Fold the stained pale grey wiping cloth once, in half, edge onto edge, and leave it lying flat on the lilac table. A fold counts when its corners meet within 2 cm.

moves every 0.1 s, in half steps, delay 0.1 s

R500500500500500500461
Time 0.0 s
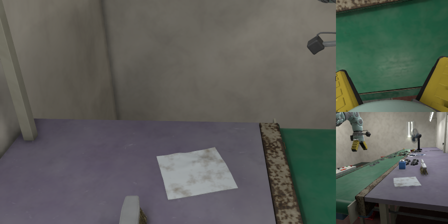C531 R587598414500600501511499599087e597551452

R484500499500504500500
R456500500500508500500
R425502501500514500500
R404506502500518500500
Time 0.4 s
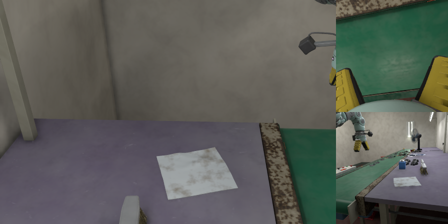C531 R579598415500600501516499599075e594552451

R392510500499522502500
R388514499499522502500
R387520501500522500500e424510481
R389526502500522500500e423506484
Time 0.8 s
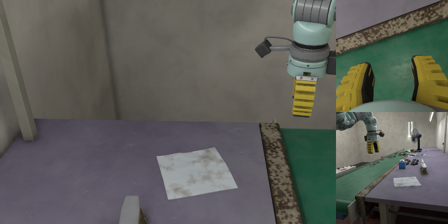C531 R556601415500600501531499595049e579554446

R393534503498522499500e418510489
R399544503498522499500e416524497
R404556502498522501500e414534503
R412568502499522502500e413536506
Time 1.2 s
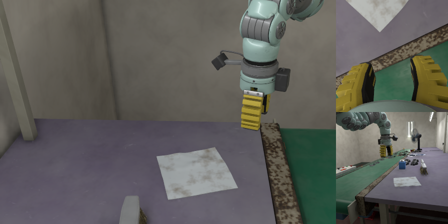C531 R535610415500600500546499589049e562558445

R430566503500520500500
R456552502498514499500
R479534500496508501500
R494516500
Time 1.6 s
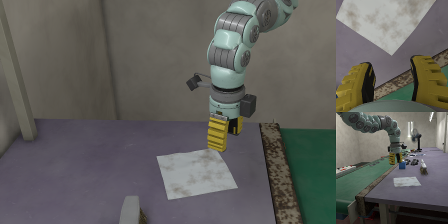C531 R524621415500600501555500583049e549563446

hold
R502500499500500500500
hold
hold
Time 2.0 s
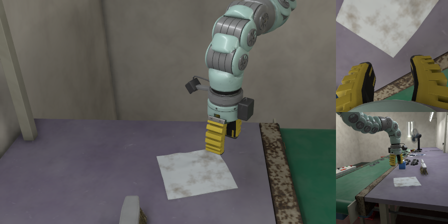C531 R525622415500600500556500583049e550563447

R500506500
R500518500e500518500
R500536500e500536500
R502550501e498546499
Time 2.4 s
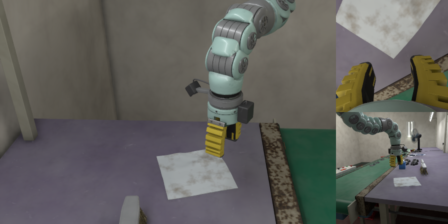C531 R524626415500600500556500583049e549567447

R501554498e498550501
R500554500e498552501
R500546500e499548502
R499534502e504540499
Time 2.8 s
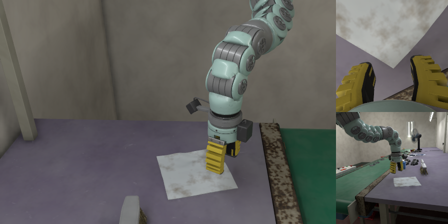C531 R525637415500600500555500583049e549577447

Re502522499
hold
hold
R500502500
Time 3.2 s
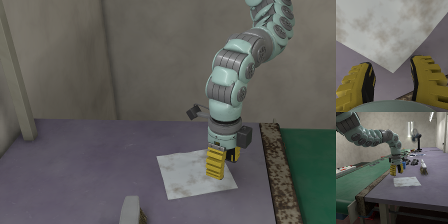C531 R524638415500600500555500583049e550580447

hold
hold
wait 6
R500504500
R500508500
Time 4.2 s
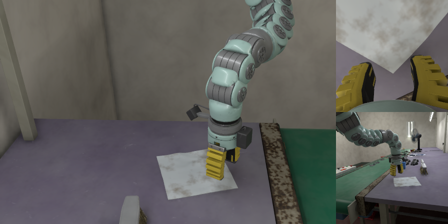C531 R525639415500600500555500583049e550580447

R498512499
R498510499
R498510499
R501510498
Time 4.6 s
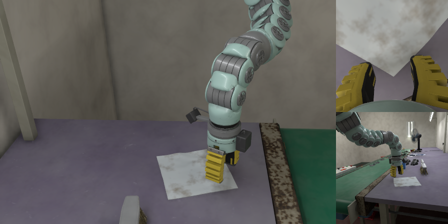C531 R524641415500600500555500583049e548581447

R501510498
R501510498
R501510498
R500510500
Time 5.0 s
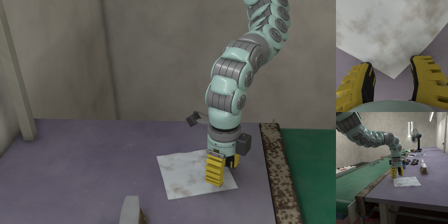C531 R524643415500600500555500583049e547582447

R498510499
R498510499
R500510500
R500510500
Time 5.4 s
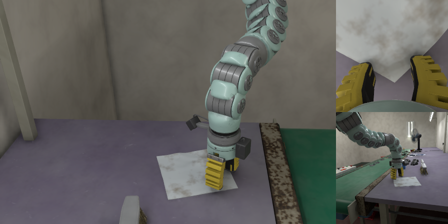C531 R524645414500600500555500583049e546582447

R500510500
R498510499
R500510500
R500510500
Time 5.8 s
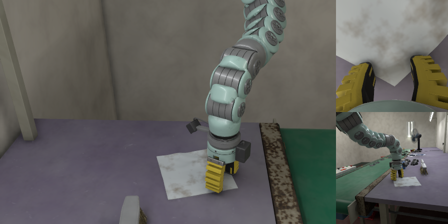C531 R524647414500600500555500583050e545583447

R500500500
hold
hold
hold
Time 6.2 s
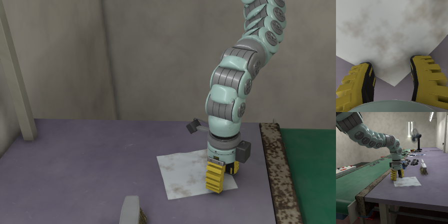C531 R524647414500600500555500583049e545583447

hold
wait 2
R500502500
R500504500500500500490
R500504500500500500490
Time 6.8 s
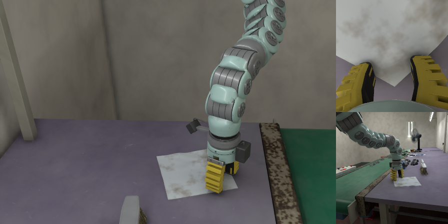C531 R524647414500600500555500583050e545583447

R499506502500500500490
hold
R499504502
R502504501498500499490
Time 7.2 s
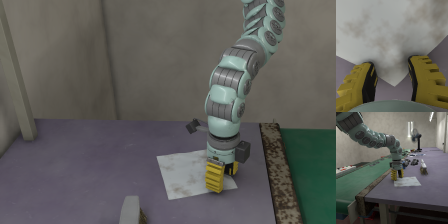C531 R524647414500600501555500583042e545583447

R502506501500500500490
R502506501500500500490
R502506501500500500490
R501506502498500499490
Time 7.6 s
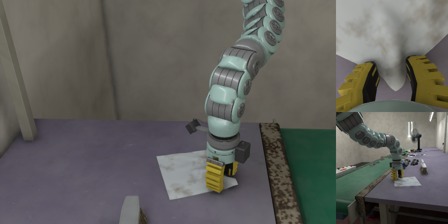C531 R524647414500600500555500583037e545583447

R501506502500500500490
R501504502500500500490
R501506502500500500490
hold
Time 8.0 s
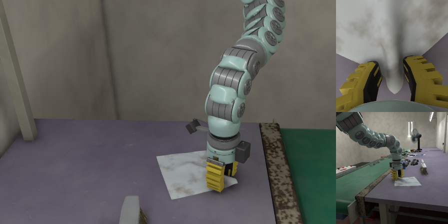C531 R524647414500600500555500583029e545583447

R501504502500500500490
R501504502500500500490
R502506501500500500490
R502506501500500500490
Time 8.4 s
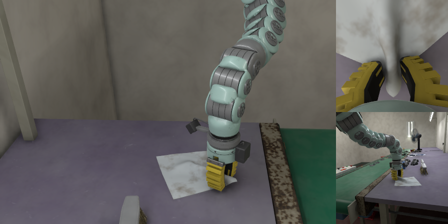C531 R524647414500600500555500583025e545583447

hold
R501506502501500498490
R501504502501500498491
R501504502500500500491
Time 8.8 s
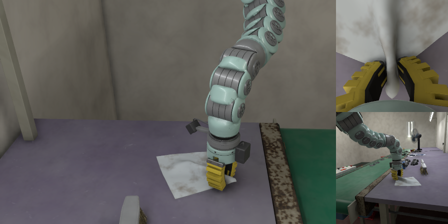C531 R524647414500600500555500583017e545583447

R501506502500500500491
hold
R501506502500500500493
R501504502500500500495
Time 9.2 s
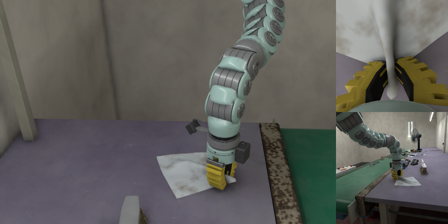C531 R524647414500600500555500583010e545583447

R501504502500500500495
R502504501
R502506501
hold
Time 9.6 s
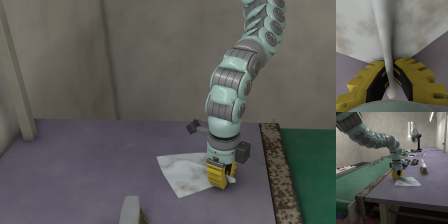C531 R524648414499600500555500583003e545583447

hold
R502504501
hold
hold
R502506501
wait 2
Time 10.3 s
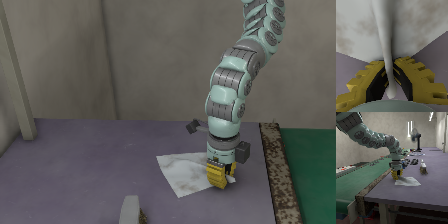C531 R524648414499600500555500583003e545583447

R502504501
hold
hold
R502506501
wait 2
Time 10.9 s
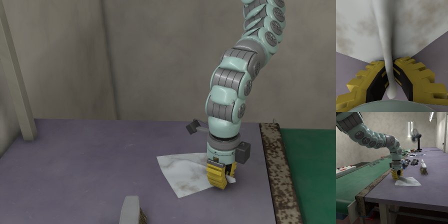C531 R524648414499600500555500583003e545583447

R502504501
hold
hold
R502506501
hold
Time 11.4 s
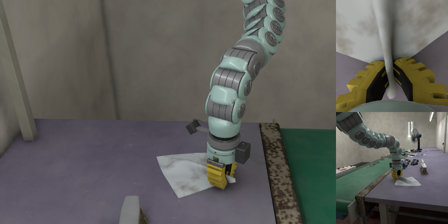C531 R524648414499600500555500583003e545583447

hold
R502504501
hold
hold
R502496501
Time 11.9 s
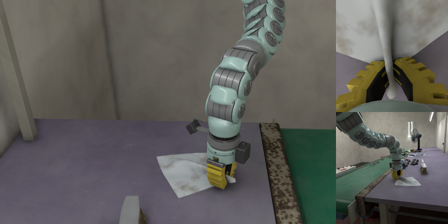C531 R524648414499600500555500583003e545583447

R502492501501500498517
hold
hold
hold
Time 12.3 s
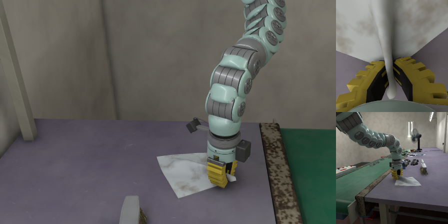C531 R524646414500600500555500583013e545583447

hold
R500498500
R500496500500500500526
R500490500
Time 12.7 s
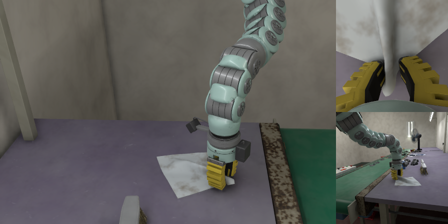C531 R524646415500600500555500583026e546582447

R500480500
R500470500
R500466500502496501500
R502472499512474503500
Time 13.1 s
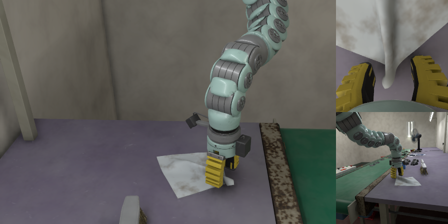C531 R524641415500600500555500583050e548580447

R507480496522448504500
R512486493529434506500
R511486491529432506500
R515490492529432506500
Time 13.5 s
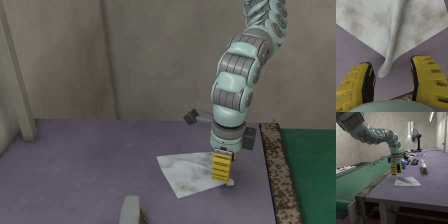C531 R525638414495599512528490595050e546577443

R513492491529432506500
R515494492530432504500
R515494492530432504500
R518496488530432504500
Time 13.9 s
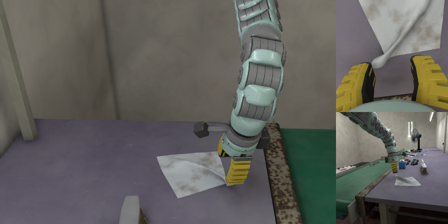C531 R528636412479593529475467591050e544566431

R520498489529432506500
R520502489529430506500
R513508491527432506500
R503520497520452504500
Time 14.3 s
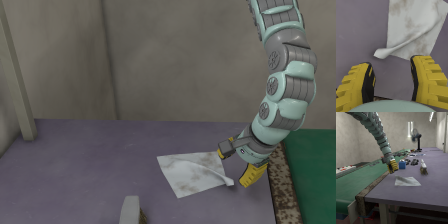C531 R532636410460586532438449560050e555566425

R492528506510478503500
R484526512
R482520512
R481512509500500500500
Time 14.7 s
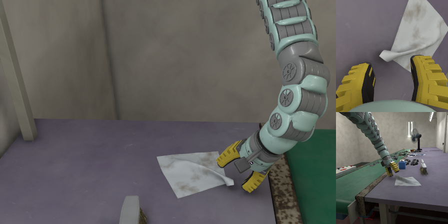C531 R530641411454583531431444546050e556571426

R485508510
hold
hold
R500500500
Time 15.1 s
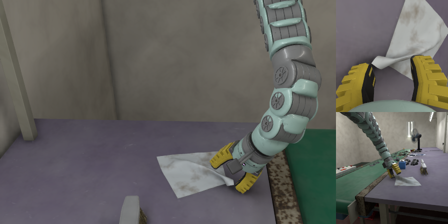C531 R528642412454583531431444546050e555571426

hold
R498500499
R497500495
R494500490498498501500
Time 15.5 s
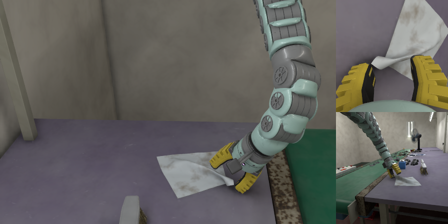C531 R527642412454583531431444546050e555571426

R493502488e508514500
R491500487e511512497
R496500491
hold
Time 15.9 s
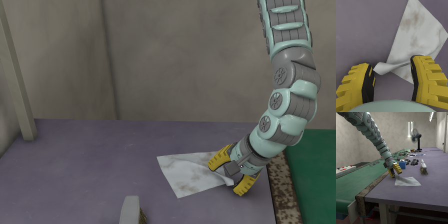C531 R526642410453583530431444546050e557574426

hold
hold
R498498499
hold
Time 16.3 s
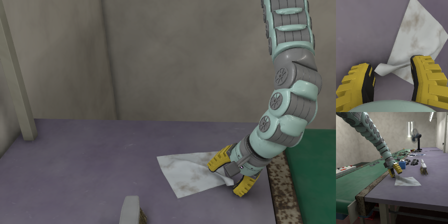C531 R526642410453583530431444546050e557574426

R498500499500500500460
R501500498500500500460
R502500501500500500460
hold
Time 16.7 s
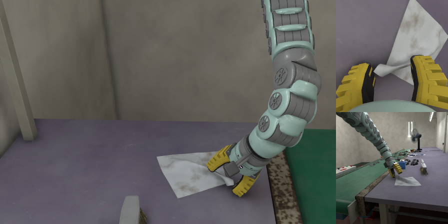C531 R526642410453583530431444546049e557574426

R500500500500500500460
R500500500500500500460
hold
hold
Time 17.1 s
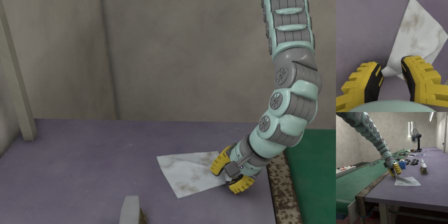C531 R526642410453583530431444546020e557574426

hold
hold
hold
hold
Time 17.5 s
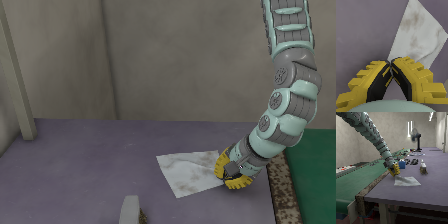C531 R526642410453583530431444546000e557574426

hold
hold
hold
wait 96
Re504512507
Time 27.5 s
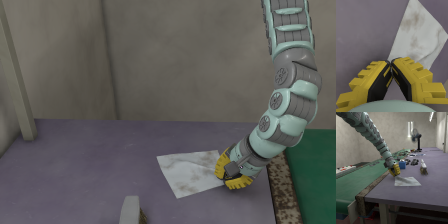C531 R526642410453583530431444546000e557574426

R493500502498500501500
R485500510494504500500e492534535
R476498520492508498500e485532544
R472494525485516496500e486530548
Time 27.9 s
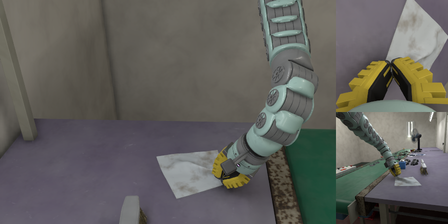C531 R523642411454584528432446550000e556580432

R471494529478524496500e493530554
R470496533474528495500e496526551
R468496532473528494500e495524546
R470498533473528494500e496522545
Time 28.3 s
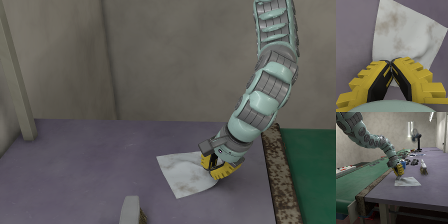C531 R517640417462590520441459570000e555585442

R474498532473528494500
R475500530473528494500
R475500528473528494500
R479502531473528494500
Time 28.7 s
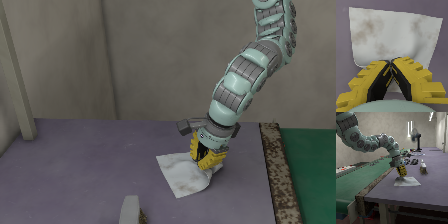C531 R512640424469595509455478587000e554589451

R483500531473528494500
R485502531473528494500
R488502528473528494500
R490502528473528494500
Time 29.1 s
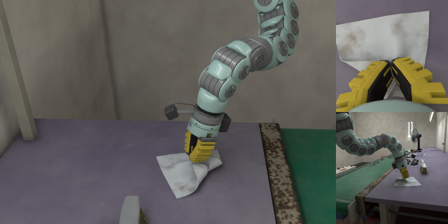C531 R509640430474596495473497596000e554591458

R492500527473528494500
R495500526473528494500
R499502525473528494500
R501502525473530494500
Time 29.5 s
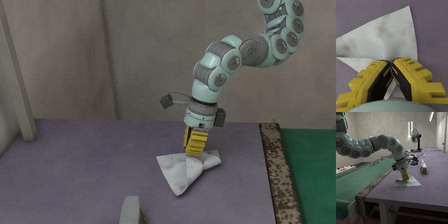C531 R508640435475595481493518598000e557592464

R506504524473528494500
R507502519474526495500
R510504517478522496500
R508504509487514496500
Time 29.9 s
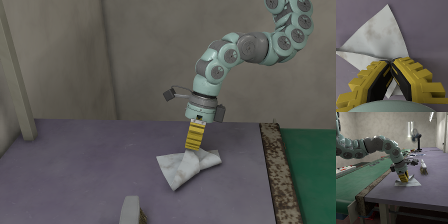C531 R509640440475592469513535593000e562592468

R503502505494506498500
hold
hold
hold
hold
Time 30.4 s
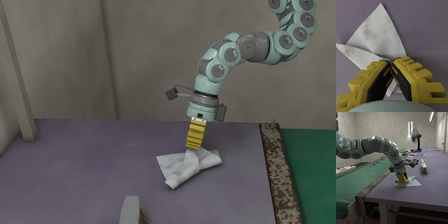C531 R510641440474591467515537591000e562592469

hold
hold
hold
hold
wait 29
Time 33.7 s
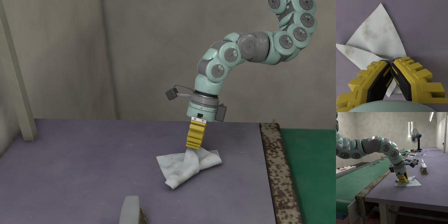C531 R510641440474591467515537592000e562592469

hold
hold
hold
hold
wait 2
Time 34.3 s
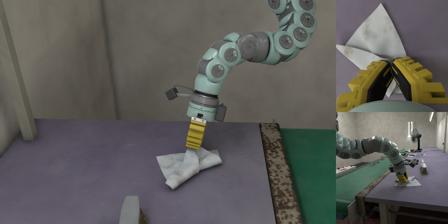C531 R510641440474591467515537592000e562592469

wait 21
R507502506492508498500
R514502510485516496500
R519504514478522496500
R524504511476524495500
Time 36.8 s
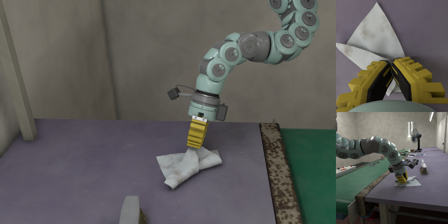C531 R511641441474590464521542589000e564592470

R530506511475524493500
R529506508476522495500
R527506508486516498500
R520502504494508498500
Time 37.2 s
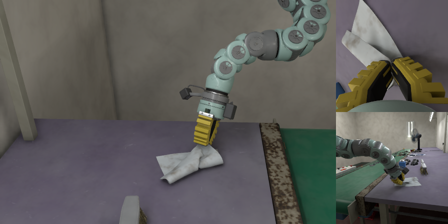C531 R517642444470583453538556574000e574591472

R512500501
hold
hold
hold
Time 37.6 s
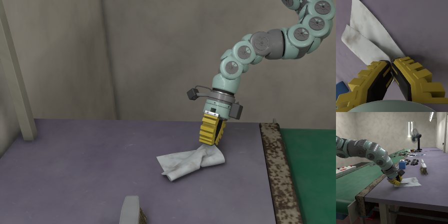C531 R519642444469583453539556573000e575590473

hold
hold
hold
hold
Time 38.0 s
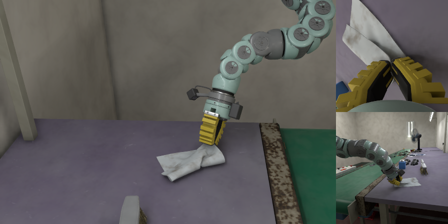C531 R519642444469583453539556573000e575590473

hold
hold
hold
hold
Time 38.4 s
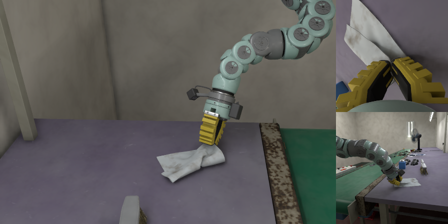C531 R519642444469583453539556573000e575590473

hold
hold
hold
hold
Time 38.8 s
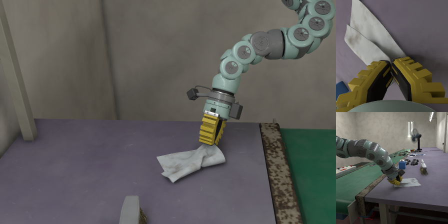C531 R519642444469583453539556573000e575590473

hold
hold
hold
hold
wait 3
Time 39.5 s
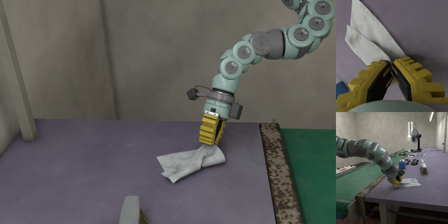C531 R519642444469583453539556573000e575590473

hold
hold
hold
hold
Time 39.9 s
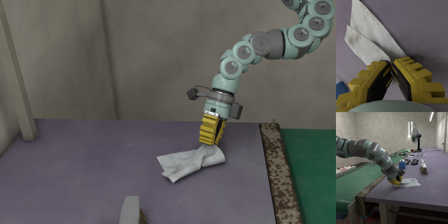C531 R519642444469583453539556573000e575590473

hold
hold
hold
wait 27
R499496496508492502500
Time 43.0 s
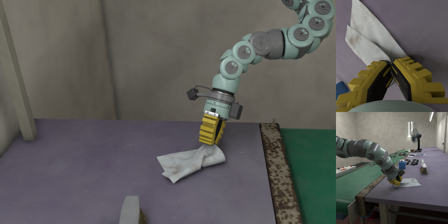C531 R519642444469583453539556573000e575590473

R501490490517484505500
R501486484523478507500
R501486482527476508500
R502488480529474508500
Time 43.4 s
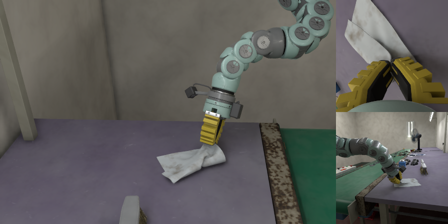C531 R519640442471587460528548583000e574590471

R504490480529474506500
R501490482529474506500
R501490482527472506500
R504494480527472506500
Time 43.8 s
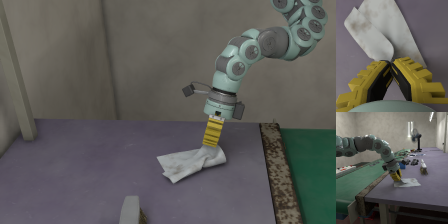C531 R520638438473593474509530595000e571590467

R504498478529472506500
R506502479529474506500
R504500480529474508500
R505500483529474506500
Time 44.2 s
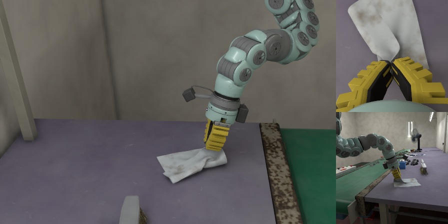C531 R520637434472595487489510599000e568590463

R506500479529472506500
R504502478527472508500
R508506479529472506500
R510506480529474506500
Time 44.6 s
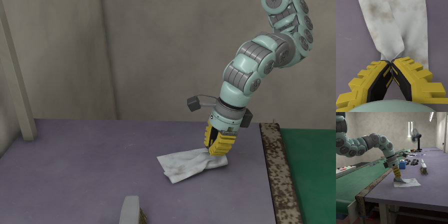C531 R521638430468595502470488595000e566590457

R510506480529474506500
R510506480527474508500
R509510482527472506500
R509510482527472506500
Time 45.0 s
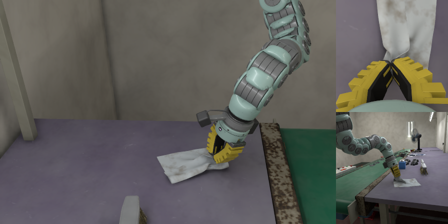C531 R523639426462591515454468583000e565590451

R510510480527474506500
R514510481527474506500
R514510481527474508500
R515510483529472508500
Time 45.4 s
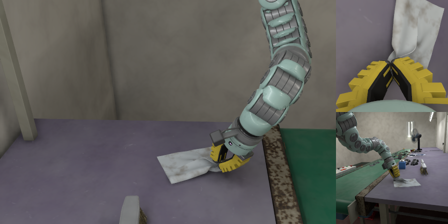C531 R525641422454585525442450564000e564588444

R516508482527472506500
R519506478524476505500
R519504476518482503500
R526504476512490503500e500464450
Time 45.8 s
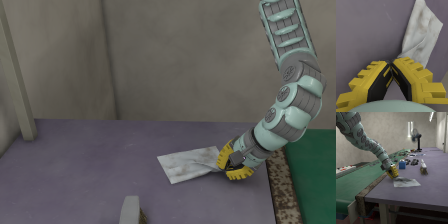C531 R529644418445578531435437542000e564583436

R527502479e508462448
R528502483502500499500e521464454
R526498489499502496500e527466462
R519498493e523476479
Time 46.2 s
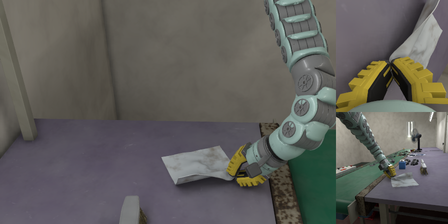C531 R533644414443576533434434537000e567576427

Re510488493
hold
hold
hold
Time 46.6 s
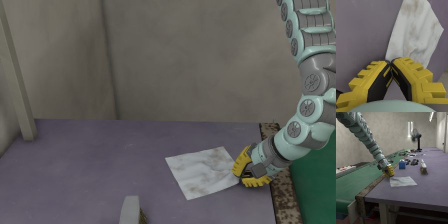C531 R535644413444577532434436538000e569575426

R500500500
hold
hold
hold
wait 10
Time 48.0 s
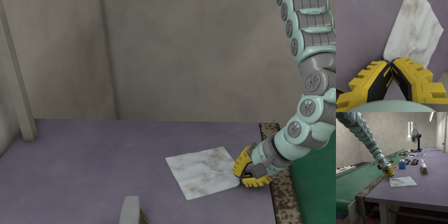C531 R535644413444577532434436538000e569575426

hold
hold
hold
hold
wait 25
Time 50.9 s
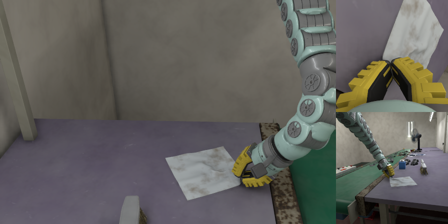C531 R535644413444577532434436538000e569575426

hold
hold
hold
hold
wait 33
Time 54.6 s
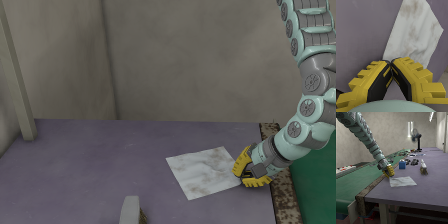C531 R535644413444577532434436538000e569575426

hold
hold
hold
hold
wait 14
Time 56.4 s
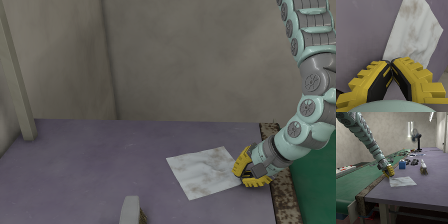C531 R535644413444577532434436538000e569575426

hold
hold
hold
hold
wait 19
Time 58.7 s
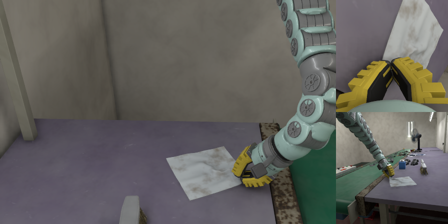C531 R535644413444577532434436538000e569575426

hold
hold
hold
hold
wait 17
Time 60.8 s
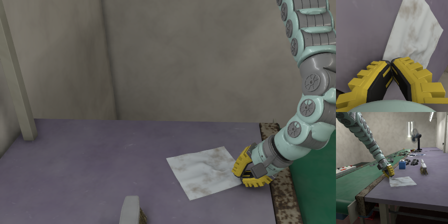C531 R535644413444577532434436538000e569575426

hold
hold
hold
hold
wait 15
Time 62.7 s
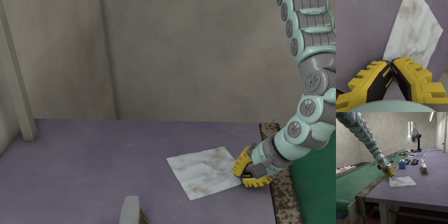C531 R535644413444577532434436538000e569575426

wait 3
R496500499
R493502496499498502500
R489502495
R490502499499496502500e490514512
R487500496498498501500e487516515
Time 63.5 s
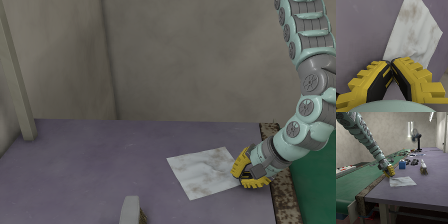C531 R534644412443576531433436538000e567578428

R489500501496500501500e490522522
R491498504496502501500e493522523
R491496508496504499500e493518523
R493496510497506497500
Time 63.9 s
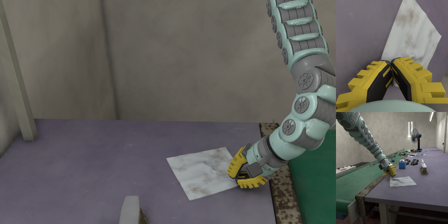C531 R532643413443577529434436540000e566582432

R495494511495508496500
R497496512497508497500
R497496512499506498500
R498498506498504499500
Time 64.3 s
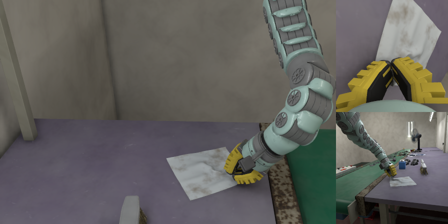C531 R531642415447579530435439545000e565584436

hold
R500500500
hold
hold
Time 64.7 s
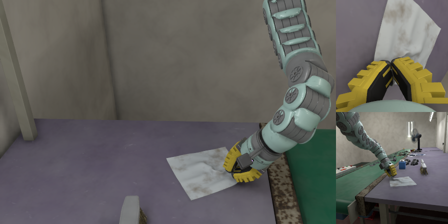C531 R531642416447579530435440546000e565585437

hold
hold
hold
hold
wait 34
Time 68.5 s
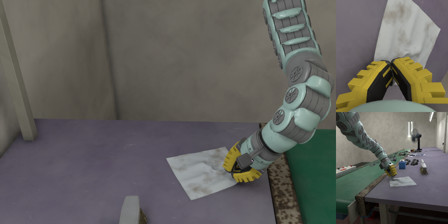C531 R531642415447579530435439546000e565585437

hold
hold
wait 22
R498494501494502492500
R495490505486506484500
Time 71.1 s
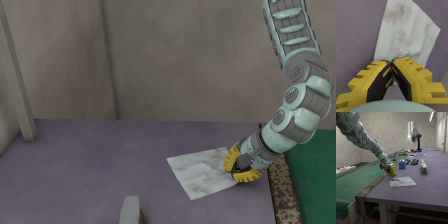C531 R531642415448580530435440546000e565585438

R489488509479508477500
R487488511476508474500
R482488512472508475500
R480492513471510477500e487506538
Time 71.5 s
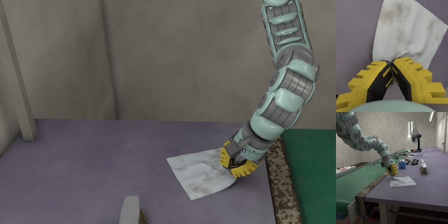C531 R529639417463591519429459558000e562588446

R479494517470514481500
R478498519471518484500
R473498521472522490500
R473500523472524490500
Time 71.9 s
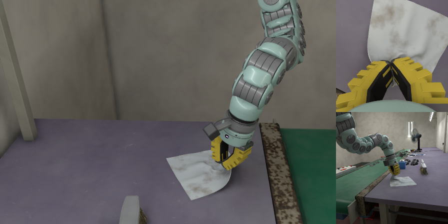C531 R525638420477597502433482572000e560589453

R474500524471524492500
R476502524473526492500
R480504526475526493500
R480502526475528493500
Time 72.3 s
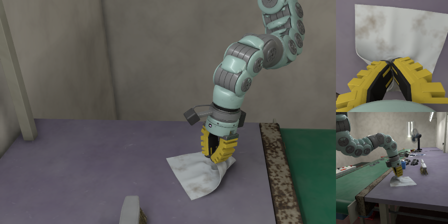C531 R520638425481597487446501584000e559591460

R482502528476530495500
R484504527478532496500
R488504528481534495500
R490504526483534495500
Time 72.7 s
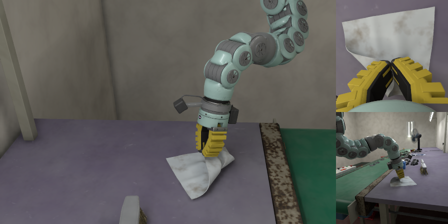C531 R516639431481595475466518593000e561592466

R495504526483534493500
R501506525484532491500
R502504523482532491500
R504504522482534491500
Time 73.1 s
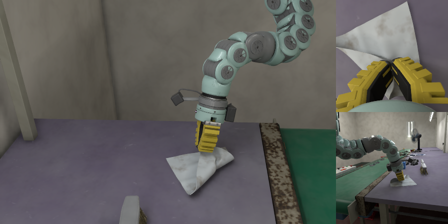C531 R515640436479592468490530595000e565592468

R510506524482534491500
R517506521482532489500
R522506519480530488500
R522506517478528490500
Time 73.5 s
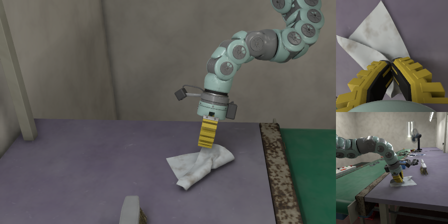C531 R517640440478590462512541590000e569591470

R527506516476526491500
R531506515476524491500
R530504511483518495500
R527504508490510497500e530500519
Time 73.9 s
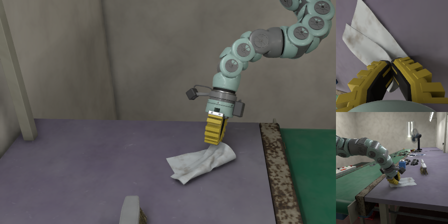C531 R524642444475584451534555577000e577589473

R518502503
hold
hold
hold
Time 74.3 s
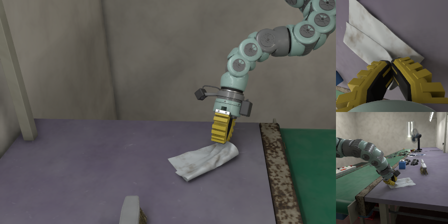C531 R527642445474583450536556574000e580589475

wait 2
R501498511
R504498522e507508521
R504498528e507512527
R505498526e504512524
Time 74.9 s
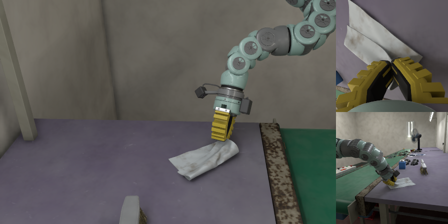C531 R527642449474583450536556574000e581591479

R502498515e502506513
Re500504506
hold
hold
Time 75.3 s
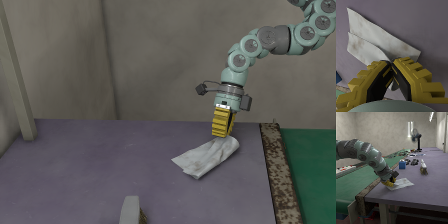C531 R527641451474583450536556574000e581592480

hold
R488486497500494500500
R476472497500488500500
R460462501500482500500
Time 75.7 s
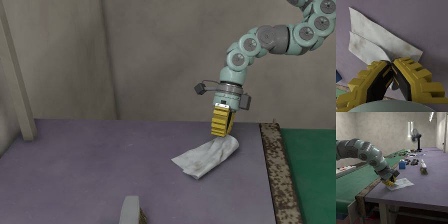C531 R525639450476583449533556576000e578592480

R455464512500480500500
R465474529500480500500
R477486543500482500500
R493496533501488498500
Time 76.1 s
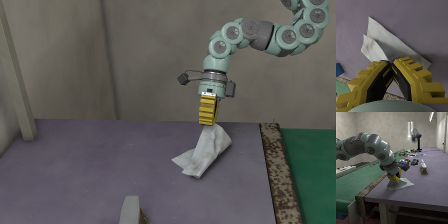C531 R518633455483582446522557579000e567593480

hold
hold
hold
hold
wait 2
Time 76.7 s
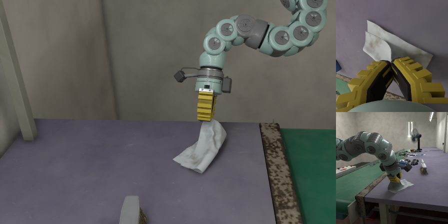C531 R518633457485583446521556580000e566593481

hold
R501494519
R502490536
R501494532
hold
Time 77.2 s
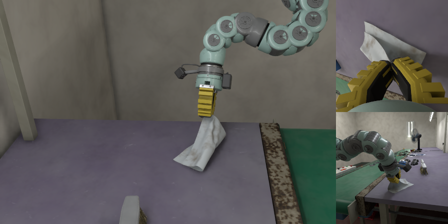C531 R519632461485583446521556580000e566593482

R498500501
hold
hold
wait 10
R489502501500488500500
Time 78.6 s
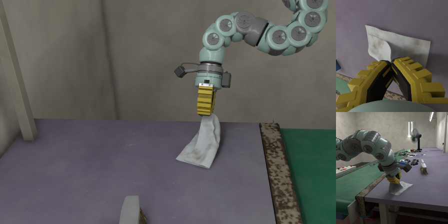C531 R518632462485583446521556580000e565593482

R479502500502478501500
R469502499501474502500e446516520
R473502499499474502500e450526550
R477504506500476500500e450530573
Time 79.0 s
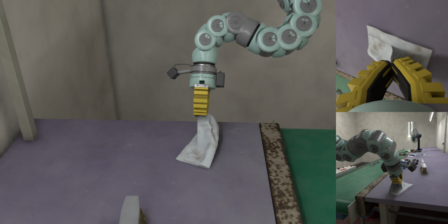C531 R514632461492583444509556582000e556596487

R481504509501478498500e452518565
R481504507501478498500e453508543
R480502505501478498500e452500530
R473504507501472498500e441498533
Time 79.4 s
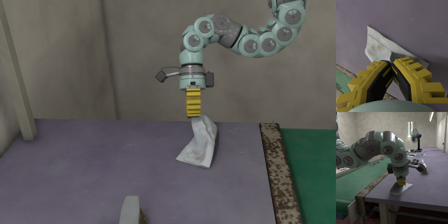C531 R510633462501583444497556583000e549598495

R463506512500460500500e421490538
R463504514500464500500e427486531
R479498509500480500500
hold
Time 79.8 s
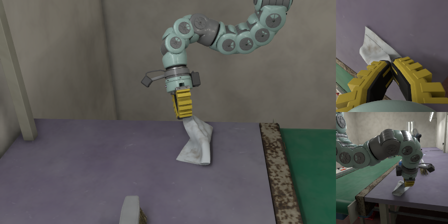C531 R503634465516583446477556579000e533596503

hold
hold
hold
hold
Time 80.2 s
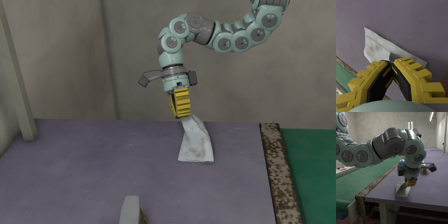C531 R503634465516583446476556579000e533596503

hold
hold
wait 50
R515502490
R531504478e527508501
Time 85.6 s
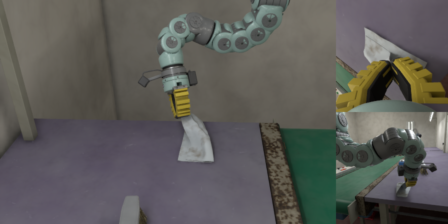C531 R504634464516583446476556579000e534596502

R542504468e532508505
R539504472e527506506
R524502482e518502501
R501502502
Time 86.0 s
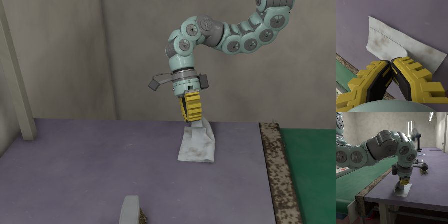C531 R511635459516583446476556579000e539598503

R452500553
R412498598
R437496569e450480550
R498496501e498492522
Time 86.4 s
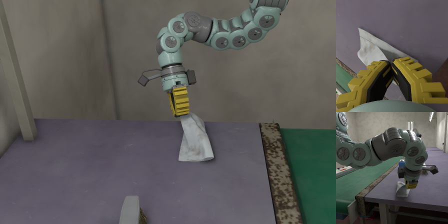C531 R499634472516583446476556579000e530594511

R532504468e518502501
R519502483500500500500
hold
hold
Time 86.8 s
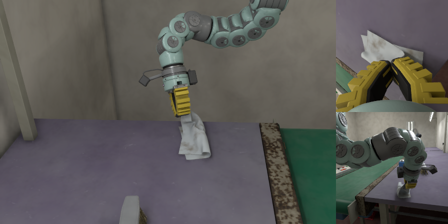C531 R503635468516583446476556579000e532595511

hold
hold
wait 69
R500500500500498500500
R502504501500488500500
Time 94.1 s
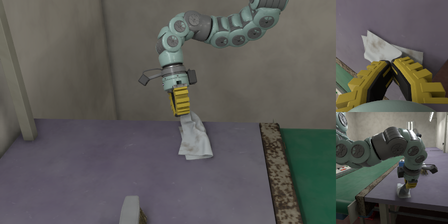C531 R503635468516583446476556579000e532595511

R504508501500478500500e479490507
R505512504500470500500e471486508
R505516505500464500500e466484503
R503516505500462500500e465484492
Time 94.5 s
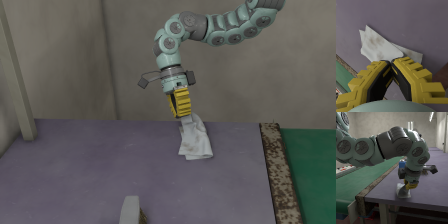C531 R504637469525583449463556574000e526592512

R499516504500462500500e463482485
R497514503501462502500e462482479
R497516503501462502500e464484473
R497514503502466501500
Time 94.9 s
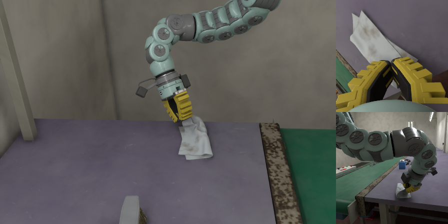C531 R503640470537583458444556561000e519589508

R496508501500474500500
R498504499500486500500
hold
hold
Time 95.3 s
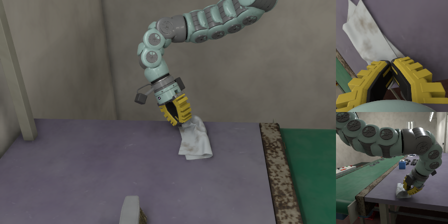C531 R503642470544582464436557552000e516588504

hold
hold
hold
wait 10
R494502507495500495500
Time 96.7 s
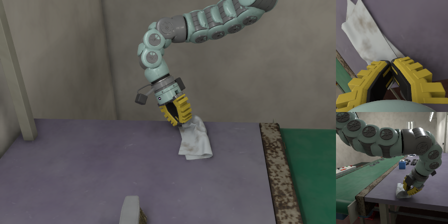C531 R503642470544583464436556552000e516588504

R489504509491500489500
R487502511487500486500
R489502509489498487500
R494502507492498491500
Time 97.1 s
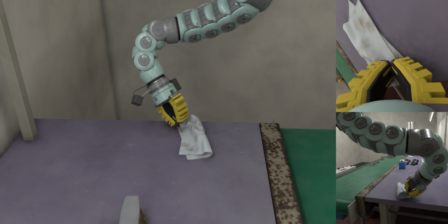C531 R501643472551575458441566547000e510586501

R499500502
hold
hold
hold
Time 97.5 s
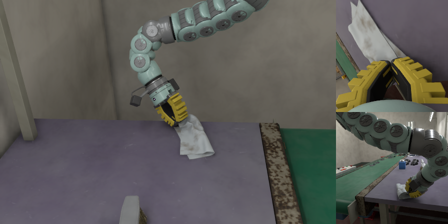C531 R501643472552574457442567546000e509585501

hold
R500500500500500500520
hold
hold
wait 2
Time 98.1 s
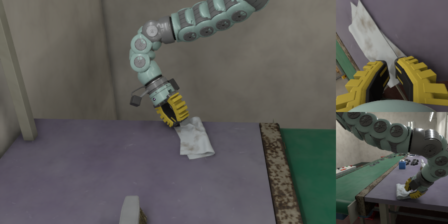C531 R500643472552574457442567546020e509585501

hold
R498500501
R490492506
R478480510502500501506
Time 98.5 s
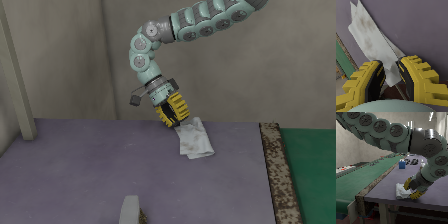C531 R500642473552574457442567546022e508584501

R464466509503500503500
R456460502505500505500e467454478
R457462490513502514500e484454468
R468470482519504520500e508466471
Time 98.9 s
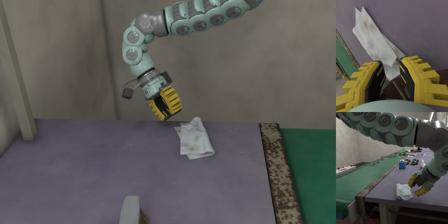C531 R494637474550576459441565547027e503579499

R477478477524502526500e524486488
R480480476524502526500
R482480468523502527500
R485482467521502527500
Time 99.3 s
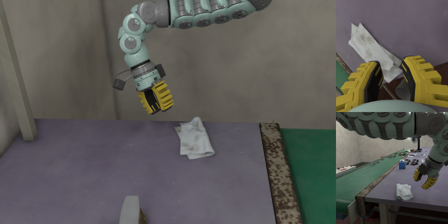C531 R487631469534590473431544558029e508574495

R490486464522502525500e514502487
R493488465524502526500e510506480
R496488462523504527500
R502492463522504525500
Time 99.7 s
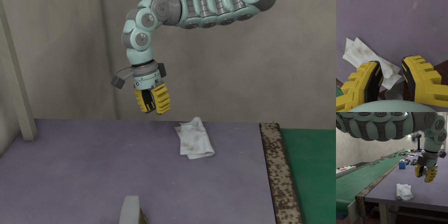C531 R485627462515598488426519564029e511574491

R507496469519502522500
R509498476514502516500
R506500487507502510500
R501500496503500503500
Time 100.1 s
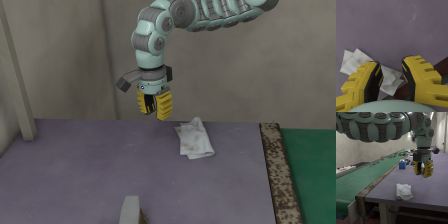C531 R487627456501600500426501567029e513574486

hold
hold
R509502482500500500496
R521506464498500501500
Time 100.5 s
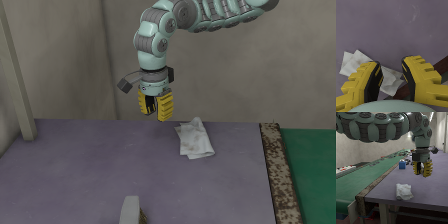C531 R487627455500600501426500567029e514574485

R532512447
R537520444498502501500
R542528439498502501500
R542538447498502501500
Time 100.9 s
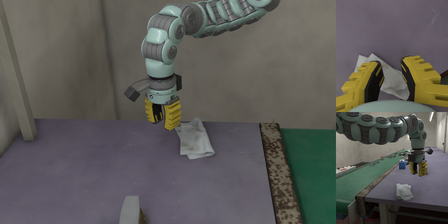C531 R493630445499600499426500567027e517577477

R540552461498502501500
R534560476497502503500
R525554493
R514540502
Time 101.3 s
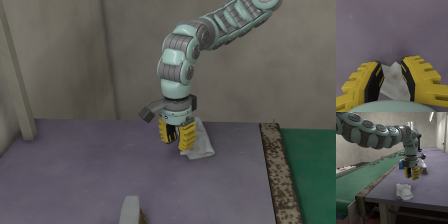C531 R501640437498600498427500568027e523584473

R503520503
R502506501
hold
hold
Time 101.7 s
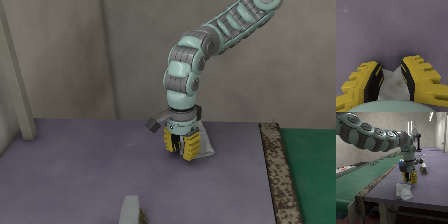C531 R502644438497600498427500568027e524585474

hold
R500504500
R500508500498502499500
R500508500
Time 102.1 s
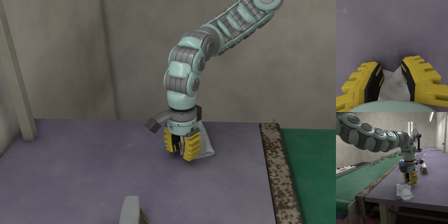C531 R502645438498600497427500569027e524586474

R500508500
R498508499499500502500
R500510500
R499510502
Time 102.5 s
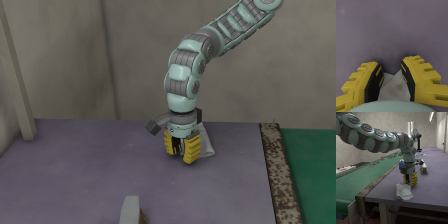C531 R502647438497600496427500569027e525587474

R499508502
R500500500
hold
R499500502
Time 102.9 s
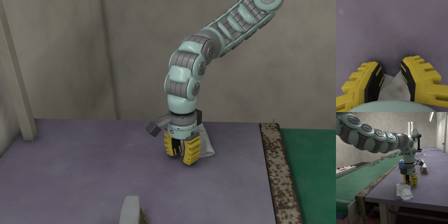C531 R502647438497600496427500569027e525587473

hold
hold
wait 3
R500502500
R500504500
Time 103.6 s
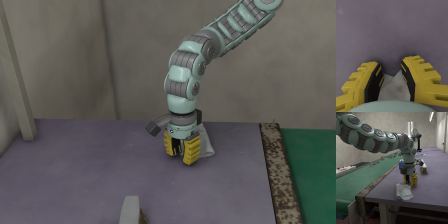C531 R502647438497600496428500569027e525587473

hold
hold
R501504502500500500493
hold
R501502502
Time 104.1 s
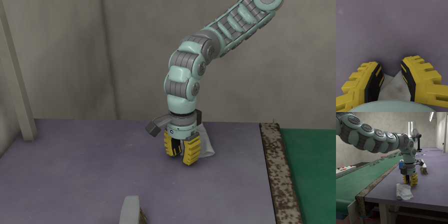C531 R502647438497600496427500569027e525587473

R501502502500500500504
R499504502
hold
R500502500502500501504
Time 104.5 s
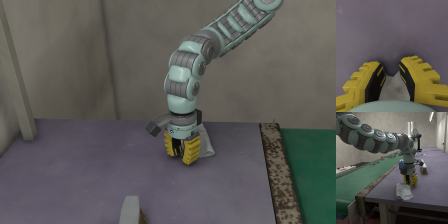C531 R502647438497600496427501569022e525587474

hold
hold
hold
hold
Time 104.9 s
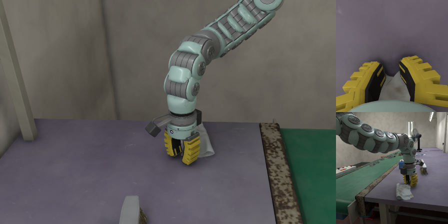C531 R502647438497600497427500569018e525587473

hold
R500504500
hold
R500502500500500500504
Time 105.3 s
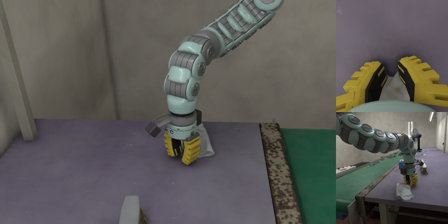C531 R502647438497600497427500569018e525587473

hold
hold
hold
hold
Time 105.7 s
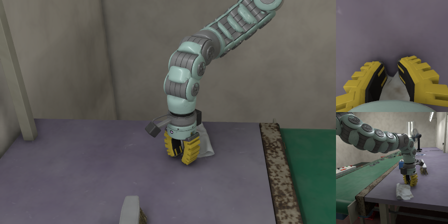C531 R502647438497600497427500569018e525587473

hold
R502504501
hold
R502502501
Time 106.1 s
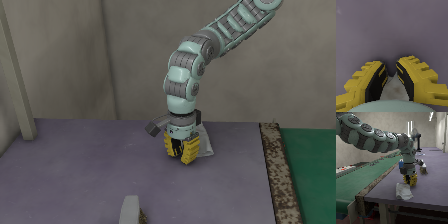C531 R502647438497600497427500569015e525587473

hold
hold
R502502501500500500504
R502502499
R505504497500500500490
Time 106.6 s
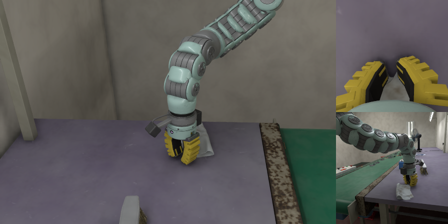C531 R502647438497600497427500569015e525587473

R505504495
R508502494
R510502493
R508502494
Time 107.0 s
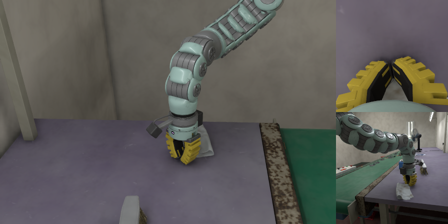C531 R503648437497600497427500569003e525587473

R506502493
R507502491
hold
R505504495
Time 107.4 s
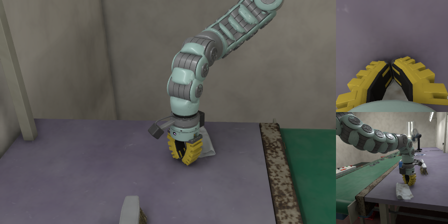C531 R503648436497600497427500569002e526587472

hold
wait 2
R504502493
R503502488
R503504482
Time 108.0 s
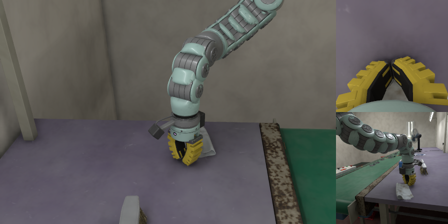C531 R504648436497600497427500569002e526587471

R500502479
R499502475
R499502475498500501504
R498500477
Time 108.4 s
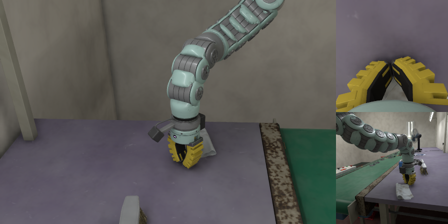C531 R503648433497600497427500569003e526587467

R501500504500500500500
hold
hold
hold
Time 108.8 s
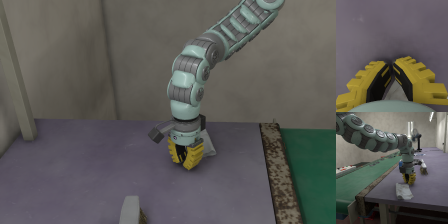C531 R503648433497600497428500569005e526587468

R501500498
R501498502500504500514
R502490507501512498500
R504482516501522498500
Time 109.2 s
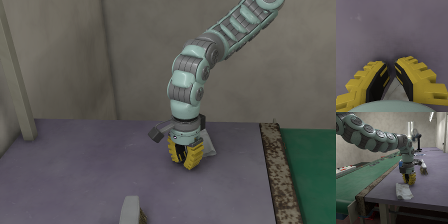C531 R504647433497600497429500570019e526587469

R507480527501530498500
R514488537501536498500
R517494542501538496500
R515500542501538496500
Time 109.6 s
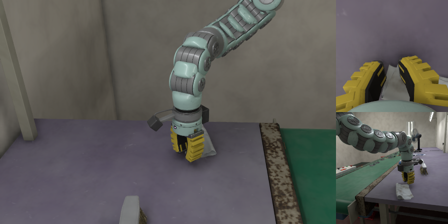C531 R506644439498600498446500584021e526587477

R513508541503538497500
R512512537503536497500
R509516526501528496500
R504516514501518498500
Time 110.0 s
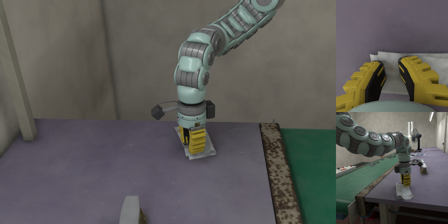C531 R509645446499600500469500595021e528590483

hold
hold
R500500500
hold
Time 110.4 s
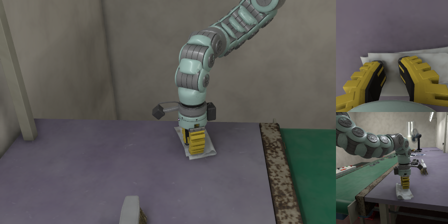C531 R509647447500600500474500597021e528590483

hold
R500502500
R500504500500502500500
hold
R502504501
hold
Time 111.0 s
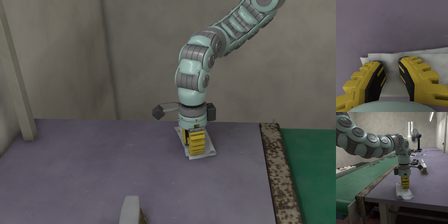C531 R509647447500600500475500597020e528591483

R500502500
R499504496
R500504492
R500502485
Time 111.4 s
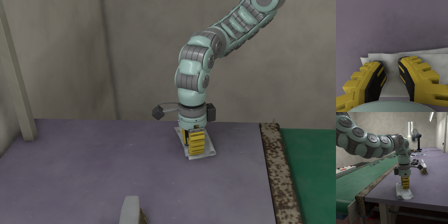C531 R509647447500600500475500597020e528590482

R499502481
R498502479
R498502477
R500502477
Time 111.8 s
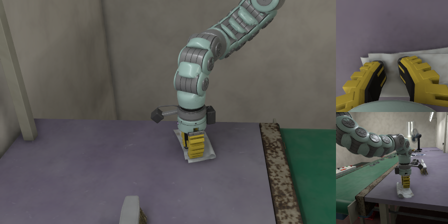C531 R508647443500600500475500597020e528590478

R500502479
R500502485
R499502489
hold
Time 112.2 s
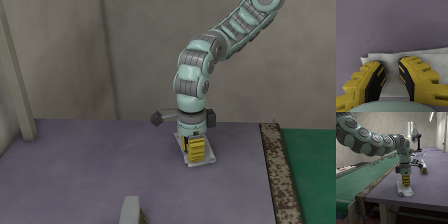C531 R508647440500600500475500597020e528590475

hold
hold
hold
R499490504500508500500
R497482510500518500500
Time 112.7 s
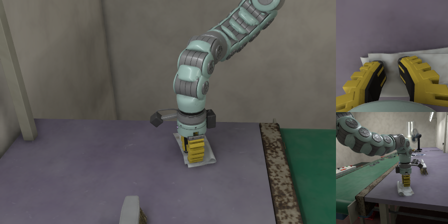C531 R508646440500600500477500597020e528589475

R490478520500528500500
R486480534500534500495
R483482539499538502500
R484488543500538500500
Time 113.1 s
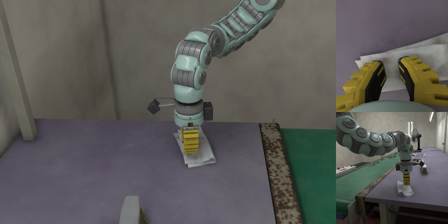C531 R506642444499600500496500600021e527589478

R482492543500538500500
R482494543500538500500e492496535
R482498543501538502500e490492537
R484500543501538502500e492494535
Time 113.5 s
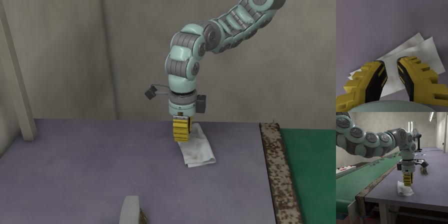C531 R503641453499600500523500597017e526589486

R483504545502538501500
R483506545500538500500
R484510543500538500500
R484512541499536502500
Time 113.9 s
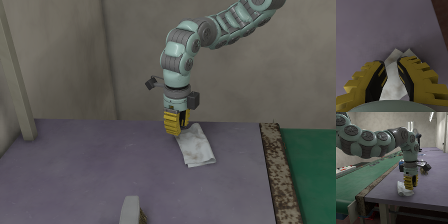C531 R499642463498600501551500586017e525589494

R487514530501530502500
R493514519502520501500
R496508505500510500500
hold
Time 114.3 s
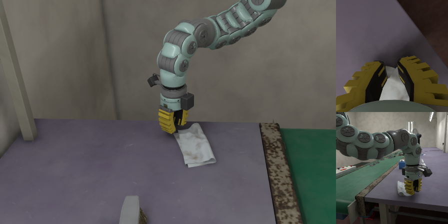C531 R497644468498600502564500577017e526590496

hold
hold
R502504501
R502508501
R503510503
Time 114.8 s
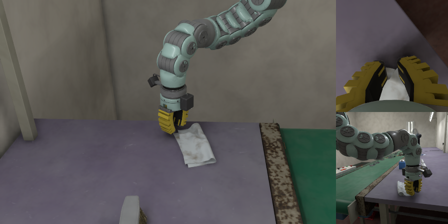C531 R497645468497600502564500576017e526590496

R502508501
R502508501
R500508500
R500506500
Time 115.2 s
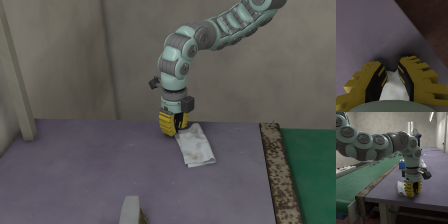C531 R498647468497600502564500577017e527591496

R500506500
R500506500
R500500500
hold
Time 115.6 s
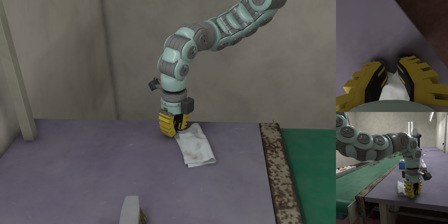C531 R497647468497600502564500577017e527591496

hold
hold
hold
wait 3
R500502500
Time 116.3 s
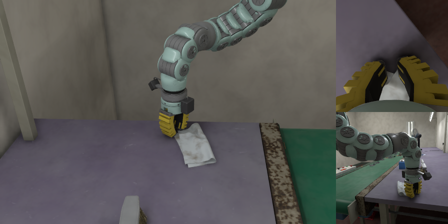C531 R497647468497600502564500577017e527591496

hold
R500502500499502502493
R501504498
R499504498500500500491
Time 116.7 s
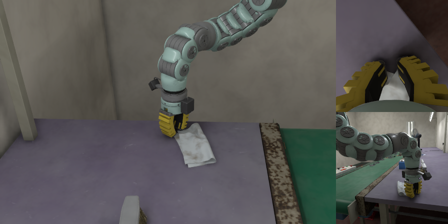C531 R497647468497600502565501576015e527591496

R495502495
R495502495502500501496
R496502493
R495502495500500500500
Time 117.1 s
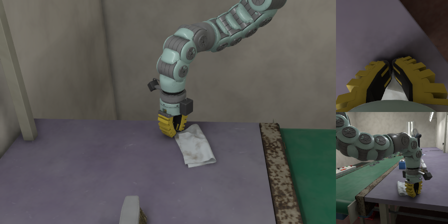C531 R496647467497600503565500576003e526591494

hold
R500502500
hold
hold
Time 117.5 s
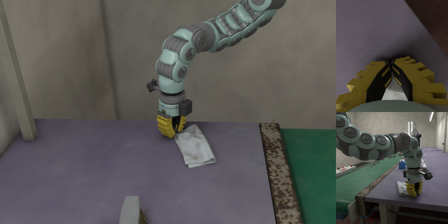C531 R496648466497600502565500576003e526591494

hold
R500498500
R500494500500500500509
hold
hold
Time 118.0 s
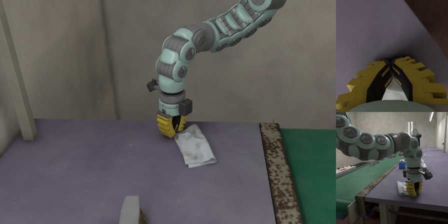C531 R496647466497600502565500576003e526591494

hold
R500498500500500500514
R499494502
R497488503
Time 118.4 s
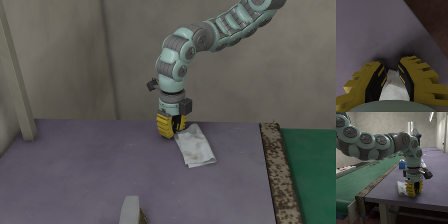C531 R496647466497600502565500576023e526591494

R495480505
R492476506
R490476507
R491478508e487484509
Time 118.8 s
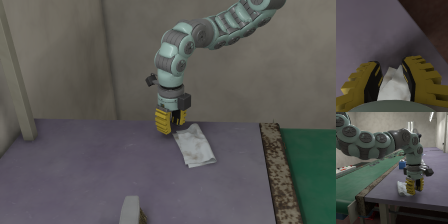C531 R495642468497600502565501576030e524589496

R494482507e487482511
R495488505e490486507
R498494501
hold
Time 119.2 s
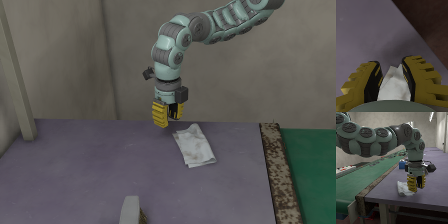C531 R493639469497600502565500576030e522586497

hold
hold
R506512500500500500487
R513524499
R515532498
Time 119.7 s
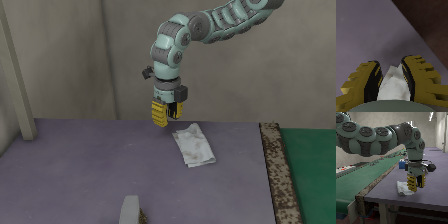C531 R494640469497600502565500576030e524587497

R513528498
R505516497
hold
hold
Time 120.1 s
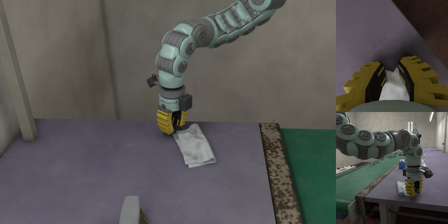C531 R496645469497600503565500576019e525589497

hold
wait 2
R502502499502500501500
R502508499
R503510497
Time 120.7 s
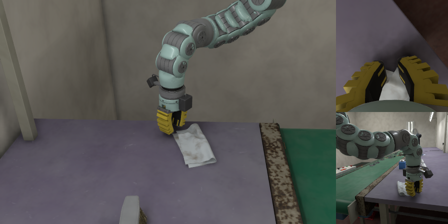C531 R496645468497600503565500576019e525589496

R502510499
R500508500
R500508500
R500506500
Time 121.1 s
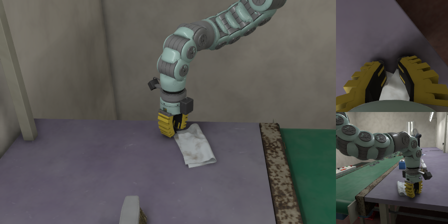C531 R497647468497600503565500576019e526590496

R500500500
hold
hold
hold
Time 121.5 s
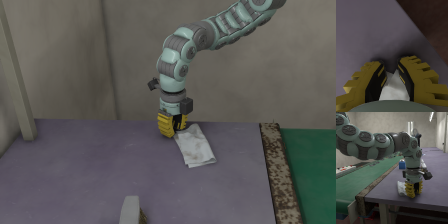C531 R497647468497600503565500576019e526590496

hold
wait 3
R502502501
hold
R500504500500500500494
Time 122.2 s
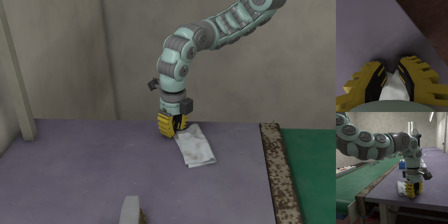C531 R497647468497600503565500576018e526590496

R499504498
R497502497500500500490
R495502495
R495502495500500500496
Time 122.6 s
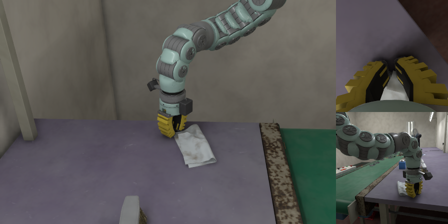C531 R496647467497600503565500576010e525590495

R495502495
R497502497500500500497
R497502495
R497502495
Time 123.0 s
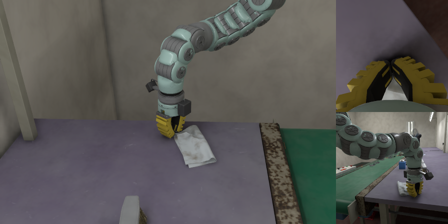C531 R495648467497600503565499576000e525590494

R497502495499500502506
hold
hold
hold
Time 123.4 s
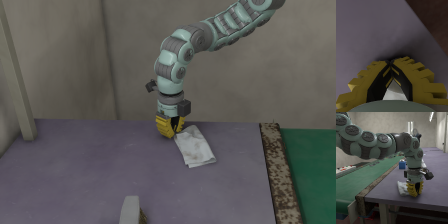C531 R495648466497600503565499576000e525590494

hold
hold
hold
R500496500
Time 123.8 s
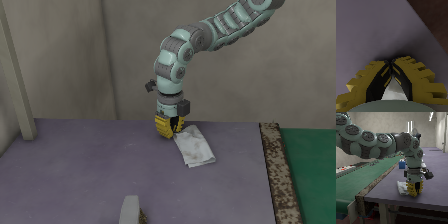C531 R495648466497600503565500576004e524590493

R500494500500500500508
hold
R499498502500500500521
R499492502
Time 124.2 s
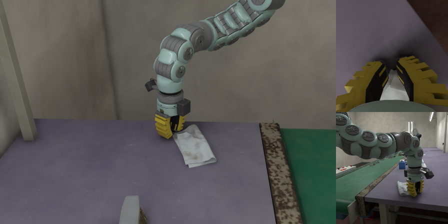C531 R495647466497600503565500576023e524590494

R499486504
R495480505
R494476507
R492472506
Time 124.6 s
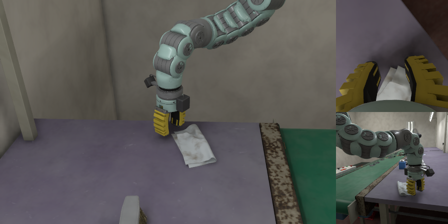C531 R494643467497600503565500576036e523588495

R492474506
R495480505
R497486503e490486506
R498492501
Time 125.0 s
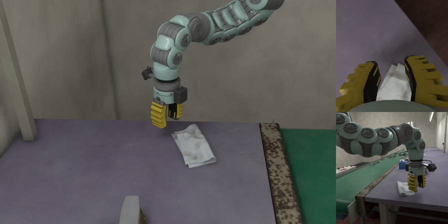C531 R493639468497600503565500576036e523586496

hold
hold
hold
R503482505500500500540
R504462509500500500540e490474520
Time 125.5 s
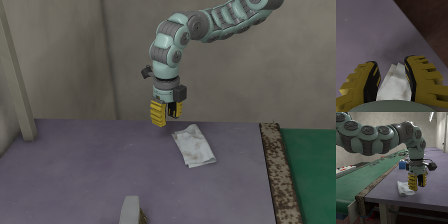C531 R493638468497600503565500576036e521585496

R504442514500500500540e487456532
R506430516500500500540e482442534
R509426519500500500540e484442533
R511428520501500498537e485448529
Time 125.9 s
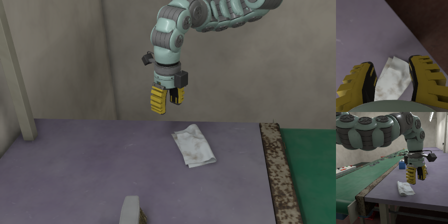C531 R494625471496600503565500576055e519574504

R508442515501500498500e488456521
R505460512e489464516
R504480507
hold
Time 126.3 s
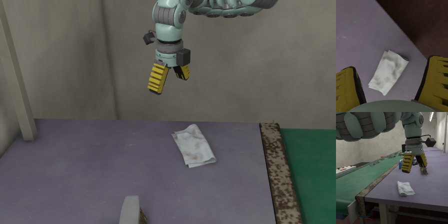C531 R496615474496600503565500576079e517567507

hold
hold
hold
hold
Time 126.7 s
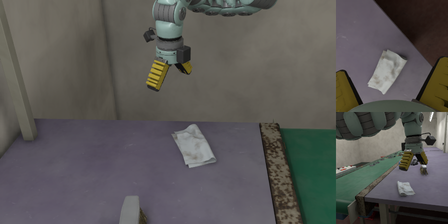C531 R496614474497600503565500576087e517567507

hold
hold
hold
hold
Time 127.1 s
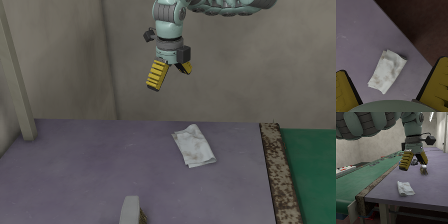C531 R496614474497600503565500576087e517567507

hold
hold
hold
hold
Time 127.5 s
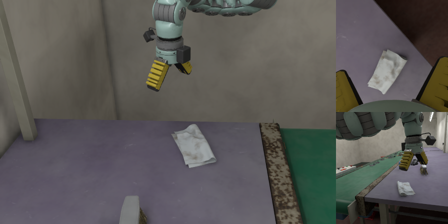C531 R496614474497600503565500576087e517567507

done
